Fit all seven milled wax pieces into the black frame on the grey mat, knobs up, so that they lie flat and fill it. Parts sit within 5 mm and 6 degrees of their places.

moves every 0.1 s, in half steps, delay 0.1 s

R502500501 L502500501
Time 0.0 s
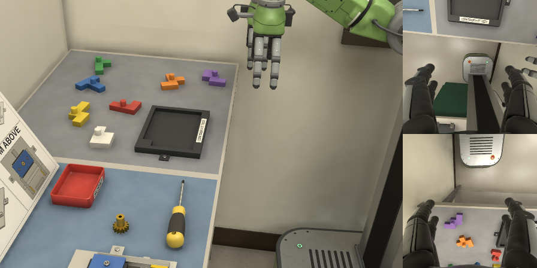C533 R544642569500600500493500400126t518426647i518574647m482574647r482426647e616600583 L540623507500600500507500600126t518574647i518426647m482426647r482574647e609587485

R499500502t500506500i500494500m500494500r500506500 L498500501
R493502504500498500500t500512500i500489500m500489500r500511500 L493498502
R476504512500490500500t500511500i500489500m500489500r500511500 L475498502500498500500
R453508522500482500500t500509499i500490499m500490499r500510499 L451500499500494500500
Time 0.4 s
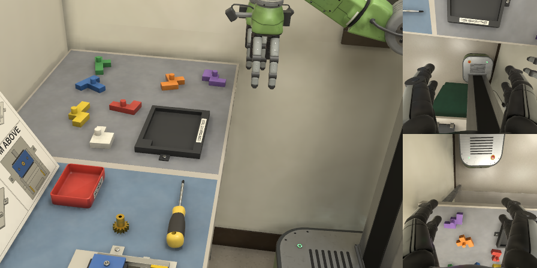C533 R541643571500600500497500400111t518437647i518563647m482563647r482437647e614600583 L538623507500600500506500600126t518574647i518426647m482426647r482574647e606587486

R427510532500476500500t500506500i500489500m500489500r500511500 L429500481500486500500
R406510541499470502500t500505500i500489500m500489500r500511500 L415500452499478502500
R397510545499466502500t500505500i500488500m500488500r500512500 L420498421499470502500
R394508546501466502500t500507500i500489500m500489500r500511500 L439496397499466502500
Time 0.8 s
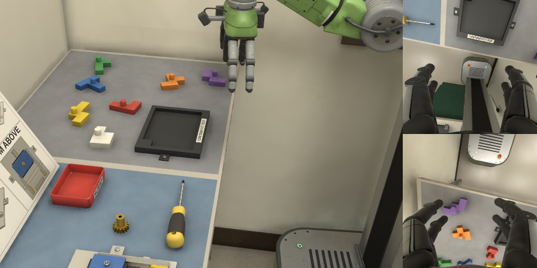C533 R522645579501600499518499402090t518444647i518551647m482551647r482449647e597599582 L521623497501600500490500600126t518574647i518426647m482426647r482574647e592586487

R396504547501466502500t500508500i500489500m500489500r500511500 L466494381499464502500
R398502547501464502500t500508500i500488500m500488500r500512500 L491494373499462502500
R405502545501466504500t500508500i500488500m500488500r500512500 L509498374499462502500
R412504543499470504500t500509500i500488500m500488500r500512500 L521500377498462501500
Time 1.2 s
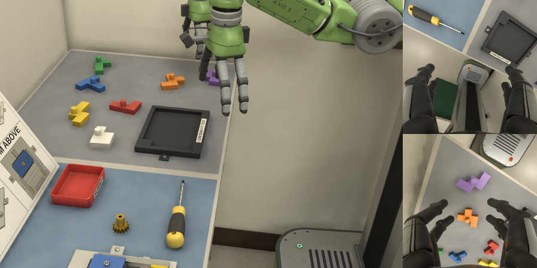C533 R499647589501600500543499410067t518454647i518537647m482537647r482463647e575593585 L516622471500600501463499593126t518574647i518426647m482426647r482574647e588585481

R431504533499476504500t500509500i500488500m500488500r500512500 L527500391498466501500
R454504523501484504500t500511500i500489500m500489500r500511500 L528500410498472501500
R480504513501492502500t500512500i500494500m500494500r500506500 L523500436498480499500
R495500505t500512500i500496500m500496500r500504500 L516498465498490499500
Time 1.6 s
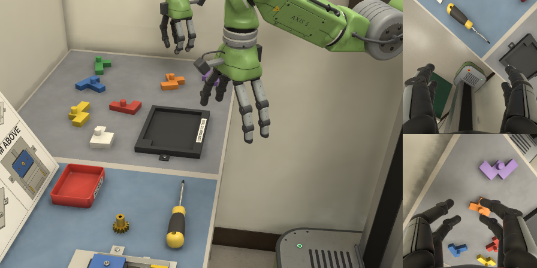C533 R487648595501600499555499416041t518467647i518524647m482524647r482476647e564589588 L521623451500600501444499583126t518574647i518426647m482426647r482574647e589586476

Rt500502499i500497499m500497499r500503499 L510498486498496499500
R502498501t500509497i500483494m500483494r500517494
Rt500503500i500499500m500499500r500501500
hold
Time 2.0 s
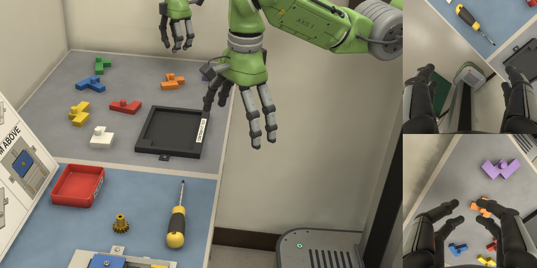C533 R487648595500600500555500416022t518477645i518514644m482514644r482486644e564589588 L522623449500600500443500582126t518574647i518426647m482426647r482574647e590585476

Ri500506502m500506502r500494502
Rt500502501i500504501m500504501r500496501
R504498499t500502500
R506496500 L504498499
hold
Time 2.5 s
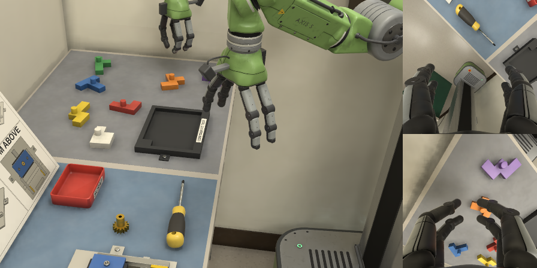C533 R487648595500600500555500416028t518477647i518522647m482522647r482478647e565589588 L522623449500600500443500582126t518574647i518426647m482426647r482574647e590585476

L504498501
hold
hold
B500501499
B503509496
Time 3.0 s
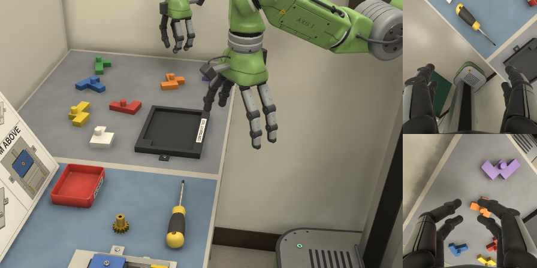C533 R488648595500600500555500416028t518478647i518522647m482522647r482478647e565589588 L522623449500600500443500582126t518574647i518426647m482426647r482574647e590585476

B508523491
B512535487
R495498486502498501500 B515543484
B516545483
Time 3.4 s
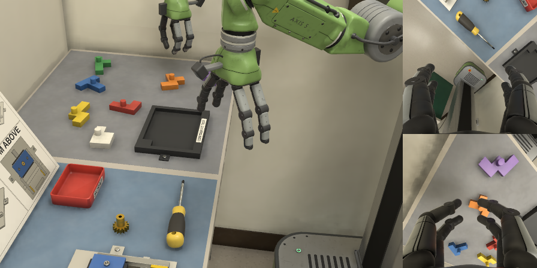C533 R486648590500600499552499415028t518478647i518522647m482522647r482478647e561589577 L516622443500600499446500584126t518574647i518426647m482426647r482574647e582586464

B514541484
B510530488
B506516494
L511488520
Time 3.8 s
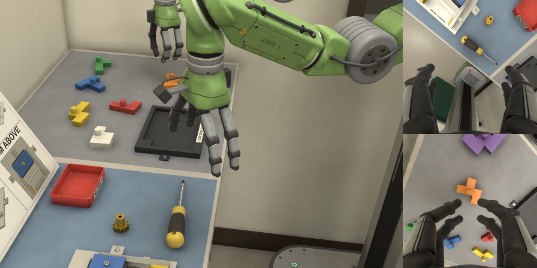C533 R480648577500600501549501413028t518478647i518522647m482522647r482478647e557589566 L504624429501600501449499586126t518574647i518426647m482426647r482574647e574585453

hold
hold
hold
hold
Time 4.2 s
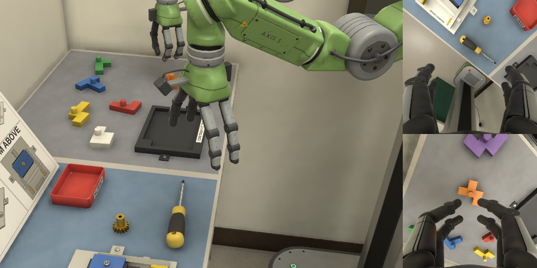C533 R481648581500600499549500413028t518478647i518522647m482522647r482478647e557589567 L505622433500600500449500586126t518574647i518426647m482426647r482574647e574585453

hold
hold
hold
hold
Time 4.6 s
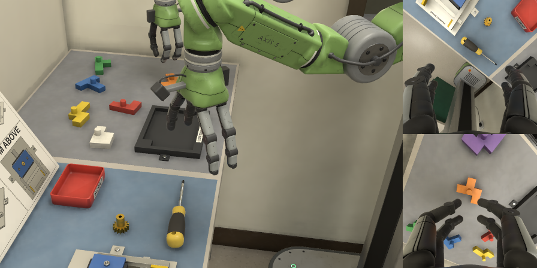C533 R480648578500600500549500413028t518478647i518522647m482522647r482478647e557589566 L504623431500600500449500586126t518574647i518426647m482426647r482574647e574585453

hold
hold
R502502501
R501510502
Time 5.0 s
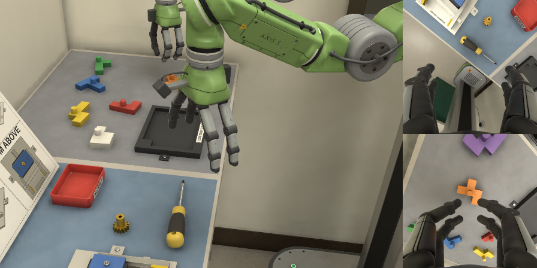C533 R481648579500600500549500413028t518478647i518522647m482522647r482478647e557589566 L505622432500600500449500586126t518574647i518426647m482426647r482574647e574585453

R503520505
R503536505
R503548503
R504538501499500502500
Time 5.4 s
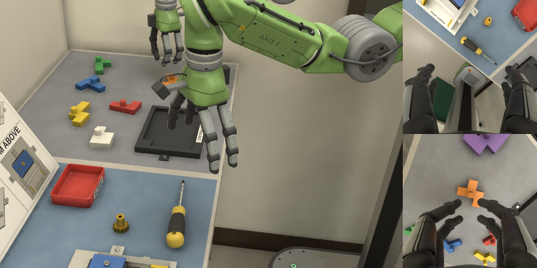C533 R481655580500600500549500413028t518478647i518522647m482522647r482478647e557591567 L505622431500600500449500586126t518574647i518426647m482426647r482574647e574585453

R502522501
R502510501
hold
hold
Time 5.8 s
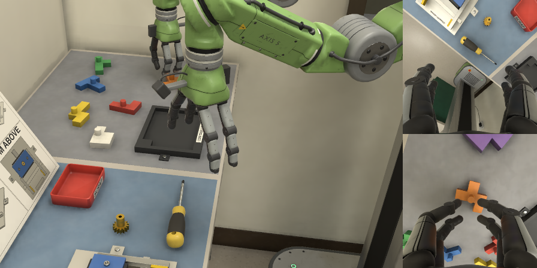C533 R481660580500600500549500413028t518478647i518522647m482522647r482478647e557593567 L505622432500600500449500586126t518574647i518426647m482426647r482574647e574585453

hold
R503504497
R502510494
R501518496
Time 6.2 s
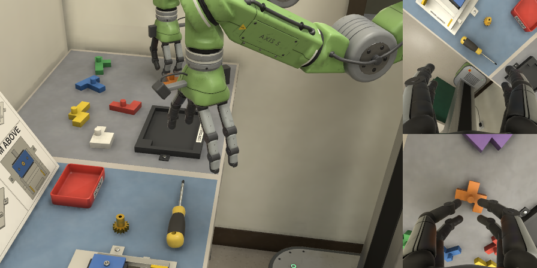C533 R481660580500600500549500413028t518478647i518522647m482522647r482478647e557593567 L505622432500600500449500586126t518574647i518426647m482426647r482574647e574585453

R501522498t500503500i500497500m500497500r500503500
R501518498t500505500i500495500m500495500r500505500
R502512501i500495500m500495500r500505500
R504506501t500505500i500495500m500495500r500505500
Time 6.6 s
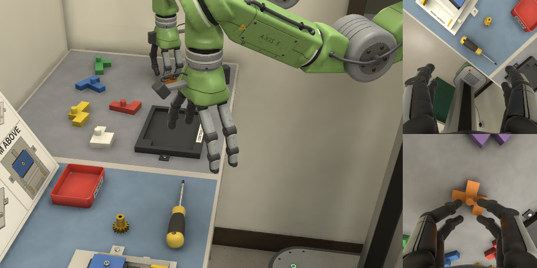C533 R480665579500600500549500413022t518481647i518519647m482519647r482481647e557594566 L505622432500600500449500586126t518574647i518426647m482426647r482574647e574585453

Rt500505500i500495500m500495500r500505500
Rt500505500i500495500m500495500r500505500
R502500501t500505500i500495500m500495500r500505500
Rt500499500i500500499m500495500r500505500
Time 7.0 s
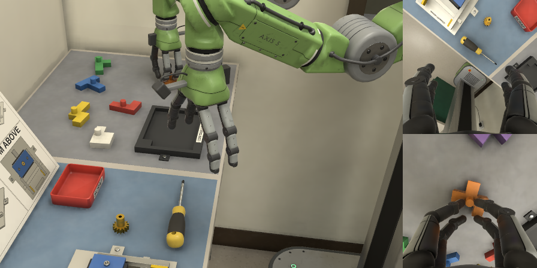C533 R481665579500600500549500413013t518486647i518515647m482513647r482487647e557594567 L505622432500600500449500586126t518574647i518426647m482426647r482574647e574585453

Ri500500499m500495500r500505500
Rt500499499m500495500r500505500
R502498501m500495500r500505500
Rt500505499i500495499m500495498r500505498
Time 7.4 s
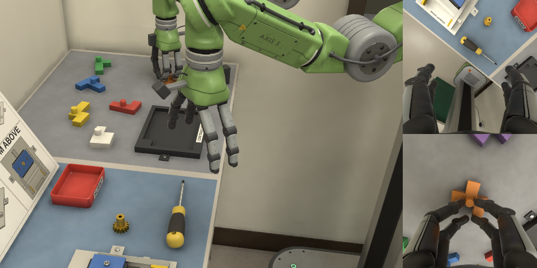C533 R481666579500600500549500413015t518485647i518515647m482508647r482492647e557594567 L505622432500600500449500586126t518574647i518426647m482426647r482574647e574585453

Rt500511496i500485494m500487493r500513493
Rt500517493i500476489m500478487r500522487
Rt500518491i500474487m500477486r500523486
Rm500477486r500523486
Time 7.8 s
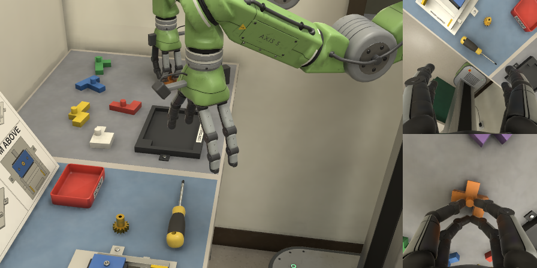C533 R481665579500600500549500413010t518487646i518513646m482505645r482495645e557594567 L505622432500600500449500586126t518574647i518426647m482426647r482574647e574585453

Rm500477487r500523487
hold
R502490499500502500500t500517492
R503478497
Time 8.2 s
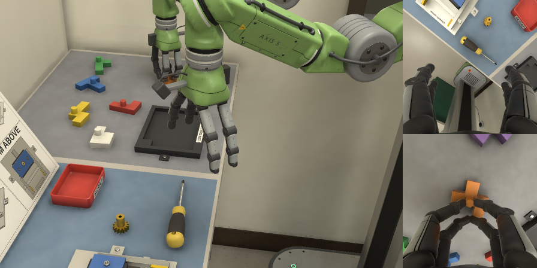C533 R481665579500600500549500413010t518488646i518513646m482505645r482495645e557594566 L505622432500600500449500586126t518574647i518426647m482426647r482574647e574585453

R501460490500508500500
R500448477500520500500
R497454456500538500500
R497470435500554500500
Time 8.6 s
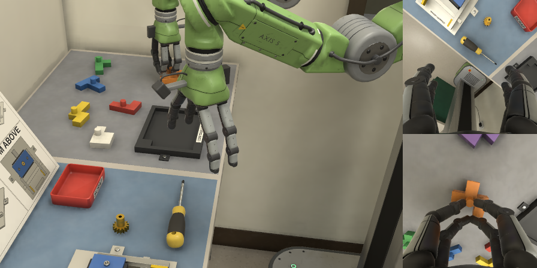C533 R480656575499600500538500408010t518488646i518513646m482505645r482495645e558593564 L505622432500600500449500586126t518574647i518426647m482426647r482574647e574585453

R495484420498566499500
R495494412498574499500
R496498408500578500500
R500500409500578500500
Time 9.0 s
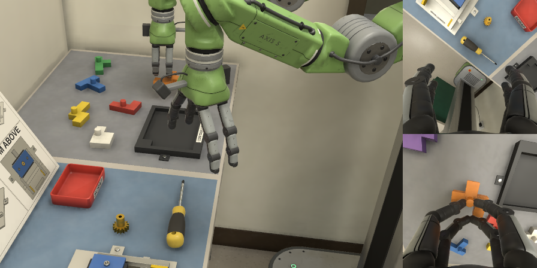C533 R479654557499600500487500401010t518488646i518513646m482505645r482495645e557594556 L505622431500600500449500586126t518574647i518426647m482426647r482574647e574585453

R502496407498578499500
R506496406498578501500
R505498406499578502500
R506502406498578499500
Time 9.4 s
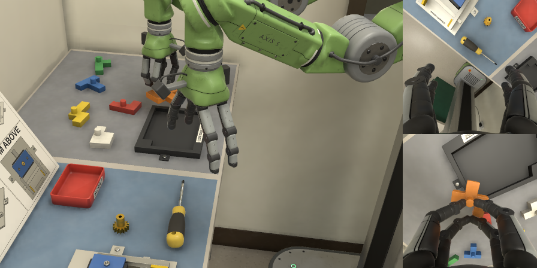C533 R479654536499600501434500425010t518488646i518513646m482505645r482495645e556594548 L505622431500600500449500586126t518574647i518426647m482426647r482574647e574585453

R505508406498576501500
R506518408499572502500
R509524422500562500500
R508524438498550501500
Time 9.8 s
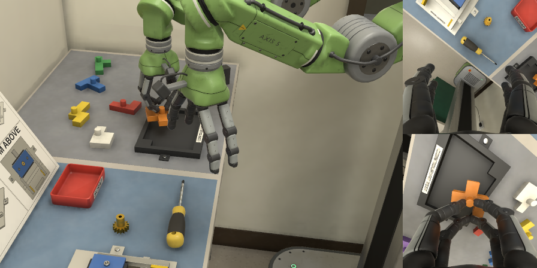C533 R480657515500600502404500471010t518488646i518513646m482505645r482495645e553592538 L505623431500600500449500586126t518574647i518426647m482426647r482574647e574585453

R505516464498532501500
R502506484498514501500
hold
hold
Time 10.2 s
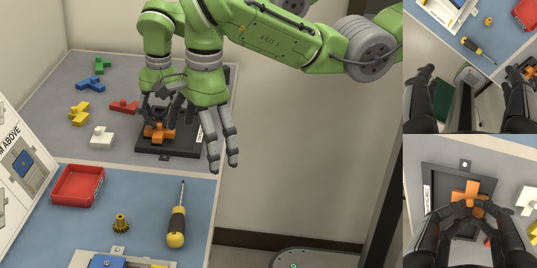C533 R481660508500600501400500491010t518488646i518513646m482505645r482495645e553592536 L505623431500600500449500586126t518574647i518426647m482426647r482574647e574585453

hold
hold
R504498501500502500500
R503500503
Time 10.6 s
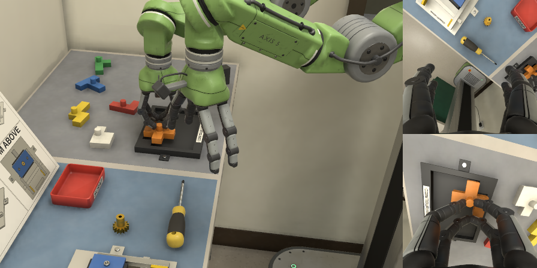C533 R481660508499600501400500491010t518488646i518513646m482505645r482495645e553592536 L505622431500600500449500586126t518574647i518426647m482426647r482574647e574585453

R503504503499502502500
R503506503
R503508503
R501506502
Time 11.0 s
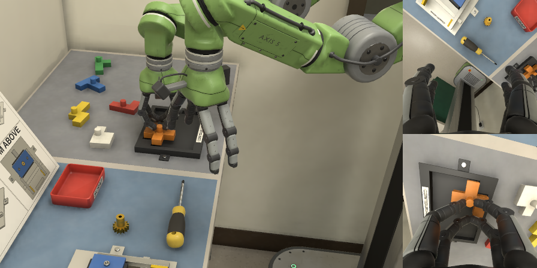C533 R481662508499600501400499493010t518488646i518513646m482505645r482495645e553593536 L505622431500600500449500586126t518574647i518426647m482426647r482574647e574585453

R501504502
R502506501
R500506500
R500506500
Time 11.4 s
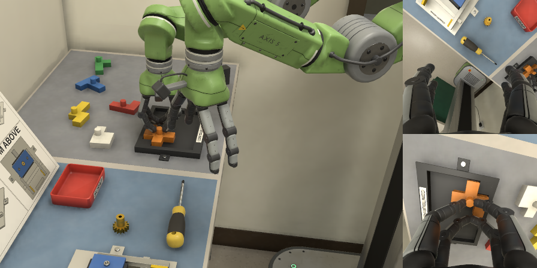C533 R481663508499600501400499493010t518488646i518513646m482505645r482495645e553592536 L505623431500600500449500586126t518574647i518426647m482426647r482574647e574585453

R502504501
R501502502
hold
hold
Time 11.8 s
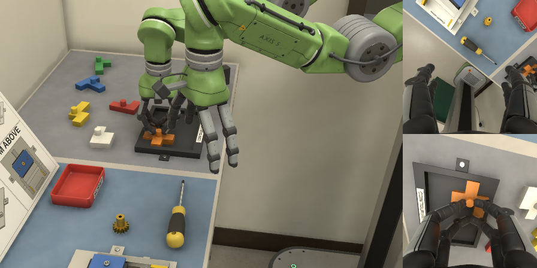C533 R480664508499600501400499493010t518488646i518513646m482505645r482495645e552592536 L505622431500600500449500586126t518574647i518426647m482426647r482574647e574585453

hold
Rt500509496i500487494m500488494r500512494
Rt500501500i500499500m500499500r500501500
Rt500499500i500501500m500501500r500499500
Rt500499500i500501500m500501500r500499500
R504500501t500498499i500502499m500502499r500498499
Rt500498500i500502500
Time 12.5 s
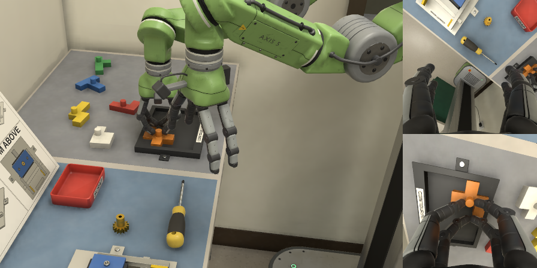C533 R480664508499600501400499493014t518485646i518515646m482507646r482493646e552592536 L505623431500600500449500586126t518574647i518426647m482426647r482574647e574585453

Rt500491500i500509500m500513500r500487500
Rt500493501i500508501m500513501r500487501
Rt500496500i500505500m500511501r500489501
Ri500501500m500506501r500494501
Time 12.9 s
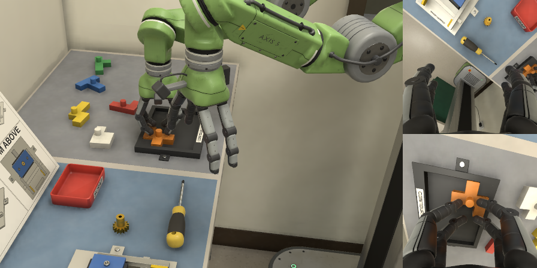C533 R481664508499600501400499493029t518478647i518523646m482518646r482482646e552592536 L505623431500600500449500586126t518574647i518426647m482426647r482574647e574585453

R501494502i500499500
R501486502
R506474510500498500500
R511460520500496500500
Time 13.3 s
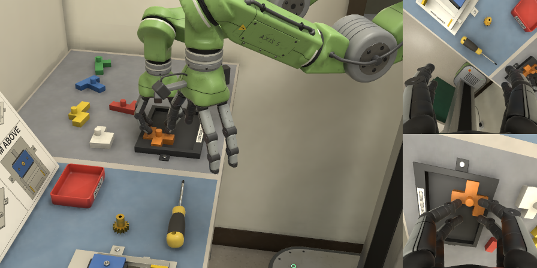C533 R481663508499600501400499492028t518478646i518522646m482522647r482478647e553592536 L505623431500600500449500586126t518574647i518426647m482426647r482574647e574585453

R518462540500494500500
R530478566500490500500
R538494589501486498500
R543500603501482498500
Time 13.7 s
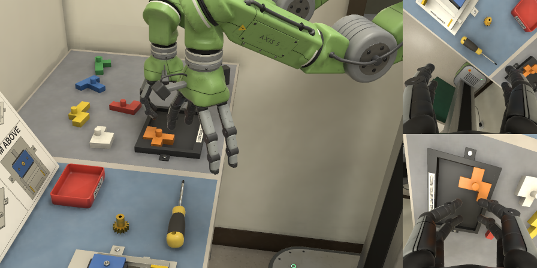C533 R485656519498600500401498486028t518478646i518522646m482522647r482478647e561599544 L505623431500600500449500586126t518574647i518426647m482426647r482574647e574585453

R545500609501480498500
R547502612501480498500
R546502614502480499500
R547502612502480499500
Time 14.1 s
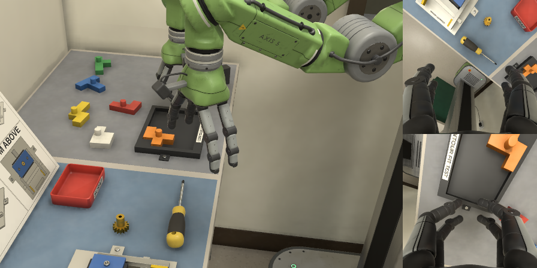C533 R494657543498600500404498472028t518478646i518522646m482522647r482478647e572605554 L505622432500600500449500586126t518574647i518426647m482426647r482574647e574585453

R547502610501482498500
R545502609501482498500
R545502609503480497500
R547500610502480499500
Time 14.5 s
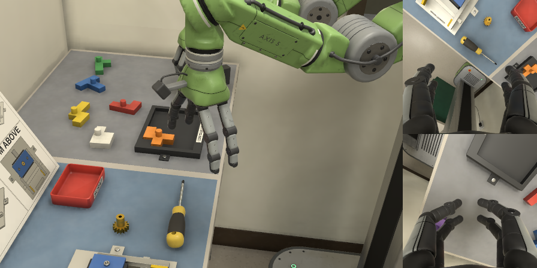C533 R504657567498600499409498458028t518478646i518522646m482522647r482478647e581607561 L505622431500600500449500586126t518574647i518426647m482426647r482574647e574585453

R547500604502482499500
R544502592502484499500
R534508573502488499500
R522516549501492498500e506492510 Le498502499
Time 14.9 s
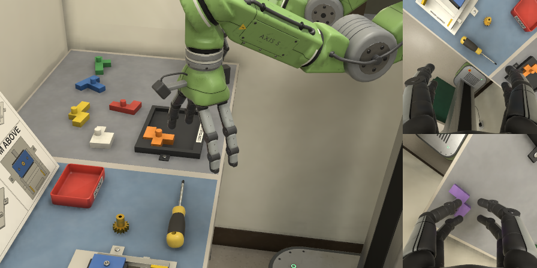C533 R513657588499600500415499447028t518478646i518522646m482522647r482478647e586607566 L505622432500600500449500586126t518574647i518426647m482426647r482574647e574585453

R510516525501494498500
R504510509
R504506501502500501500
hold
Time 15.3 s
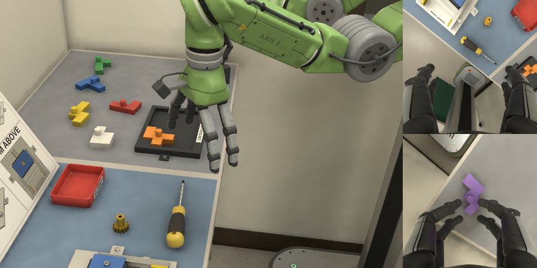C533 R515660593500600500417500444028t518478646i518522646m482522647r482478647e587606566 L505622432500600500449500586126t518574647i518426647m482426647r482574647e574586453

hold
hold
hold
R500504500
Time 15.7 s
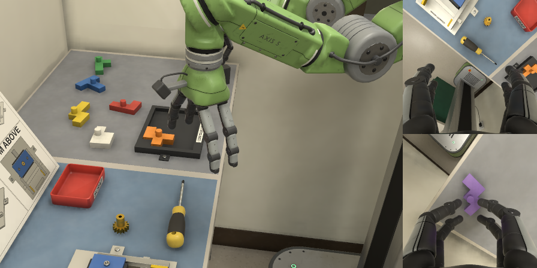C533 R515660593500600500417500444028t518478646i518522646m482522647r482478647e587607566 L505622432500600500449500586126t518574647i518426647m482426647r482574647e574586453

R498510499
R498516499
R500518500t500502500i500498500m500497500r500503500
R502516501t500504500i500495500m500495500r500505500
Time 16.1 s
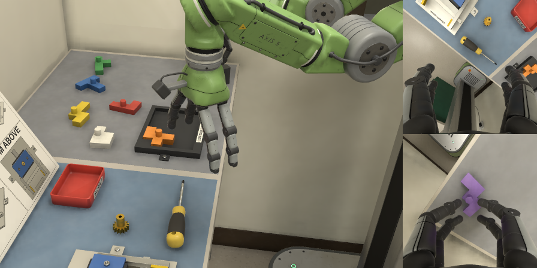C533 R514663593500600500417500444028t518478646i518522646m482522647r482478647e586607566 L505622432500600500449500586126t518574647i518426647m482426647r482574647e574586453

R504512499m500495500r500505500
Rt500504500i500495500m500495500r500505500
R502500501t500504500i500495500m500495500r500505500
Rt500504500i500495500m500495500r500505500
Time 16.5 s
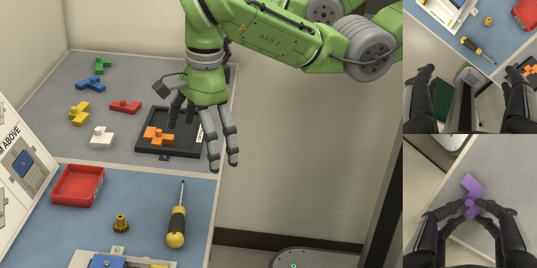C533 R514665593500600500417500444018t518483646i518517646m482516647r482484647e587608566 L505622432500600500449500586126t518574647i518426647m482426647r482574647e574586453

Rt500504500i500495500m500495500r500505500
Rt500499500i500500501m500495500r500505500
Ri500501500m500495500r500505500
Rm500495500r500505500
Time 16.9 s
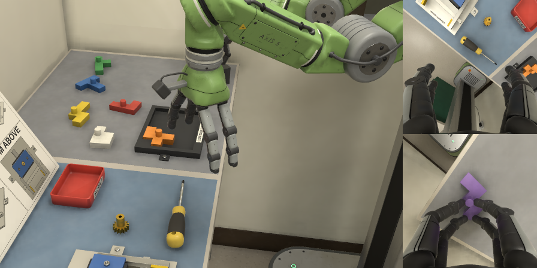C533 R514665593500600500417500444014t518484647i518515647m482510647r482490647e587608566 L505622432500600500449500586126t518574647i518426647m482426647r482574647e574586453

Ri500500499m500495500r500505500
Rt500504499i500492497m500494497r500506497
Rt500511496i500482493m500485492r500515492
Rt500518492i500474487m500477486r500523486
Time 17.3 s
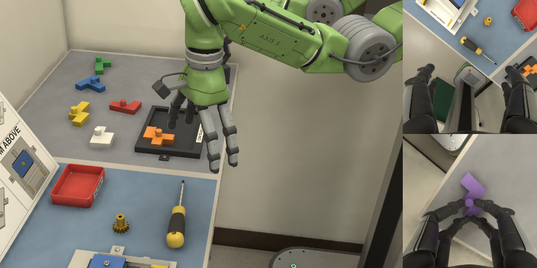C533 R514665593500600500417500444011t518485646i518513646m482506646r482494646e587608566 L505622432500600500449500586126t518574647i518426647m482426647r482574647e574586453

Rt500518492i500474487m500477486r500523486
hold
hold
R502488499
R499476496
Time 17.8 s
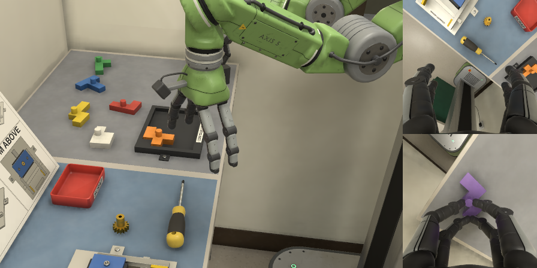C533 R514665593500600500417500444010t518486646i518512646m482505645r482495645e587608566 L505622432500600500449500586126t518574647i518426647m482426647r482574647e574586453

R493458481
R485446463
R472456435500498500500
R458474410
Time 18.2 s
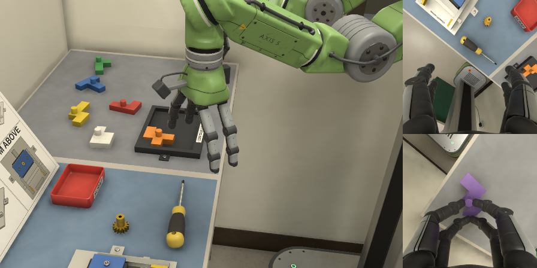C533 R512656587499600501417500444010t518486646i518512646m482505645r482495645e584605565 L505622432500600500449500586126t518574647i518426647m482426647r482574647e574586453

R449490395499498498500
R447498390498498499500
R447498388
R450496387498498501500
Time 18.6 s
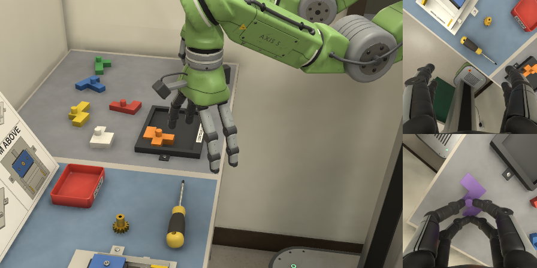C533 R500654564500600501418501443010t518486646i518512646m482505645r482495645e575603559 L504622432500600500449500586126t518574647i518426647m482426647r482574647e574586453

R450498387
R448500387498498501500
R450498387
R452498394498498501500
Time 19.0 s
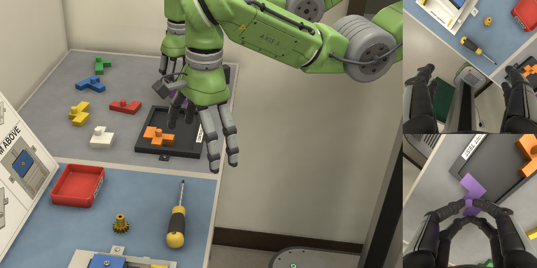C533 R489654538501600501419501442010t518486646i518512646m482505645r482495645e562598549 L505622432500600500449500586126t518574647i518426647m482426647r482574647e574586453

R461502413
R470506436
R483516464
R493522486
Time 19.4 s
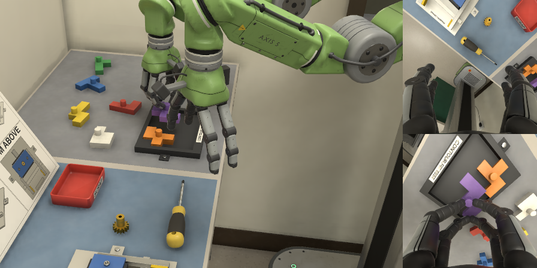C533 R480656520501600500419501441010t518486646i518512646m482505645r482495645e554592542 L504623431500600500449500586126t518574647i518426647m482426647r482574647e574586453

R501520498
R501510502
hold
hold
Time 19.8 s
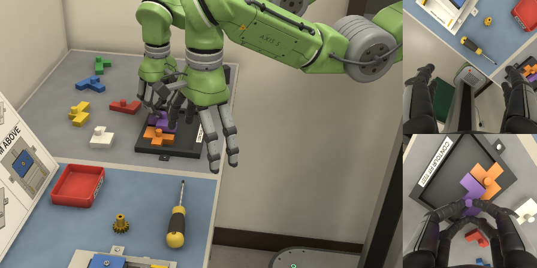C533 R480659519500600500419500441010t518486646i518512646m482505645r482495645e553593542 L505622431500600500449500586126t518574647i518426647m482426647r482574647e574586453

hold
hold
R502500501502498501500
hold
R504502501
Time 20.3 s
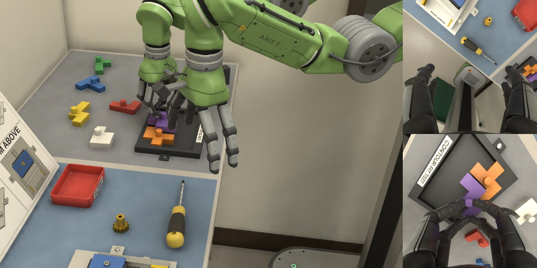C533 R480660519500600500420500440010t518486646i518512646m482505645r482495645e553593541 L505623431500600500449500586126t518574647i518426647m482426647r482574647e574586453

R504506501i500476488
R504508501
R502506501
R501506502
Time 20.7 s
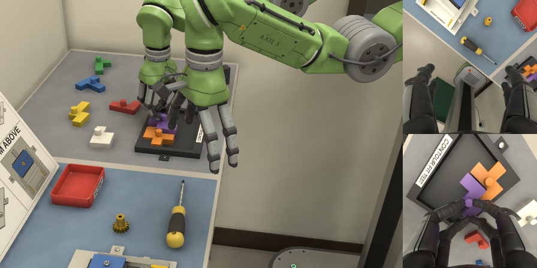C533 R480661519500600501420500440010t518486646i518512646m482505645r482495645e553593541 L505622431500600500449500586126t518574647i518426647m482426647r482574647e574586453

R501508502
R500508500
R501506498
R500506500
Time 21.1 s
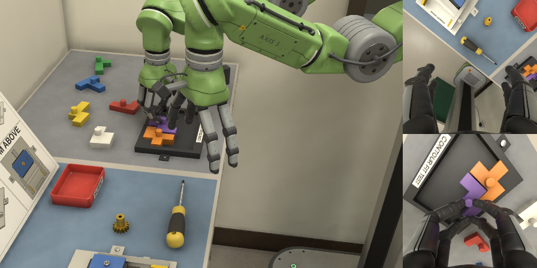C533 R479663519500600501420500440010t518486646i518512646m482505645r482495645e553593541 L505622431500600500449500586126t518574647i518426647m482426647r482574647e574586453

R502506501
hold
R504498501
hold
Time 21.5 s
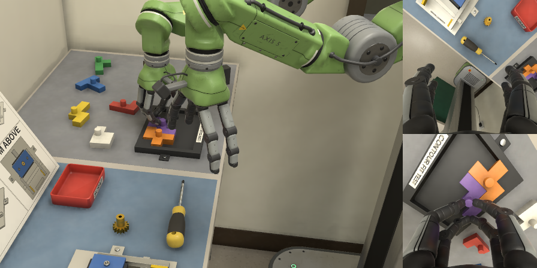C533 R479664519500600500420500440010t518486646i518512646m482505645r482495645e552592541 L505622431500600500449500586126t518574647i518426647m482426647r482574647e574586453

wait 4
Rt500509496i500487495m500488494r500512494
R501498502t500499500i500499500m500499500r500501500
Ri500501500m500501500r500499500
Rt500499500i500502500m500501500r500499500
Rt500499499m500502499r500498499
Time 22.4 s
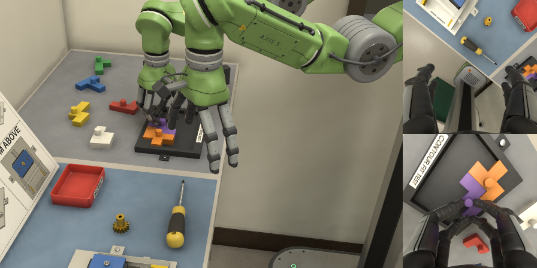C533 R479664519500600501420500440015t518483646i518514646m482508646r482492646e552592541 L505623431500600500449500586126t518574647i518426647m482426647r482574647e574586453

R502498501t500498500i500502500m500502500r500498500
Rt500491500i500508500m500512500r500488500
Rt500492501m500513501r500487501
Rt500495500m500511501r500489501
Rt500501500m500506501r500494501
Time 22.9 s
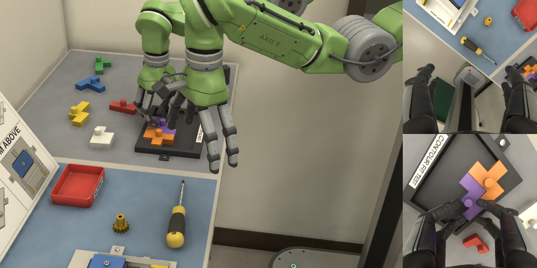C533 R479664519500600501420500440030t518475647i518521646m482519646r482481646e552592541 L505623431500600500449500586126t518574647i518426647m482426647r482574647e574586453

R503492503
R503484503
R501478502m500501500r500499500
R504472501
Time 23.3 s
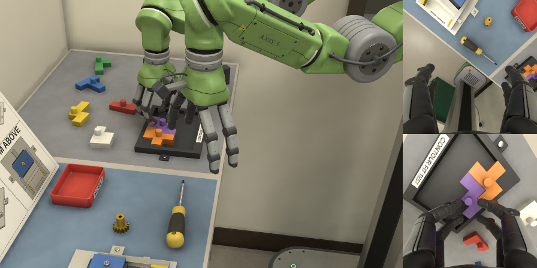C533 R479661519500600500420500440028t518477646i518522646m482521647r482479647e553592541 L505622431500600500449500586126t518574647i518426647m482426647r482574647e574586453

R504470501
R502478501
R502486501
hold
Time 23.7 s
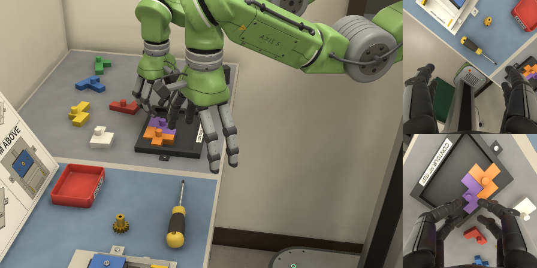C533 R479657519500600500420500440028t518477646i518522646m482522647r482478647e553592541 L505622431500600500449500586126t518574647i518426647m482426647r482574647e574586453

hold
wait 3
R503498505
hold
hold
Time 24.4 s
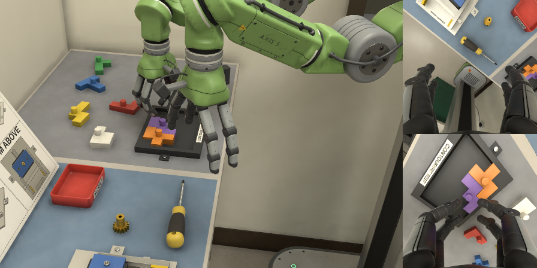C533 R479656519500600501420500440028t518477646i518522646m482522647r482478647e553592541 L505622431500600500449500586126t518574647i518426647m482426647r482574647e574586453

hold
B501499503
B504496513
B508491528
B513486542
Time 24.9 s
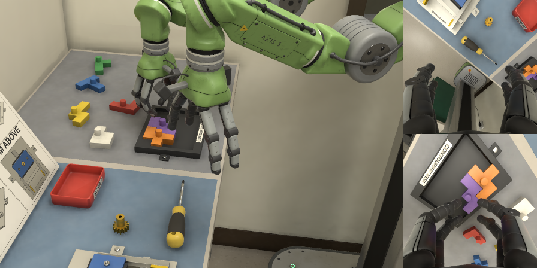C533 R478656516500600501422500438028t518477646i518522646m482522647r482478647e550592540 L506622429500600500447500585126t518574647i518426647m482426647r482574647e575586453

B517483552
B520481562
B522479569
B523478572
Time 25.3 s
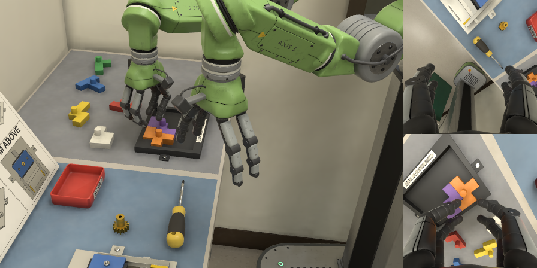C533 R471656501500600500433500426028t518477646i518522646m482522647r482478647e537592535 L513622420500600500433500574126t518574647i518426647m482426647r482574647e577586455

B522478571
B521479568
B520480563
B517483553
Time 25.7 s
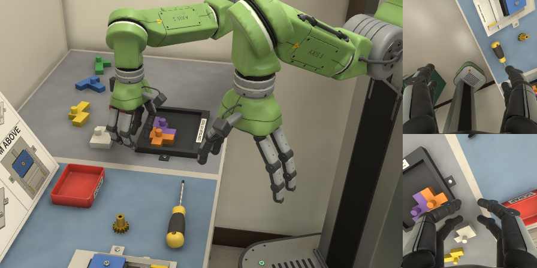C533 R467656479500600501451500413028t518477646i518522646m482522647r482478647e525592528 L526623409500600500419500558126t518574647i518426647m482426647r482574647e581586457

B513487543
B509491529
B505495515
hold
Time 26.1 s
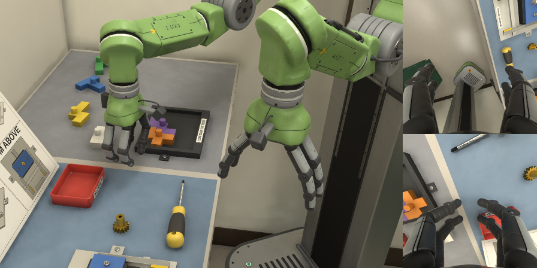C533 R467657467500600501461500408028t518477646i518522646m482522647r482478647e520592523 L533623404500600500413500549126t518574647i518426647m482426647r482574647e582586458

hold
hold
hold
hold
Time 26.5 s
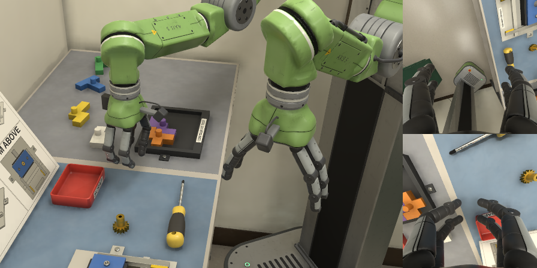C533 R468656466500600501461500408028t518477646i518522646m482522647r482478647e520592523 L534622404500600500413500548126t518574647i518426647m482426647r482574647e582586458

hold
R498498508
R494498515
R480498534
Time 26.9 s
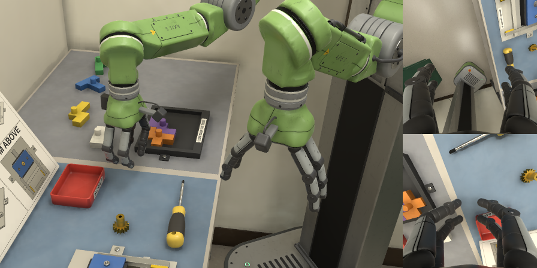C533 R467656467500600500461500408028t518477646i518522646m482522647r482478647e519592524 L533623404500600500413500549126t518574647i518426647m482426647r482574647e582586458

R465498555500498500500
R451500574500496500500
R438502591500496500500
R432502598500496500500
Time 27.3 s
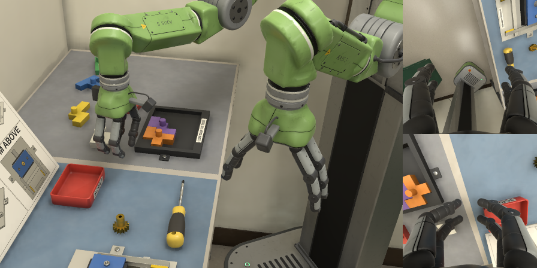C533 R458657480500600500463500407028t518477646i518522646m482522647r482478647e516594531 L533622404500600500413500549126t518574647i518426647m482426647r482574647e582586458

R435500596
R441500590500498500500
R445500581500496500500
R462506558
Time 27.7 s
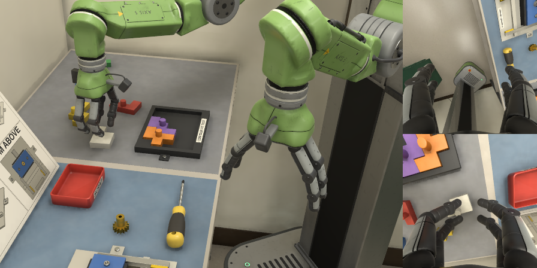C533 R443657500500600500465500406028t518477646i518522646m482522647r482478647e509593539 L533622404500600500413500549126t518574647i518426647m482426647r482574647e582586458

R479510534
R491510516
R498504506
R502500501499500502500
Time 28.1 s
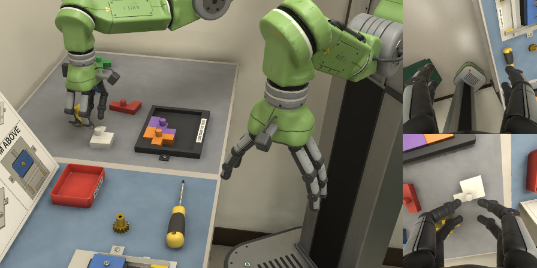C533 R438659507501600500466500406028t518477646i518522646m482522647r482478647e507592540 L533622404500600500413500549126t518574647i518426647m482426647r482574647e582586458

hold
hold
hold
hold
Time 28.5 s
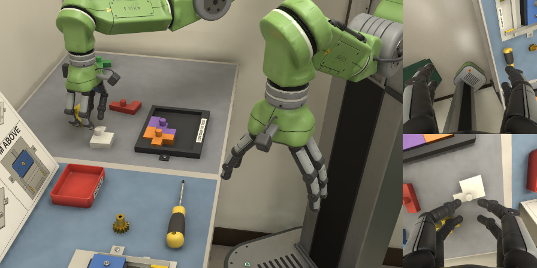C533 R438659507500600500466500406028t518477646i518522646m482522647r482478647e507593541 L533622404500600500413500549126t518574647i518426647m482426647r482574647e582586458

hold
hold
R502498501
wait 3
R504504501
R506512502
R506520502
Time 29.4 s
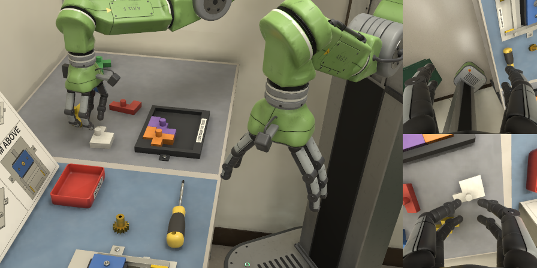C533 R439660506500600500466500406028t518477646i518522646m482522647r482478647e508593541 L533622404500600500413500549126t518574647i518426647m482426647r482574647e582586458

R505522503t500502500i500498500m500497500r500503500
R503520503t500504500i500496500m500495500r500505500
R501514502t500504500i500496500m500495500r500505500
R501506502t500504500i500496500m500495500r500505500
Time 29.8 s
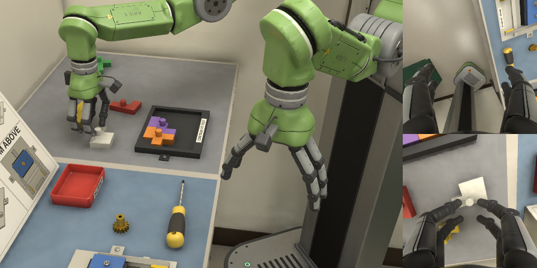C533 R439665506500600500466500406023t518480646i518520646m482519647r482481647e508594540 L533622404500600500413500549126t518574647i518426647m482426647r482574647e582586458

Rt500504500i500496500m500495500r500505500
Rt500504500i500496500m500495500r500505500
Rt500504500i500496500m500495500r500505500
Rt500504500i500496500m500495500r500505500
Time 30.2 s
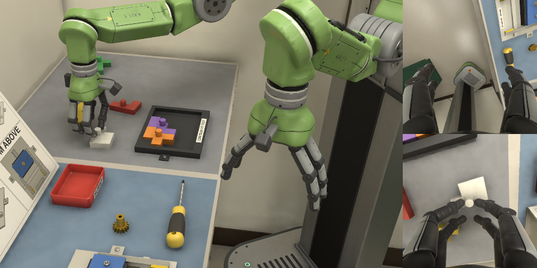C533 R439666507500600500466500406015t518485646i518515646m482513647r482487647e508594541 L533622404500600500413500549126t518574647i518426647m482426647r482574647e582586458

Rt500499500i500501500m500495500r500505500
Rt500499500i500501500m500495500r500506500
Rm500494500r500506500
Rt500505498i500493497m500494497r500505497
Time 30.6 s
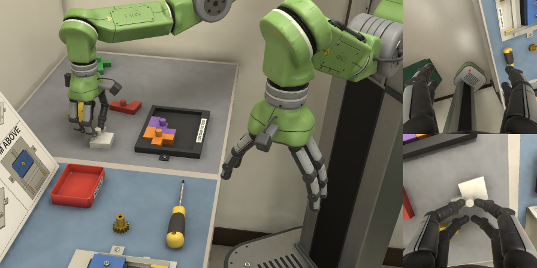C533 R439666507500600500466500406015t518484647i518516647m482508647r482493647e508594541 L533622404500600500413500549126t518574647i518426647m482426647r482574647e582586458

Rt500513495i500482493m500485492r500514492
Rt500519492i500474488m500477486r500523486
Rt500519492i500474488m500477486r500524486
hold
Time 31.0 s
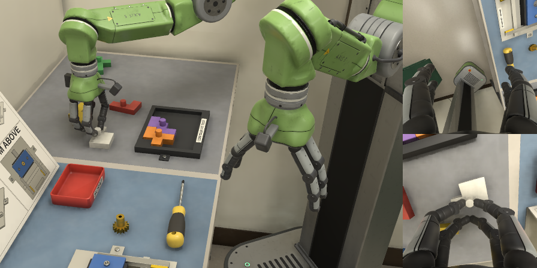C533 R439666507500600500466500406010t518487646i518513646m482505645r482495645e508594541 L533622404500600500413500549126t518574647i518426647m482426647r482574647e582586458

hold
R504488501502498501500t500517492i500474487
R504476501502496501500
R508458502500486500500
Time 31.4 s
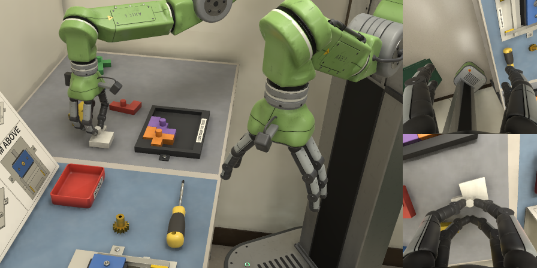C533 R439663507500600501467500405010t518488646i518513646m482505645r482495645e508594540 L533622404500600500413500549126t518574647i518426647m482426647r482574647e582586458

R513444506498472499500
R523454506498452499500
R531472508500434500500
R537488508501424498500
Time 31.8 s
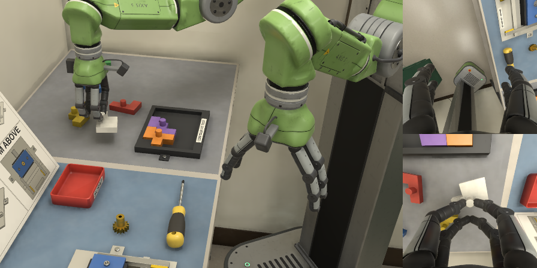C533 R443654508499600499502499400010t518488646i518513646m482505645r482495645e513595543 L533622404500600500413500549126t518574647i518426647m482426647r482574647e582586458

R541496509501420498500
R543500509501420498500
R544500512501420498500
R548500513501418498500
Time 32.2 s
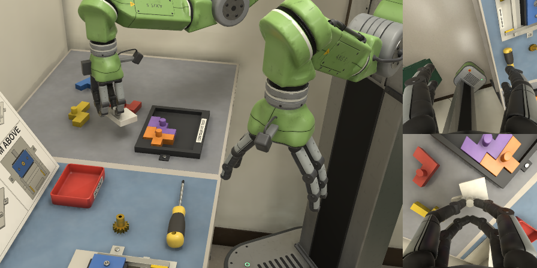C533 R452654509500600499559499419010t518488646i518513646m482505645r482495645e520598545 L533622404500600500413500549126t518574647i518426647m482426647r482574647e582586458

R548498513500418500500
R548498515502418501500
R549498517502418499500
R549500519501418498500
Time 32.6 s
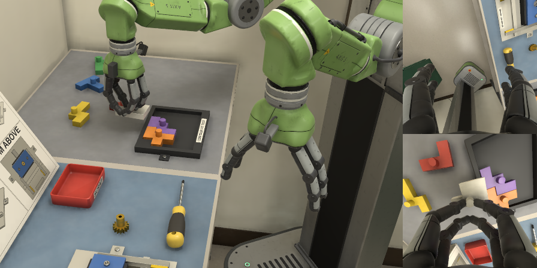C533 R463654512500600500595500469010t518488646i518513646m482505645r482495645e530600549 L533622404500600500413500549126t518574647i518426647m482426647r482574647e582586458

R551500520501420498500
R552500522500420500500
R551500524502418501500
R551500526502418499500
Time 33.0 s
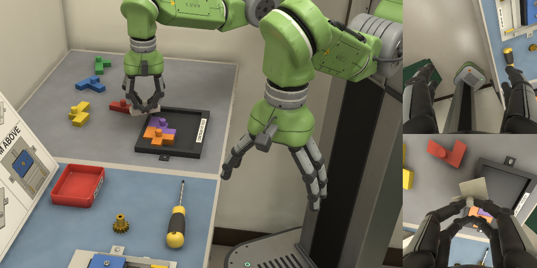C533 R474654517499600501595500530010t518488646i518513646m482505645r482495645e541601555 L533622404500600500413500549126t518574647i518426647m482426647r482574647e582586458

R551500526501420498500
R549500528500420500500
R544500528502422501500
R536504526502434501500
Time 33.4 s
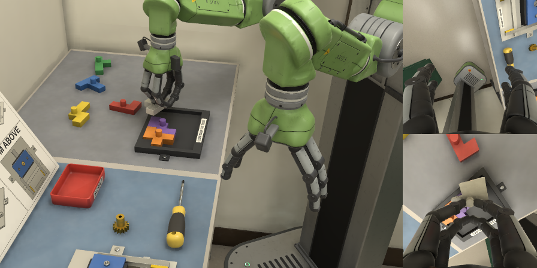C533 R484654522499600501561500579010t518488646i518513646m482505645r482495645e551600561 L533622404500600500413500549126t518574647i518426647m482426647r482574647e582586458

R529508522500448500500
R519516515501466498500e518492511
R509520506501484498500e509496505
R503518503500494500500e503502503
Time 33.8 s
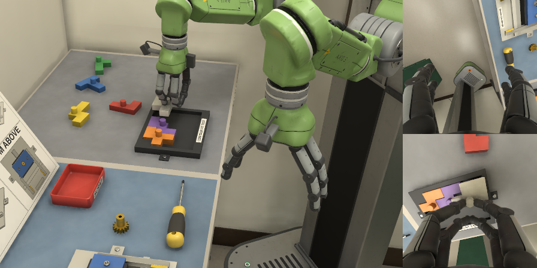C533 R488657526499600501537500593010t518488646i518513646m482505645r482495645e556599564 L533622404500600500413500549126t518574647i518426647m482426647r482574647e582585458

R503512503
hold
hold
R502500501
hold
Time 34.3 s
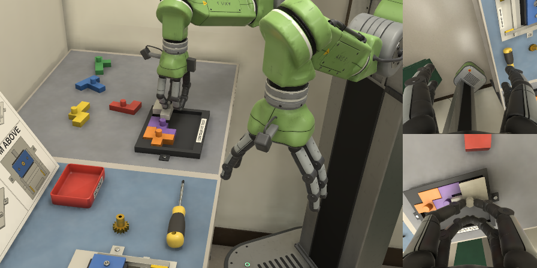C533 R489659526499600501536500593010t518488646i518513646m482505645r482495645e556600564 L533622404500600500413500549126t518574647i518426647m482426647r482574647e582585458

hold
R501502502499500502500
R502504501499500504500
R502506501
R502506501499500502500
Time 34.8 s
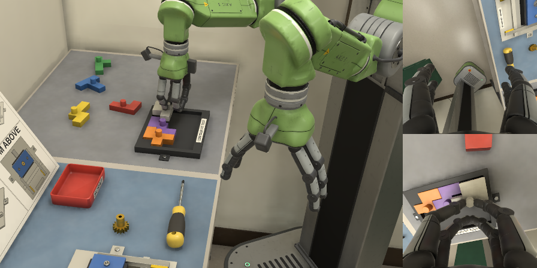C533 R489660525497600501536500593010t518488646i518513646m482505645r482495645e557600565 L533622404500600500413500549126t518574647i518426647m482426647r482574647e582585458

R501508502
R502508501
R502508501
R502508501
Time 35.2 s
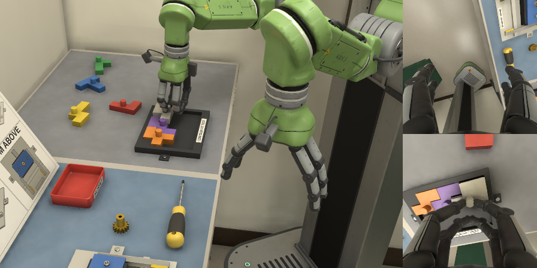C533 R489662525497600501536501593010t518488646i518513646m482505645r482495645e557601565 L533622404500600500413500549126t518574647i518426647m482426647r482574647e582585458

R499508502
R499508502
R499508502
R499506502
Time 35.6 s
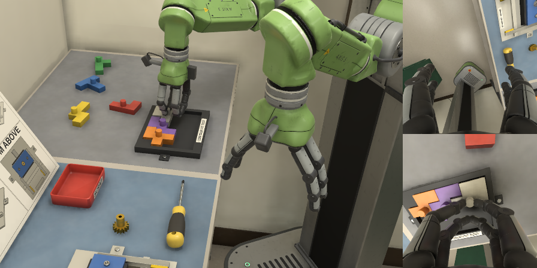C533 R488664525497600501536501593010t518488646i518513646m482505645r482495645e557602565 L533622404500600500413500549126t518574647i518426647m482426647r482574647e582585458

R499504502
hold
R502498501
hold
R501500502
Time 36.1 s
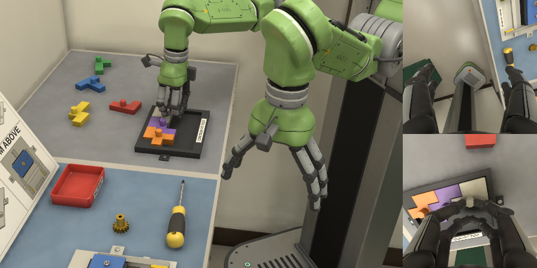C533 R488664525497600501536501593010t518488646i518513646m482505645r482495645e557602565 L533622404500600500413500549126t518574647i518426647m482426647r482574647e582586458

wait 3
Rt500514494i500479491m500482490r500519490
Rt500505498i500492497m500493497r500507497
R502498501t500499500i500501500m500501500r500499500
Rt500499500i500501500m500501500r500499500
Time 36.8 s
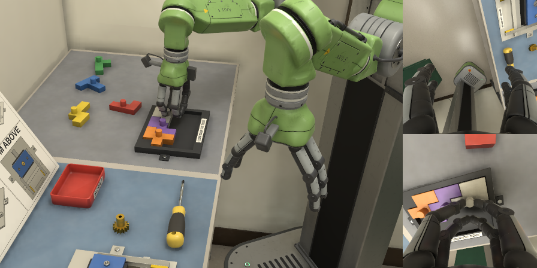C533 R488664525497600501536501593012t518486647i518514646m482506646r482494646e557602565 L533622404500600500413500549126t518574647i518426647m482426647r482574647e582585458

Rt500499500i500501500m500501500r500498500
Rt500498500i500502500m500502500r500498500
Rt500495500i500505500m500506500r500494500
Rt500491500i500509500m500513500r500487500
Rt500494500i500507500m500513501
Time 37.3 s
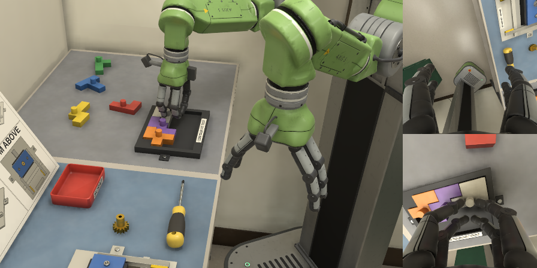C533 R488664525497600501536501593023t518480647i518520647m482512646r482487646e557602565 L533622404500600500413500549126t518574647i518426647m482426647r482574647e582585458

Ri500502500r500491501
hold
R499490502i500499500
R499478502r500499500
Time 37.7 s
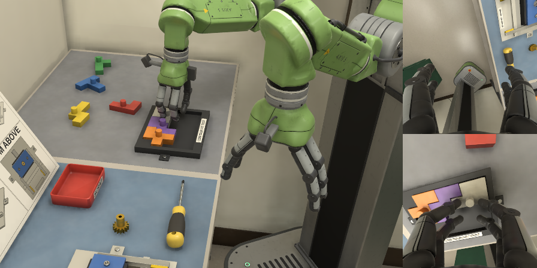C533 R488663525497600501536501593029t518477647i518522647m482521647r482479647e557602565 L533622404500600500413500549126t518574647i518426647m482426647r482574647e582585458

R488466505500498500500
R470460513
R441470528501496498500
R416488542501494498500
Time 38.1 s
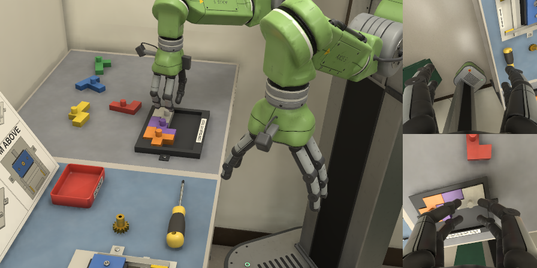C533 R481656528497600500534501594029t518477647i518522647m482522647r482478647e552599562 L533622404500600500413500549126t518574647i518426647m482426647r482574647e582585458

R403498561500494500500
R401500577500494500500
R407500591500494500500
R415498599500492500500
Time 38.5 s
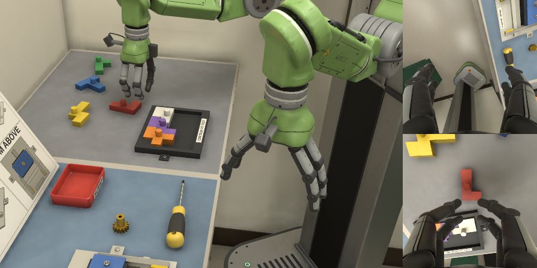C533 R459656544499600500530501595029t518477647i518522647m482522647r482478647e536597561 L533623404500600500413500549126t518574647i518426647m482426647r482574647e582586458

R428498607502492501500
R435496611501492502500
R442498615502494501500
R448500618502494501500
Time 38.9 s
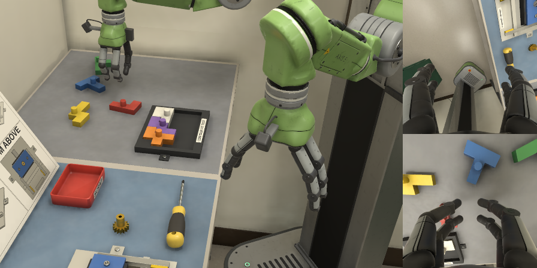C533 R444656568500600500525500597029t518477647i518522647m482522647r482478647e522593567 L533622404500600500413500549126t518574647i518426647m482426647r482574647e582585458

R454500618500492500500
R458500619502492501500
R465500615502494501500
R471502606501494502500
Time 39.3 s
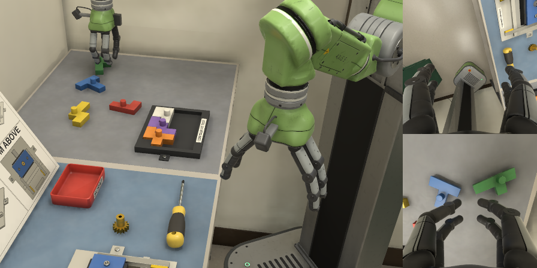C533 R434657594501600500519500598029t518477647i518522647m482522647r482478647e509587577 L533622404500600500413500549126t518574647i518426647m482426647r482574647e582585458

R481508580501494502500
R490516551
R496514524
R500508506
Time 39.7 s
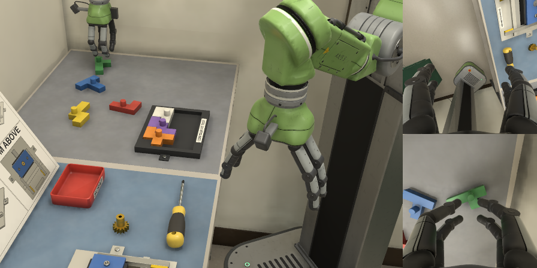C533 R431660606501600500517500599029t518477647i518522647m482522647r482478647e503584584 L533622404500600500413500549126t518574647i518426647m482426647r482574647e582585458

hold
R502500499
hold
hold
R502502499
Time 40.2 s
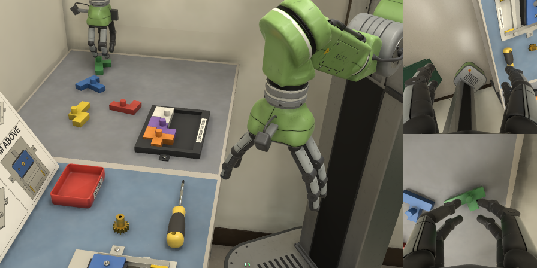C533 R431660606500600500517500599029t518477647i518522647m482522647r482478647e503584584 L533622404500600500413500549126t518574647i518426647m482426647r482574647e582585458

R502508499
R504514499
R505518497500498500500t500503500i500497500m500497500r500503500
R504518499t500505500i500495500m500495500r500505500
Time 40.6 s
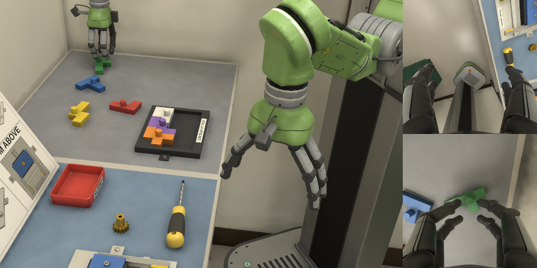C533 R431663606500600500517500599029t518478647i518522647m482522647r482478647e503585584 L533622404500600500413500549126t518574647i518426647m482426647r482574647e582585458

R502512501500500500500t500505500m500495500r500505500
Rt500505500i500495500m500495500r500505500
Rt500505500i500495500m500495500r500505500
R502498499t500505500i500495500m500495500r500505500
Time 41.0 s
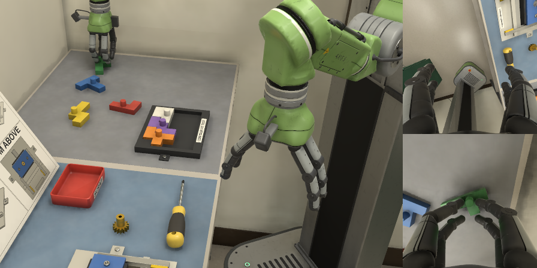C533 R431665606501600500516500599017t518484647i518517647m482516647r482484647e503585584 L533622404500600500413500549126t518574647i518426647m482426647r482574647e582585458

Rt500505500i500495500m500494500r500505500
Rt500500499i500500499m500494500r500505500
Rm500494500r500505500
Rm500494500r500505500
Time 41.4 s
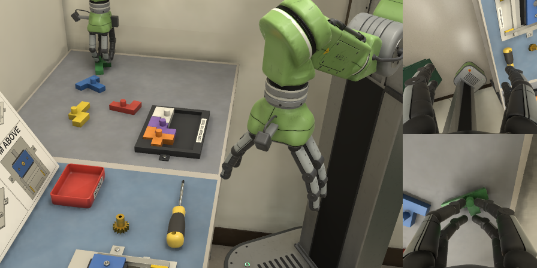C533 R431665606500600500516500599014t518486647i518516647m482509647r482490647e503585584 L533622404500600500413500549126t518574647i518426647m482426647r482574647e582585458

Rr500505500
Rt500504499i500494498m500494497r500506497
Rt500511496i500484494m500485491r500515492
Rt500517493i500476489m500477486r500523486
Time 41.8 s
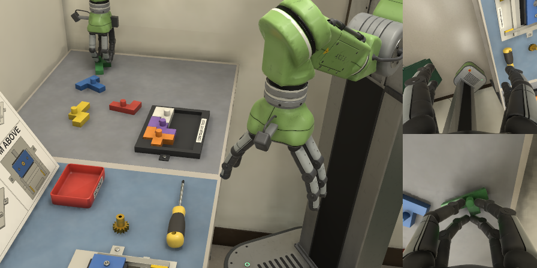C533 R431665606501600500516500599013t518486646i518515646m482506647r482493647e503585584 L533622404500600500413500549126t518574647i518426647m482426647r482574647e582585458

Rt500517492i500475488m500476485r500523486
Rt500517492r500523486
hold
Rr500523487
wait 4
R503486497
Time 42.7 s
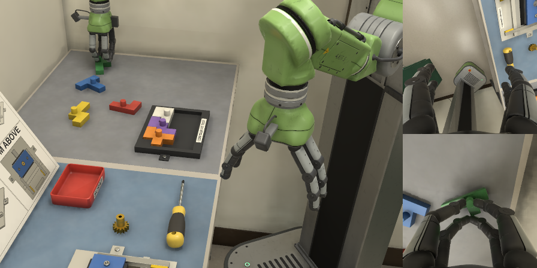C533 R431665606501600500516500599010t518487646i518513646m482504645r482494645e503585584 L533622404500600500413500549126t518574647i518426647m482426647r482574647e582585458

R504474493
R506454479500502500500
R511442458500504500500
R520452427500506500500
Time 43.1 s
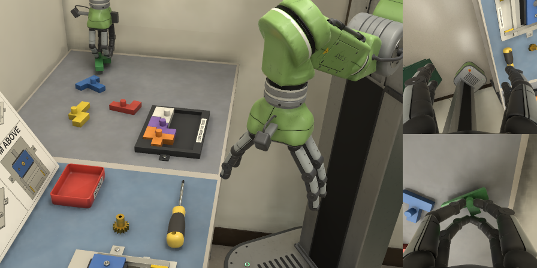C533 R431658603500600500517500598010t518487646i518513646m482504645r482494645e506585581 L533622404500600500413500549126t518574647i518426647m482426647r482574647e582585458

R529472400501508498500
R537486384499510498500
R545494378499512498500
R552500382499512498500
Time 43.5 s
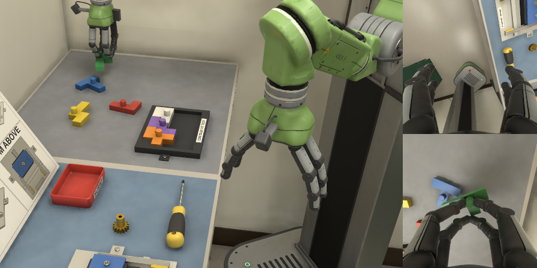C533 R438653581500600500524500597010t518487646i518513646m482504645r482494645e516590570 L533622404500600500413500549126t518574647i518426647m482426647r482574647e582585458

R558500383498512499500
R564500387498512499500
R571500391499510498500
R580500395499510498500
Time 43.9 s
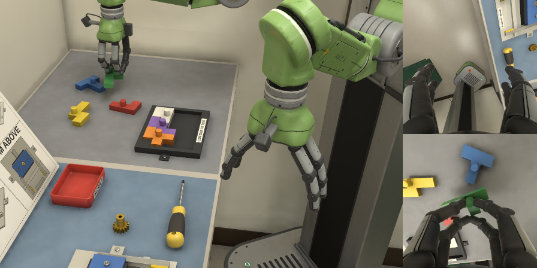C533 R450653556500600500532500595010t518487646i518513645m482504645r482494645e529594562 L533622404500600500413500549126t518574647i518426647m482426647r482574647e582585458

R586500403499512498500
R596500414497512497500
R603500424497512497500
R608502436499512498500
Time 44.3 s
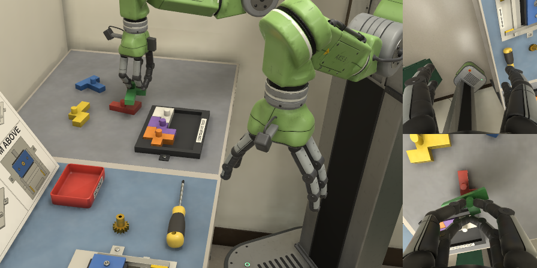C533 R470653536501600500540500592010t518487646i518513645m482504645r482494645e545598561 L533623404500600500413500549126t518574647i518426647m482426647r482574647e582585458

R608502446498510499500e570504519
R591506460499508498500e558502522
R570512477499506498500e540504519
R542522489499504498500e524508513
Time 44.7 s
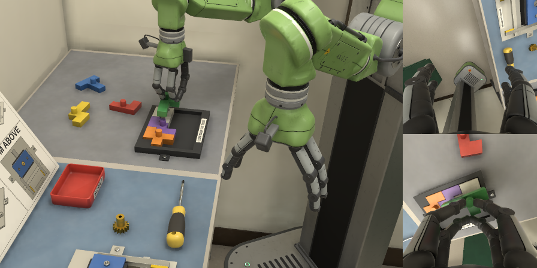C533 R491653525500600500547500589010t518487646i518513645m482504645r482494645e558599565 L533622404500600500413500549126t518574647i518426647m482426647r482574647e582585458

R516528496
R504522499
R501512502
hold
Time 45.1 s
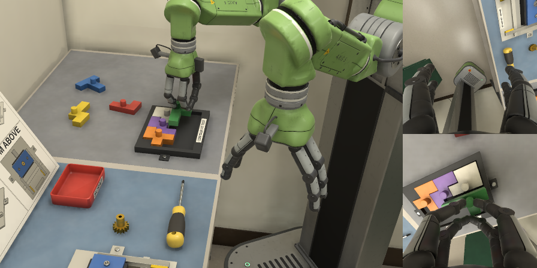C533 R494658524501600499548500588010t518487646i518513645m482504645r482494645e559600566 L533622404500600500413500549126t518574647i518426647m482426647r482574647e582585458

hold
hold
hold
hold
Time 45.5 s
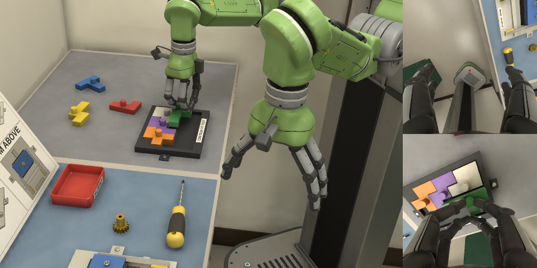C533 R495659524501600499548500588010t518487646i518513645m482504645r482494645e559600566 L533622404500600500413500549126t518574647i518426647m482426647r482574647e582585458

hold
R499500502
R499502502
hold
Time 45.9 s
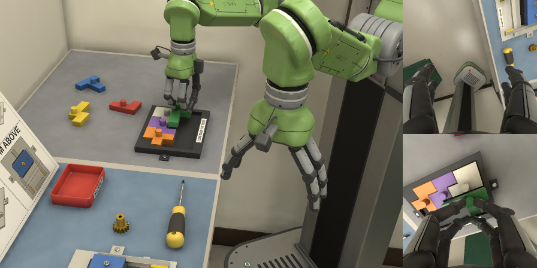C533 R494659524501600499548500588010t518487646i518513645m482504645r482494645e559600566 L533622404500600500413500549126t518574647i518426647m482426647r482574647e582585458

hold
hold
R501498502498502499500
R503500503496502501500
R503502503496502501500
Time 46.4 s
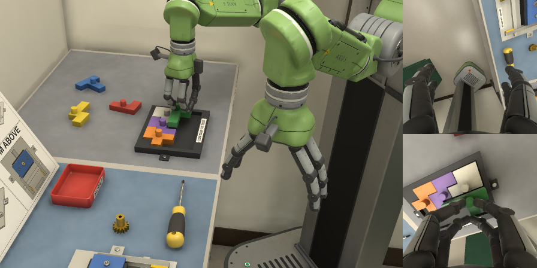C533 R494659524501600498548501588010t518487646i518513645m482504645r482494645e560601566 L533622404500600500413500549126t518574647i518426647m482426647r482574647e582585458

R502504501
R502506501
R501508502
R499508502
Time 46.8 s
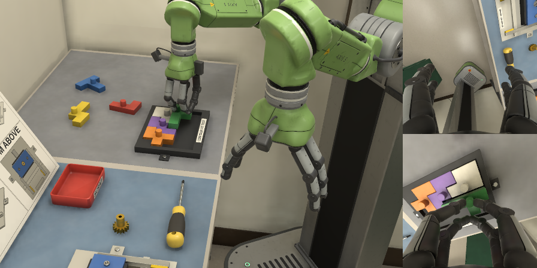C533 R494661524501600497549502587010t518487646i518513645m482504645r482494645e560601566 L533622404500600500413500549126t518574647i518426647m482426647r482574647e582585458

R499508502
R501508502
R501508502
R499508502
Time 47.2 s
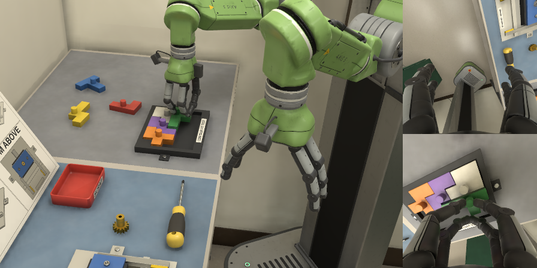C533 R494663524501600497549502587010t518487646i518513645m482504645r482494645e560602566 L533622404500600500413500549126t518574647i518426647m482426647r482574647e582585458

R499508502
R500506500
hold
hold
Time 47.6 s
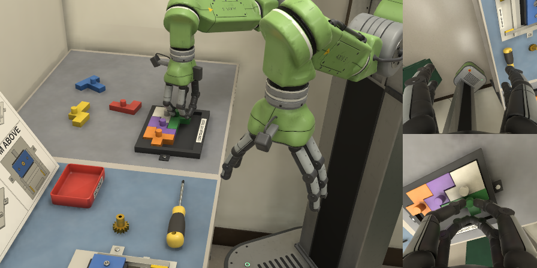C533 R494664524501600497549502587010t518487646i518514646m482505646r482494646e560602566 L533622404500600500413500549126t518574647i518426647m482426647r482574647e582585458

hold
Rt500509496i500488495m500488494r500512494
R501500502t500501500i500499500m500499500r500501500
Rt500499500i500501500m500501500r500499500
Rt500498500i500501500m500501500r500499500
Ri500502499m500502499r500498499
Rt500498500i500502500
Rt500491500i500509500m500513500r500488500
Ri500508501m500514501r500487501
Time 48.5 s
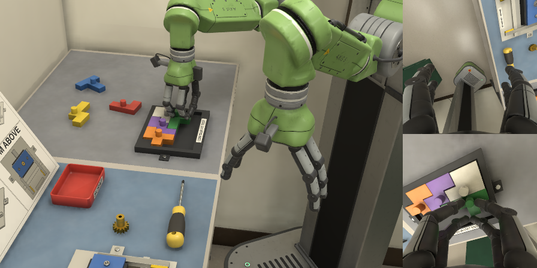C533 R494664525501600497549502587020t518482646i518518646m482510645r482489645e560602566 L533622404500600500413500549126t518574647i518426647m482426647r482574647e582585458

Rt500495500i500505501m500512501
Rt500501500i500500501
R500494500t500501500i500499500m500503500
R500486500t500501500r500499500
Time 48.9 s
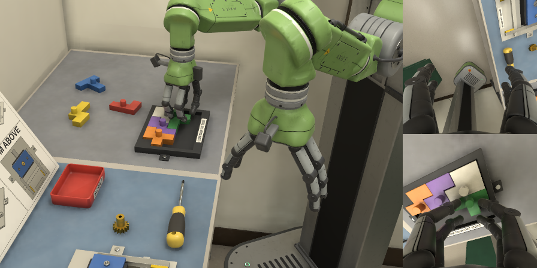C533 R494664524501600497549502587028t518478646i518522647m482521646r482479646e560602566 L533622404500600500413500549126t518574647i518426647m482426647r482574647e582585458

R493474502500502500500
R482460504500508500500
R461464506500516500500
R433480511502526501500
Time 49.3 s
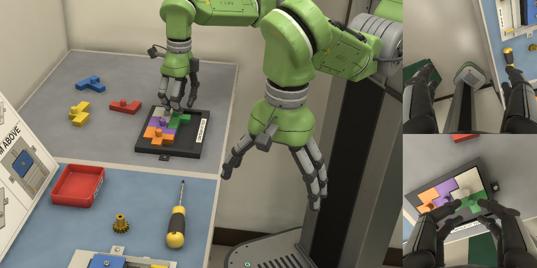C533 R489657525501600496554503584028t518478646i518522646m482522646r482478646e556600564 L533622404500600500413500549126t518574647i518426647m482426647r482574647e582585458

R409494521502536499500
R397498530502542499500
R396498538504542501500
R408500542503538503500
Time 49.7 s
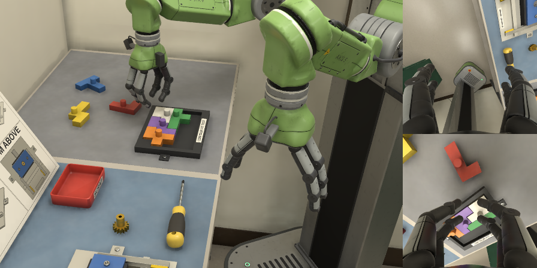C533 R467656531502600498577500564028t518478646i518522646m482522646r482478646e539599559 L533623404500600500413500549126t518574647i518426647m482426647r482574647e582586458

R432506536503530503500
R458512526501520502500
R479514515501510502500
R494510507
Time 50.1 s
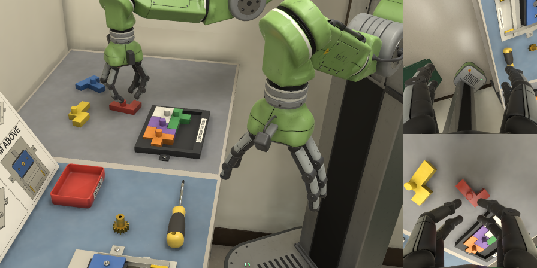C533 R456659537501600500586499551028t518478646i518522646m482522646r482478646e530599558 L533622404500600500413500549126t518574647i518426647m482426647r482574647e582585458

R500504500
hold
hold
hold
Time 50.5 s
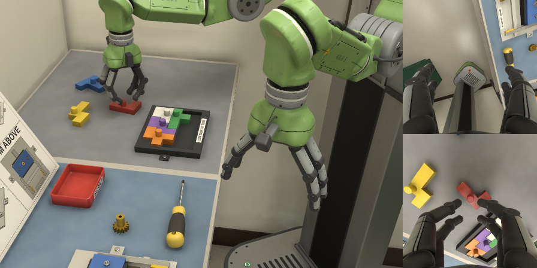C533 R456660536500600500586500551028t518478646i518522646m482522646r482478646e530599558 L533622404500600500413500549126t518574647i518426647m482426647r482574647e582585458

R503506503500502500500
R504512501
R504518501
R502522501t500502500i500498500m500498500r500502500
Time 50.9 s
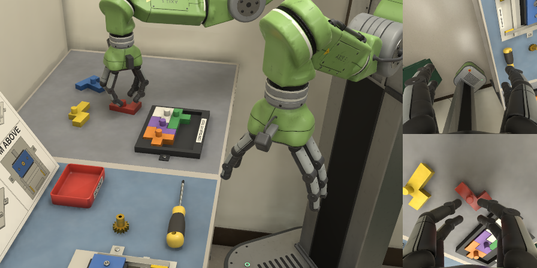C533 R456662537500600500587500550028t518478646i518522646m482522646r482478646e530600558 L533622404500600500413500549126t518574647i518426647m482426647r482574647e582585458

R502520501t500504500i500496500m500496500r500504500
R502514501t500504500m500496500r500504500
Rt500504500i500496500m500496500r500504500
Rt500504500i500496500m500496500r500504500
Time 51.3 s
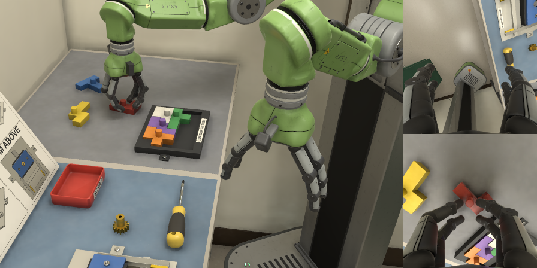C533 R456666536501600500587499550020t518482646i518518646m482518646r482482646e531601558 L533622404500600500413500549126t518574647i518426647m482426647r482574647e582585458

Rt500504500i500496500m500496500r500504500
Rt500504500i500496500m500496500r500504500
Rt500504500i500496500m500496500r500504500
Rt500499500i500501500m500496500r500504500
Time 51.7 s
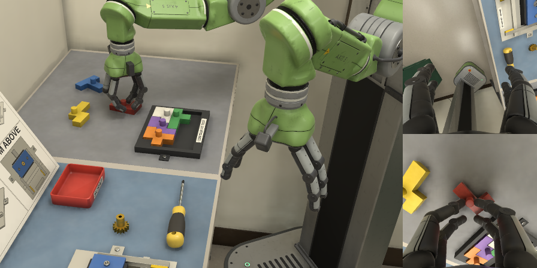C533 R456665536500600500587500550013t518486647i518515647m482514646r482487646e531601558 L533622404500600500413500549126t518574647i518426647m482426647r482574647e582585458

Ri500501500m500495500r500504500
R501500502m500495500r500505500
Rm500495500r500505500
Rm500495500r500505500
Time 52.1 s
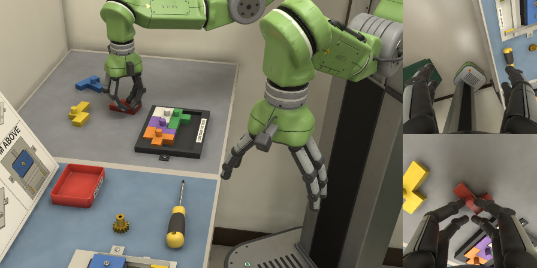C533 R456666537500600500587500550016t518484647i518516647m482508647r482492647e531601558 L533622404500600500413500549126t518574647i518426647m482426647r482574647e582585458

Rt500501500i500498500m500499500r500501500
Rt500508497i500488496m500490495r500510495
Rt500502500i500497500m500497500r500503500
Rt500502500i500496499m500496499r500504499
Rt500509497i500487495m500487494r500513494
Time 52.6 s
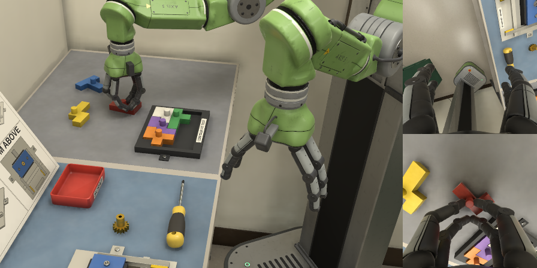C533 R456666537500600500587500550013t518485647i518514647m482507647r482494647e531601558 L533622404500600500413500549126t518574647i518426647m482426647r482574647e582585458

Rt500516493i500477489m500477487r500523487
Rt500518491i500474487m500475485r500525485
Rt500518491i500474487m500474485r500526485
hold
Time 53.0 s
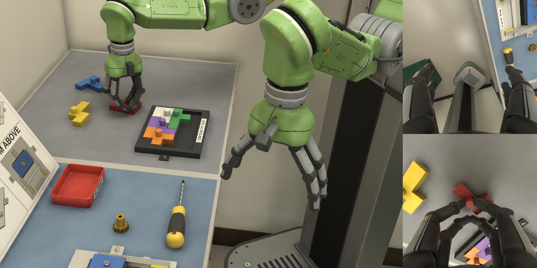C533 R456666537500600500587500550010t518487646i518513646m482505646r482495646e531601558 L533622404500600500413500549126t518574647i518426647m482426647r482574647e582585458

hold
R502488501
R504476499498498499500
R514458495498488499500
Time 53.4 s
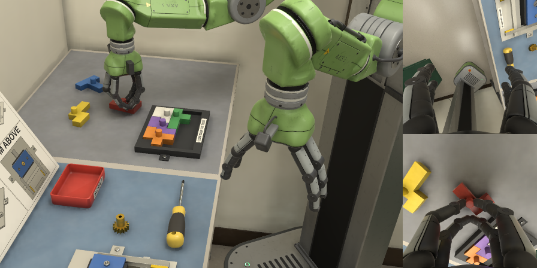C533 R456663536500600499586500551010t518487646i518513646m482505646r482495646e531600558 L533622404500600500413500549126t518574647i518426647m482426647r482574647e582585458

R527444491500474500500
R546452483502454501500
R564470478500438500500
R577486477501426498500
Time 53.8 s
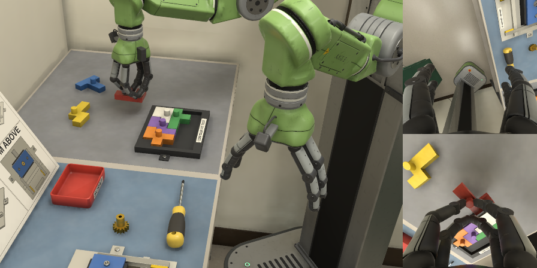C533 R465654533500600500566501575010t518487646i518513646m482505646r482495646e539598559 L533622404500600500413500549126t518574647i518426647m482426647r482574647e582585458

R580496480501420498500
R581502484501418498500
R580502486501418498500
R579500490501418498500
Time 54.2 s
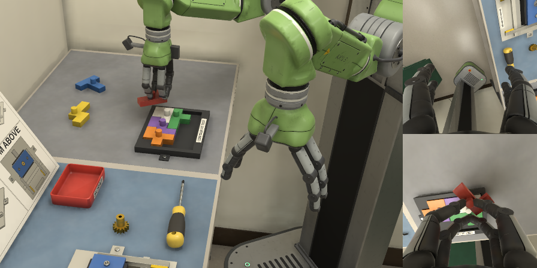C533 R483653529500600500510500600010t518487646i518513646m482505646r482495646e552597563 L533622404500600500413500549126t518574647i518426647m482426647r482574647e582585458

R578498494501418498500
R575500497500422500500
R571500498498426499500
R558504501501438498500
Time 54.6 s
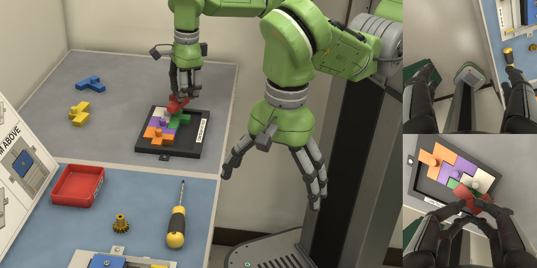C533 R500653528499600501452499588010t518487646i518513646m482505646r482495646e565595570 L533622404500600500413500549126t518574647i518426647m482426647r482574647e582585458

R541510501501454498500
R525520500501474498500
R512526501499490498500
R503522503
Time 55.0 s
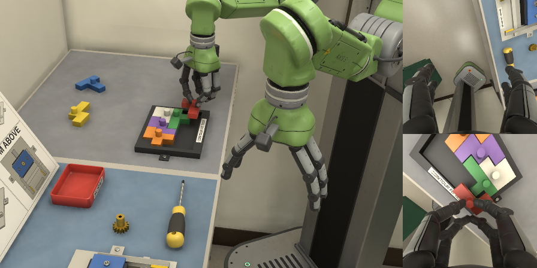C533 R506657528500600501433499574009t518487646i518513646m482505646r482495646e568595572 L533622404500600500413500549126t518574647i518426647m482426647r482574647e582585458

R501512502500500500500
hold
hold
hold
hold
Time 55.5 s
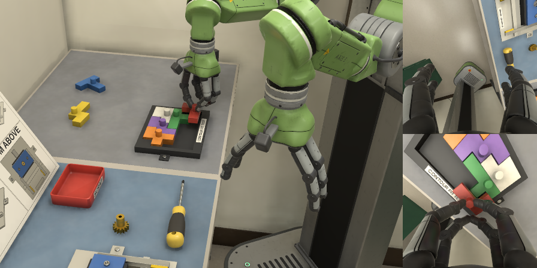C533 R506659528500600501433499574009t518487646i518513646m482505646r482495646e568595572 L533622404500600500413500549126t518574647i518426647m482426647r482574647e582585458

R502500501
R502500501500498500500
R503502503502498501500
R503506503
R502508501
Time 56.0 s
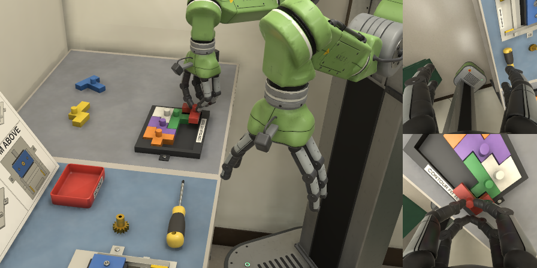C533 R506660528500600502432499573009t518487646i518513646m482505646r482495646e568595573 L533622404500600500413500549126t518574647i518426647m482426647r482574647e582586458

R502508501
R503510503
R501508502
R502508501
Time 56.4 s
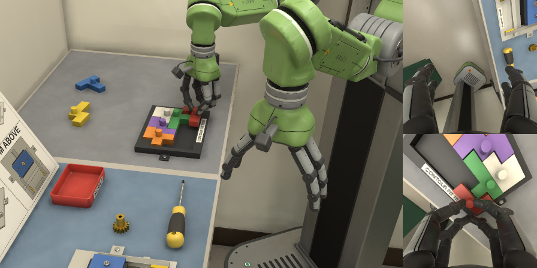C533 R506662528500600502432499573009t518487646i518513646m482505646r482495646e568596572 L533622404500600500413500549126t518574647i518426647m482426647r482574647e582586458

R502508501
R501506502
R501506502
R502508501
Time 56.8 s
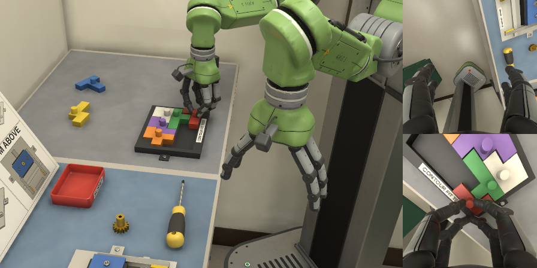C533 R506664528500600502432499573009t518487646i518513646m482505646r482495646e568597572 L533622404500600500413500549126t518574647i518426647m482426647r482574647e582585458

hold
hold
R501500502
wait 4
Rt500516492i500475487m500476486r500524486
Rt500508497i500487495m500488494r500512494
R501498502t500499500i500500501m500499500r500501500
Ri500501500m500501500r500499500
Rt500499500i500502500m500501500r500499500
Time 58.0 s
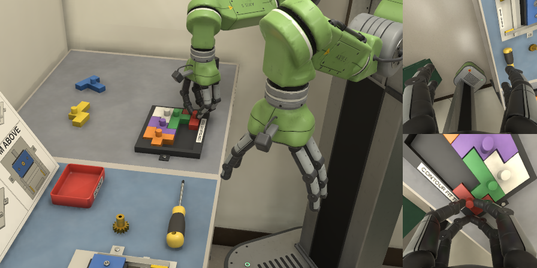C533 R506664528500600502432499573012t518486646i518514647m482506647r482494647e568597572 L533622404500600500413500549126t518574647i518426647m482426647r482574647e582586458

Rt500499499i500502499m500502499r500498499
Rt500497499i500503499m500503499r500497499
Rt500490500i500508500m500513500r500487500
Rt500492501m500514501r500486501
Rt500496501i500504501
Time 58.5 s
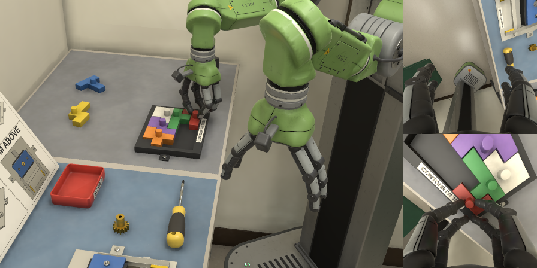C533 R506664528500600502432499573025t518479646i518520646m482514646r482486646e568597572 L533622404500600500413500549126t518574647i518426647m482426647r482574647e582585458

Rt500501500i500501500
R502492501m500502500r500498500
R500482500t500501500
R489470503
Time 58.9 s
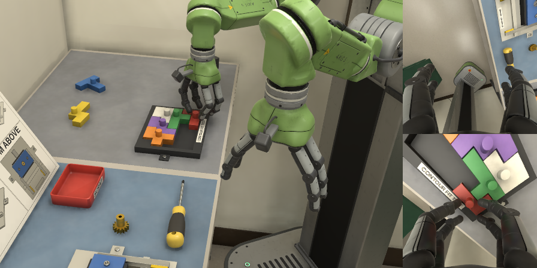C533 R506663528500600502432499573028t518478646i518522647m482522647r482478647e568596572 L533622404500600500413500549126t518574647i518426647m482426647r482574647e582585458

R472462505
R441470505
R407484506
R386494509
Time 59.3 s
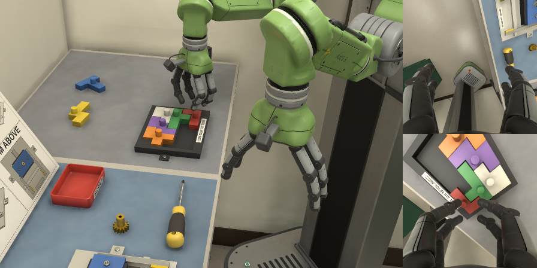C533 R496657529500600502432499573028t518478646i518522647m482522647r482478647e560595566 L533622404500600500413500549126t518574647i518426647m482426647r482574647e582586458

R371498509
R367500508
R371498509499500502500
R373498509
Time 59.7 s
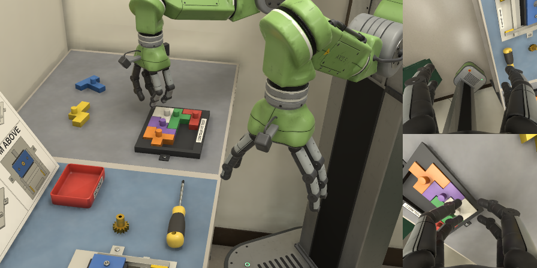C533 R468657530501600502432500573028t518478646i518522647m482522647r482478647e536594557 L533623404500600500413500549126t518574647i518426647m482426647r482574647e582586458

R373498511497500503500
R377498511
R384498508
R405504506
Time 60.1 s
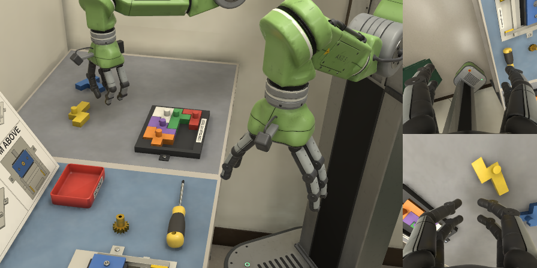C533 R440657532502600501432501573028t518478646i518522647m482522647r482478647e510586552 L533622404500600500413500549126t518574647i518426647m482426647r482574647e582586458

R432512505
R464514503
R488510499
hold
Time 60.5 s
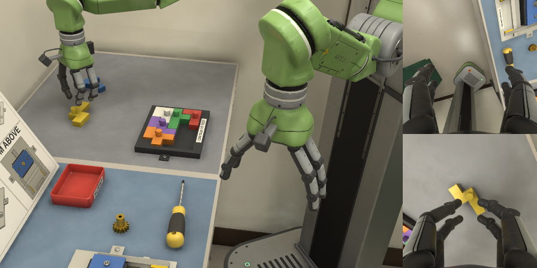C533 R427659533501600501432500573028t518478646i518522647m482522647r482478647e500582551 L533622404500600500413500549126t518574647i518426647m482426647r482574647e582585458

R504502499
hold
R502500501
hold
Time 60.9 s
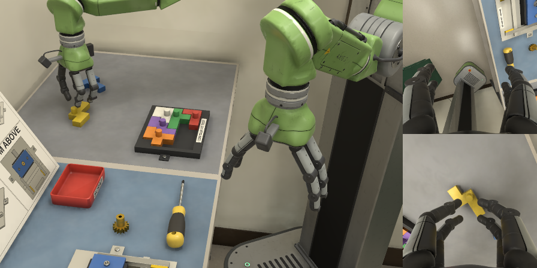C533 R427660532500600501432500573028t518478646i518522647m482522647r482478647e501582551 L533622404500600500413500549126t518574647i518426647m482426647r482574647e582585458

R502502501
R502508499500502500500
R502514499
R502520501m500499500r500501500
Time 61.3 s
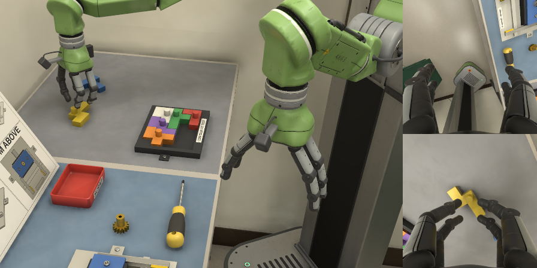C533 R427661532500600501433500574028t518478646i518522647m482522647r482478647e500582551 L533622404500600500413500549126t518574647i518426647m482426647r482574647e582585458

R502520501t500505500i500495500m500494500r500506500
R502516501
R502510501t500505500i500495500m500494500r500506500
Rt500505500i500495500m500494500r500506500
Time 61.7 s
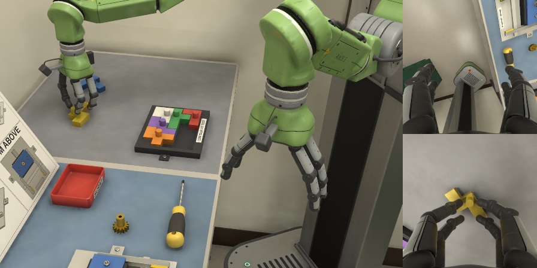C533 R427666532500600501433500574020t518482646i518518647m482517647r482483647e499583551 L533622404500600500413500549126t518574647i518426647m482426647r482574647e582585458

Rt500505500i500495500m500494500r500506500
Rt500505500i500495500m500494500r500506500
Rt500499500i500499500m500494500r500506500
Rt500499500m500494500r500506500
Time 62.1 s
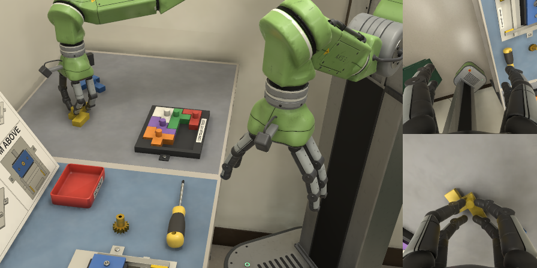C533 R427666532500600501433500574013t518486647i518515647m482511647r482489647e499583551 L533622404500600500413500549126t518574647i518426647m482426647r482574647e582585458

Ri500500499m500494499r500506499
Rt500507498i500491497m500493497r500507497
Rt500514494i500481492m500485491r500515491
Rt500518493i500476489m500480488r500520488
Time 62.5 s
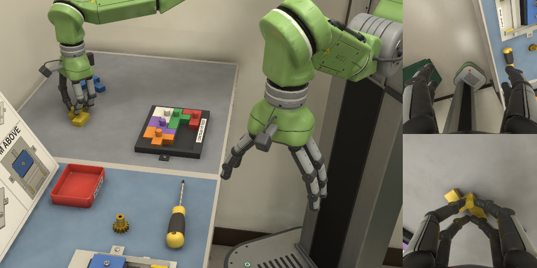C533 R427666532500600501433500574012t518486647i518514647m482506647r482494647e499583551 L533622404500600500413500549126t518574647i518426647m482426647r482574647e582585458

Rt500517492m500480488r500520488
Ri500476489m500480489
Ri500475488r500520488
Rt500517492m500479488r500521488
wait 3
R504496501
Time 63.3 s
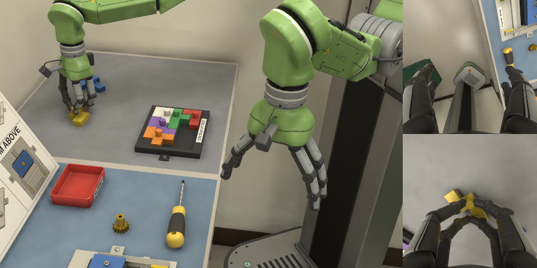C533 R427666532500600501433500574009t518488646i518513646m482505645r482495645e499583551 L533622404500600500413500549126t518574647i518426647m482426647r482574647e582585458

hold
hold
R504496501
R504490501
R506478502500502500500
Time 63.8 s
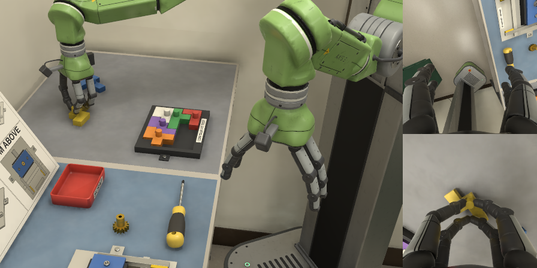C533 R427665532500600501433500574009t518488646i518513646m482505645r482495645e500583551 L533622404500600500413500549126t518574647i518426647m482426647r482574647e582585458

R513458499500512500500
R524444494500524500500
R545452487500542500500t500518491i500473486m500478487r500522487
R561470481501560498500
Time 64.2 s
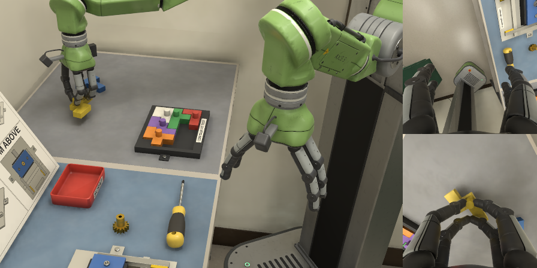C533 R431656531500600500443500582009t518488646i518513646m482505645r482495645e507585551 L533622404500600500413500549126t518574647i518426647m482426647r482574647e582585458

R571486476501572498500
R576494473501580498500
R576500473501582498500
R574500472501582498500
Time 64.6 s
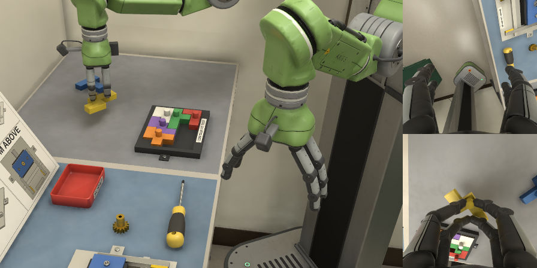C533 R446653525500600500495500600009t518488646i518513646m482505645r482495645e521592552 L533622404500600500413500549126t518574647i518426647m482426647r482574647e582585458

R574500472499580498500
R571500474499580498500
R569502475501582498500
R566502476501582498500
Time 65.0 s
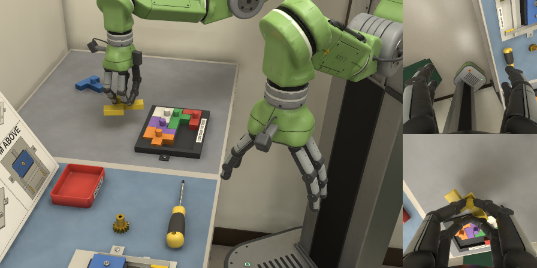C533 R461653519500600500554500584009t518488646i518513646m482505645r482495645e532597553 L533622404500600500413500549126t518574647i518426647m482426647r482574647e582585458

R564500478499580498500
R563500480499580498500
R563500482499580498500
R562500484501580498500
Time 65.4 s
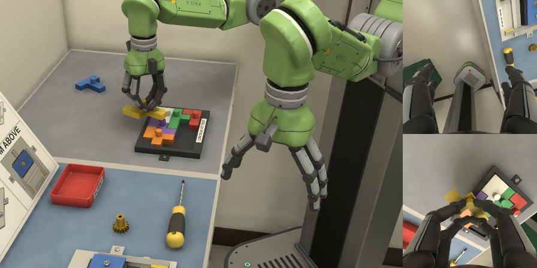C533 R475654515500600499593500538009t518488646i518513646m482505645r482495645e542602555 L533622404500600500413500549126t518574647i518426647m482426647r482574647e582585458

R562500486500580500500
R561500487498580499500
R559500489498578499500
R556500490499574498500
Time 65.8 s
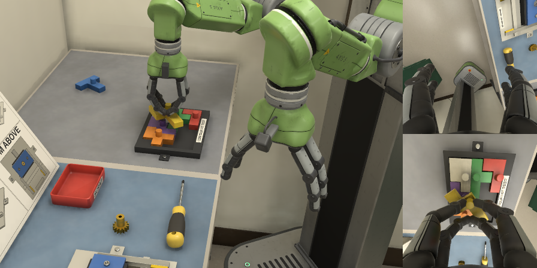C533 R488654512499600498597501477009t518488646i518513646m482505645r482495645e550606559 L533622404500600500413500549126t518574647i518426647m482426647r482574647e582585458

R547504494501562498500
R536510497500546500500
R521518499498528499500
R510524501499512498500
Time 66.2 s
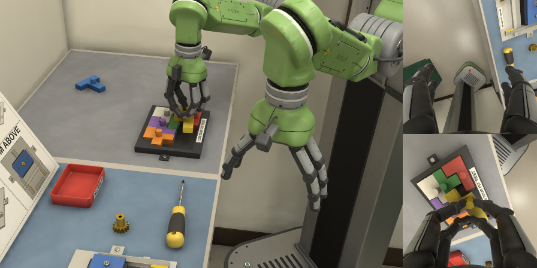C533 R498655510498600499580501440009t518488646i518513646m482505645r482495645e555608562 L533622404500600500413500549126t518574647i518426647m482426647r482574647e582585458

R504518501501504498500t500515493i500477489m500481490r500519490
R502510501t500510496i500485494m500489495r500511495
Rt500508497i500487495m500491496r500509496
R501500502
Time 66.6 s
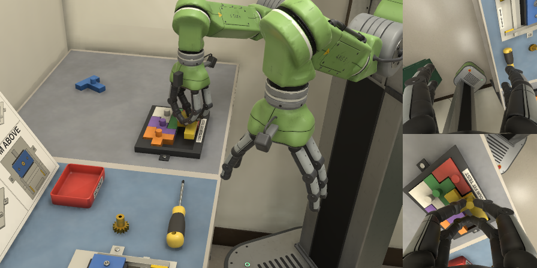C533 R498659510499600499578500437010t518487647i518513646m482506646r482495646e555609562 L533622404500600500413500549126t518574647i518426647m482426647r482574647e582585458

hold
hold
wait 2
R499500502
hold
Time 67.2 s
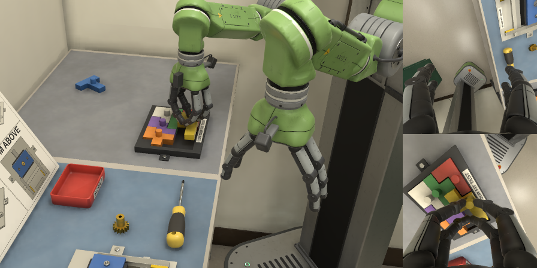C533 R498659510499600499578500437010t518487647i518513646m482506646r482495646e555609562 L533622404500600500413500549126t518574647i518426647m482426647r482574647e582585458

hold
hold
R502500501498500501500
R502500501497500505500
R502502501497500505500
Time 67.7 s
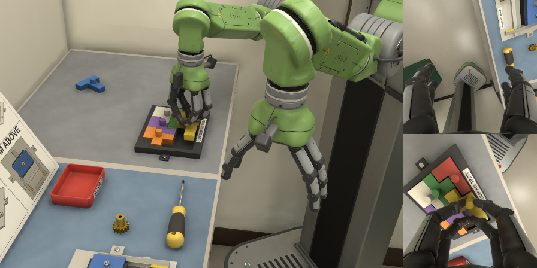C533 R498659510497600498578500437010t518487647i518513646m482506646r482495646e556609563 L533622404500600500413500549126t518574647i518426647m482426647r482574647e582585458

R501506502498500501500
R501508502
R501508502
R502508501
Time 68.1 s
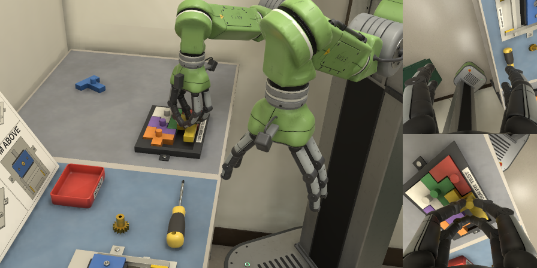C533 R498661510497600497578500437010t518487647i518513646m482506646r482495646e556610563 L533622404500600500413500549126t518574647i518426647m482426647r482574647e582585458

R502508501
R501508502
R501508502
R501508502
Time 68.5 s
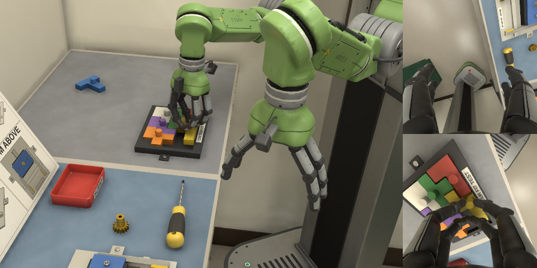C533 R498663510497600497578500437010t518487647i518513646m482506646r482495646e556610564 L533622404500600500413500549126t518574647i518426647m482426647r482574647e582585458

R501506502
R501504502
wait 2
Rt500507497i500489496m500492496r500508496
Rt500503499i500496499m500497499r500503499
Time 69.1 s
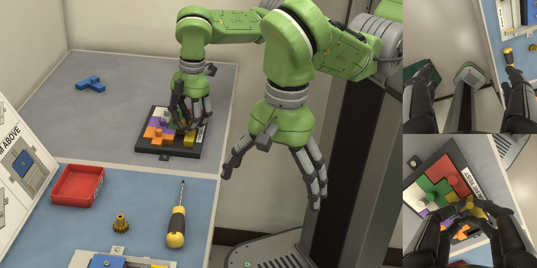C533 R498664510497600497578500437013t518485647i518515647m482507646r482493646e557611564 L533622404500600500413500549126t518574647i518426647m482426647r482574647e582586458

Rt500499500i500501500m500501500r500499500
Rt500499500i500501500m500501500r500499500
Rt500498500i500502500m500502500r500498500
Rt500498500i500502500m500502500r500498500
Rt500495500i500506500m500507500r500493500
Rt500492499i500508499m500513500r500487500
Rt500494500i500506500
Rt500497500i500502500r500491501
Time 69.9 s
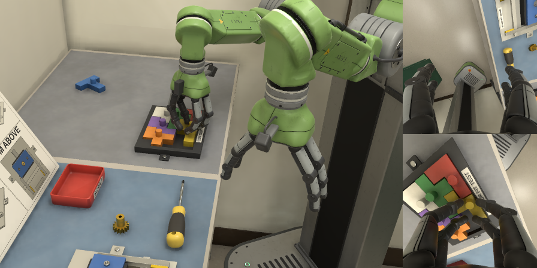C533 R498664510497600497578500437026t518479647i518521646m482516646r482484646e557611564 L533622404500600500413500549126t518574647i518426647m482426647r482574647e582585458

R502496501
R501488502m500502501
R498478506r500499500
R486466515
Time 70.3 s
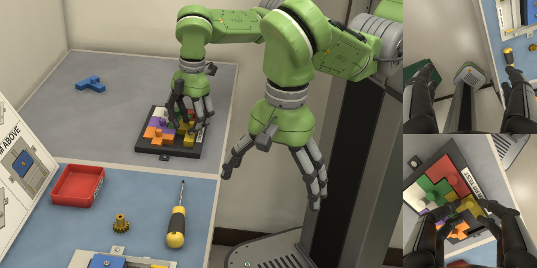C533 R498663510497600497578500437029t518477647i518522647m482522647r482478647e557610564 L533622404500600500413500549126t518574647i518426647m482426647r482574647e582585458

R468460527
R444474547
R422490566502500499500
R409498577
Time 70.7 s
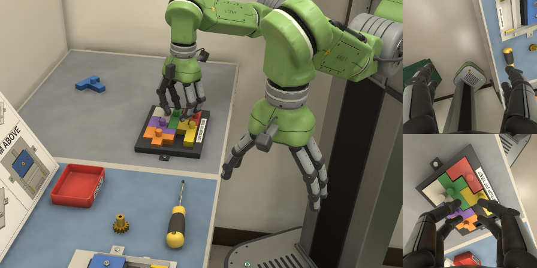C533 R488656518497600496578500437029t518477647i518522647m482522647r482478647e552608562 L533622404500600500413500549126t518574647i518426647m482426647r482574647e582586458

R400500581502498501500
R399500583502498501500
R399500585
R401498583504500501500
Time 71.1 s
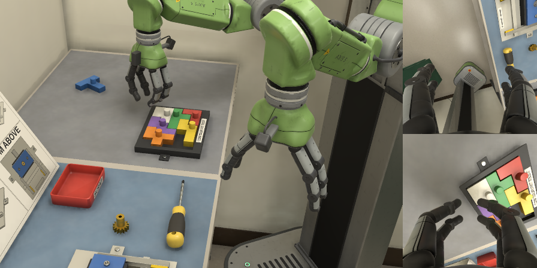C533 R467657535499600497578499438028t518477647i518522647m482522647r482478647e538606560 L533622404500600500413500549126t518574647i518426647m482426647r482574647e582586458

R399496583
R400496581502498501500
R400498579502498501500
R405498576
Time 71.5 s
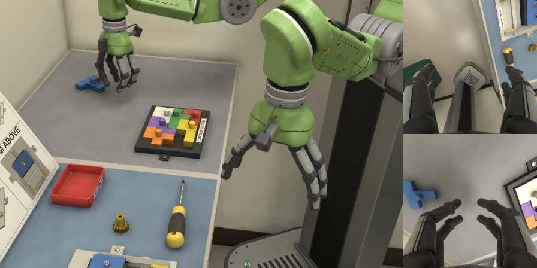C533 R444657553500600498579499438028t518477647i518522647m482522647r482478647e518599562 L533622404500600500413500549126t518574647i518426647m482426647r482574647e582586458

R415500570503500503500
R436508553
R458514534501500502500
R479512517
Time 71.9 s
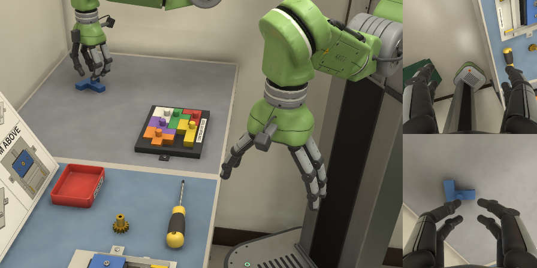C533 R428658566501600499579499439028t518477647i518522647m482522647r482478647e504592567 L533622404500600500413500549126t518574647i518426647m482426647r482574647e582586458

R495506505
R502504499
hold
hold
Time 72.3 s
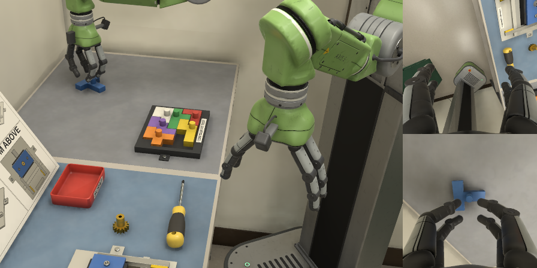C533 R426660568500600499579500439028t518477647i518522647m482522647r482478647e503592567 L533622404500600500413500549126t518574647i518426647m482426647r482574647e582585458

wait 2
R502498501
hold
R504496499
hold
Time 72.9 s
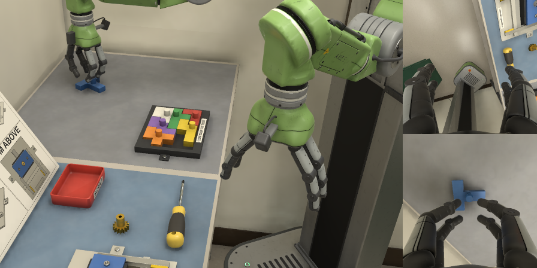C533 R426660568500600499579500439028t518477647i518522647m482522647r482478647e503592567 L533622404500600500413500549126t518574647i518426647m482426647r482574647e582585458

hold
hold
R499504502
R499512502501498498500
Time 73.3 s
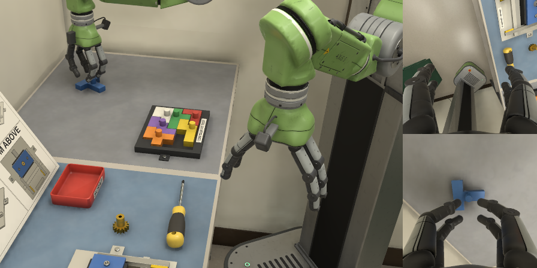C533 R426660568500600499579500439028t518477647i518522647m482522647r482478647e503592567 L533622404500600500413500549126t518574647i518426647m482426647r482574647e582585458

R501518502
R502520501t500504500i500497500m500496500r500503500
R502518501t500506500i500495500m500494500r500505500
R500512500t500506500i500495500m500494500r500505500
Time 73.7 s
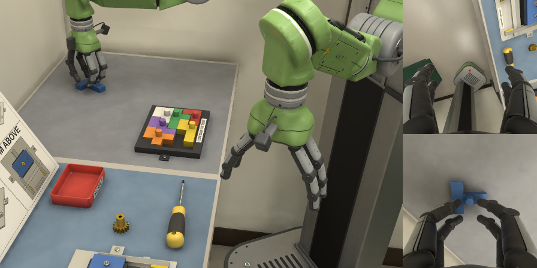C533 R425665568501600500579499439023t518481647i518520647m482519647r482480647e502592567 L533622404500600500413500549126t518574647i518426647m482426647r482574647e582585458

R502506501t500506500i500495500m500494500r500505500
Rt500506500i500495500m500494500r500505500
Rt500506500i500495500m500494500r500505500
Rt500501500i500499500m500494500r500505500
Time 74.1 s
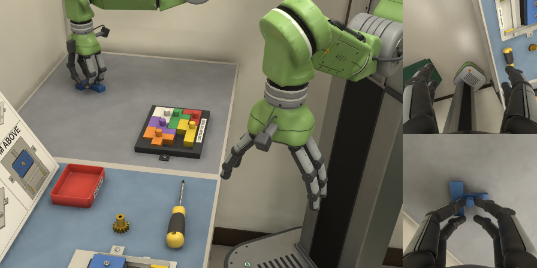C533 R425666568501600500579499439013t518486647i518516647m482512647r482486647e502592567 L533622404500600500413500549126t518574647i518426647m482426647r482574647e582585458

Rt500500499i500500499m500494499r500505500
Rm500494499r500505500
Rm500495500r500506500
Rr500506500
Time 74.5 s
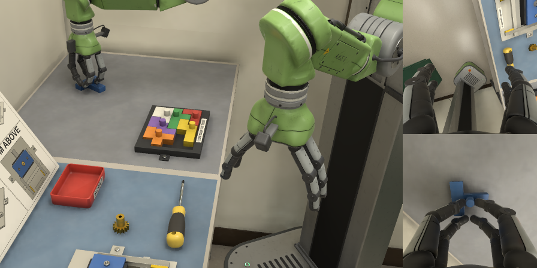C533 R425666568501600500579499439014t518486647i518516647m482506647r482491647e502592567 L533622404500600500413500549126t518574647i518426647m482426647r482574647e582585458

Rt500505498i500494498m500495497r500505497
Rt500511495i500484494m500486492r500514492
Rt500517492i500476489m500477486r500523486
Rt500518492i500475488m500476486r500524486
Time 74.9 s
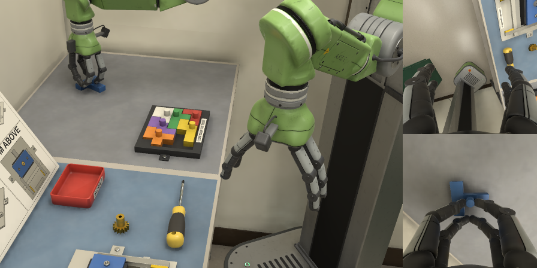C533 R425666568501600500579499439010t518488646i518514646m482504645r482494646e502592567 L533622404500600500413500549126t518574647i518426647m482426647r482574647e582585458

Rm500477486
hold
R502496501
R502488501
R505474497500498500500
R517456484500488500500
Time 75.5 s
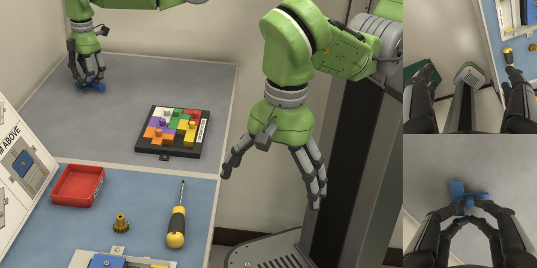C533 R425663568501600500580499440010t518488646i518514646m482504645r482494646e502592567 L533622404500600500413500549126t518574647i518426647m482426647r482574647e582585458

R532442467500474500500
R557454443502456501500
R579474422500438500500
R592490411501426498500
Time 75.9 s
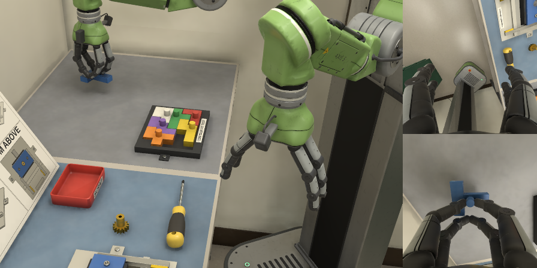C533 R436654556499600500595501468010t518488646i518514646m482504645r482494646e514596562 L533622404500600500413500549126t518574647i518426647m482426647r482574647e582585458

R600496407501420498500
R602500405499418498500
R602500407499418498500
R601500409499418498500
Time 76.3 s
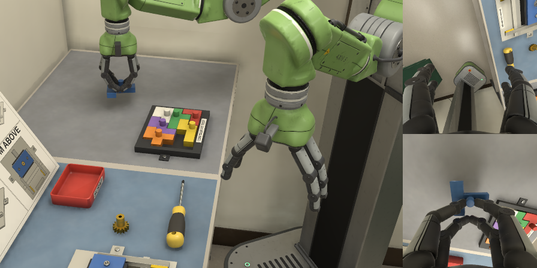C533 R458654535499600500596501528010t518488646i518514646m482504645r482494646e532601558 L533622404500600500413500549126t518574647i518426647m482426647r482574647e582585458

R602500412499418498500
R599500415498418499500
R598500414498418499500
R595500418499420498500
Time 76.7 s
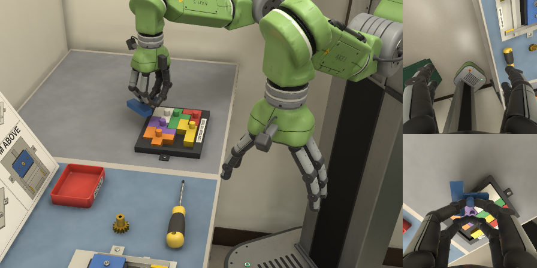C533 R480653516499600500562501578010t518488646i518514646m482504645r482494646e545602557 L533622404500600500413500549126t518574647i518426647m482426647r482574647e582585458

R592502421499424498500
R575504435499436498500
R556510453499452498500e511490497 Le500502500
R532518473499472498500
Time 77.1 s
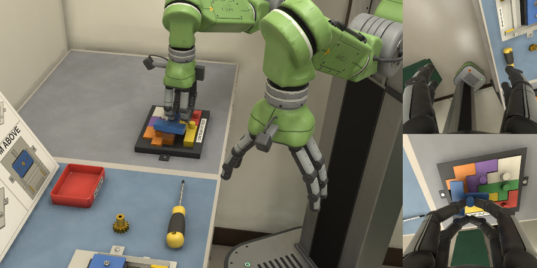C533 R496655502500600500519500598010t518488646i518514646m482504645r482494646e550601557 L533622404500600500413500549126t518574647i518426647m482426647r482574647e582586458

R515526490498488499500
R504522499
R502512501
R501504502498500499500
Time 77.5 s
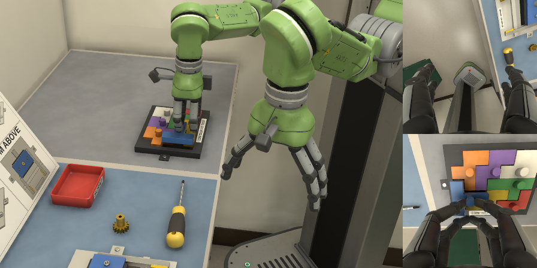C533 R498659500500600500514500599010t518488646i518514646m482504645r482494646e551602557 L533622404500600500413500549126t518574647i518426647m482426647r482574647e582586458

R501500502
hold
hold
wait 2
R499500502501500502500
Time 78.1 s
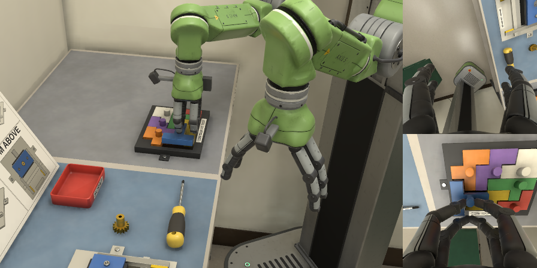C533 R498659500501600499514501599010t518488646i518514646m482504645r482494646e551602557 L533622404500600500413500549126t518574647i518426647m482426647r482574647e582586458

R499504502
R499508502
R499508502
R501508502
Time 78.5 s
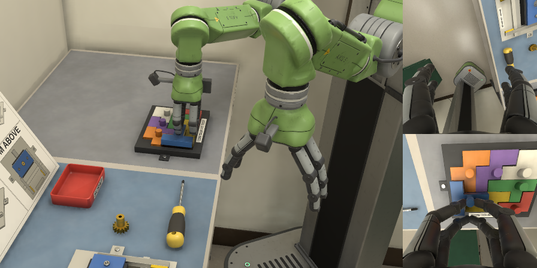C533 R497661500500600500514500599010t518488646i518514646m482504645r482494646e551602557 L533622404500600500413500549126t518574647i518426647m482426647r482574647e582586458

R501510502
R502508501
R502508501
R501508502
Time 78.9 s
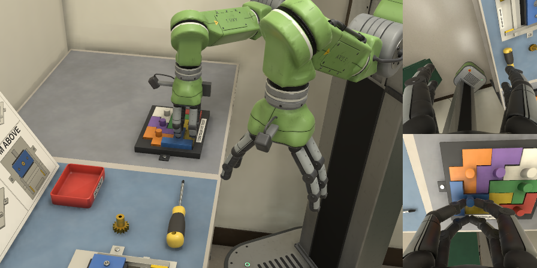C533 R497663500500600500514500599010t518488646i518514646m482504645r482494646e551603557 L533622404500600500413500549126t518574647i518426647m482426647r482574647e582586458

R501508502
R501506502
hold
hold
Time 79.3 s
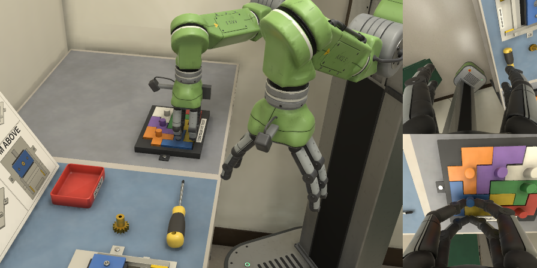C533 R497665500500600500514500599011t518488646i518515646m482505646r482493646e551603557 L533622404500600500413500549126t518574647i518426647m482426647r482574647e582586458

Rt500508496i500487495m500488494r500512494
Rt500501500i500499500m500499500r500501500
Rt500499500i500501500m500501500r500499500
Rt500499500i500501500m500501500r500499500
Rt500498499i500502499m500502499r500498499
Rt500498500i500502500m500502500
Rt500491500i500509500m500513500r500488500
Rm500514501r500488501
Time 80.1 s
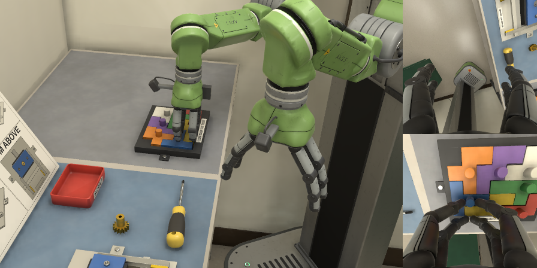C533 R497665500500600500514500599020t518483646i518519646m482509646r482489646e551603557 L533622404500600500413500549126t518574647i518426647m482426647r482574647e582586458

Rt500495500i500505500m500512501r500489501
Ri500500501
R502496501i500498500m500503500
R502492501i500498500m500502500
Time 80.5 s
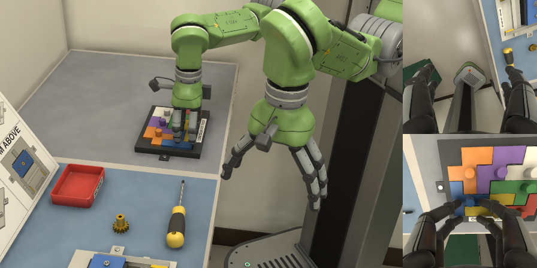C533 R497664500500600500514500599029t518478646i518523647m482521647r482478647e551603557 L533622404500600500413500549126t518574647i518426647m482426647r482574647e582586458

R501478502
R501460502
R501448502t500494500i500506500m500506500r500494500
R500440500t500488500i500511500m500512500r500488500
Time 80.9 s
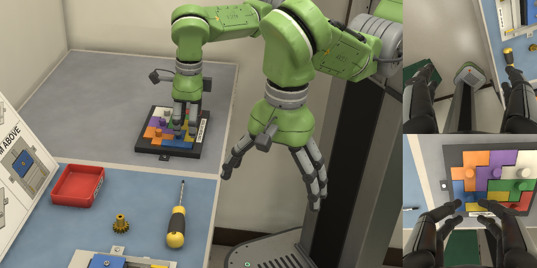C533 R497657500499600499514501599030t518477646i518523646m482523647r482477647e551601557 L533622404500600500413500549126t518574647i518426647m482426647r482574647e582586458

R502440501501500498500t500495500i500505500m500505500r500495500
R501444502t500494500i500507500m500507500r500493500
R499456502t500491500i500509500m500509500r500491500
R501474502502500499500t500489500i500511500m500511500r500489500
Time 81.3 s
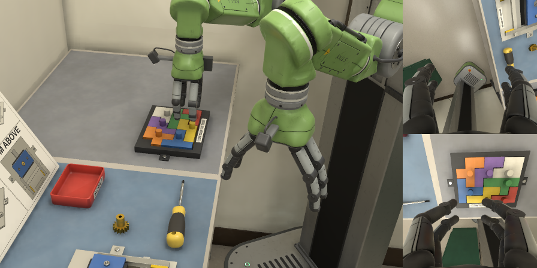C533 R497645500500600499514501599051t518466646i518533647m482533647r482467647e550597556 L533622404500600500413500549126t518574647i518426647m482426647r482574647e582586458

R501488502
Rt500497500
hold
hold
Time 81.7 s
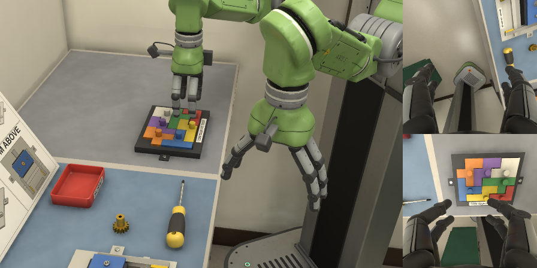C533 R497643500501600500514499599066t518459646i518541647m482541647r482459647e549596555 L533622404500600500413500549126t518574647i518426647m482426647r482574647e582586458

hold
hold
hold
R501500502
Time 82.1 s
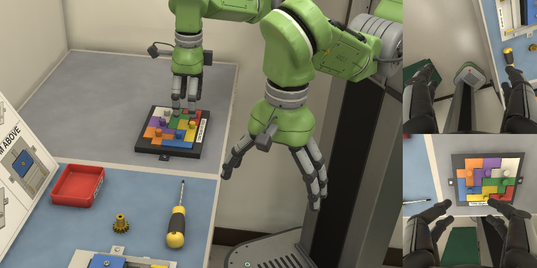C533 R497643500501600501514499599066t518459646i518541647m482541647r482459647e549596555 L533622404500600500413500549126t518574647i518426647m482426647r482574647e582586458

hold
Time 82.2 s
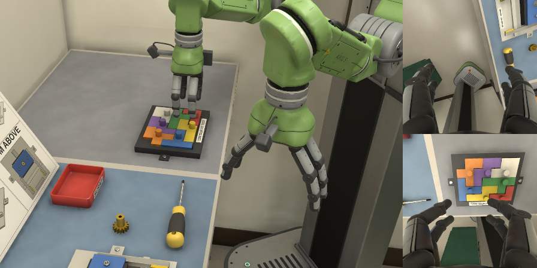C533 R497643500501600501514499599066t518459646i518541647m482541647r482459647e549596555 L533622404500600500413500549126t518574647i518426647m482426647r482574647e582586458

hold
hold
hold
hold
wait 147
done
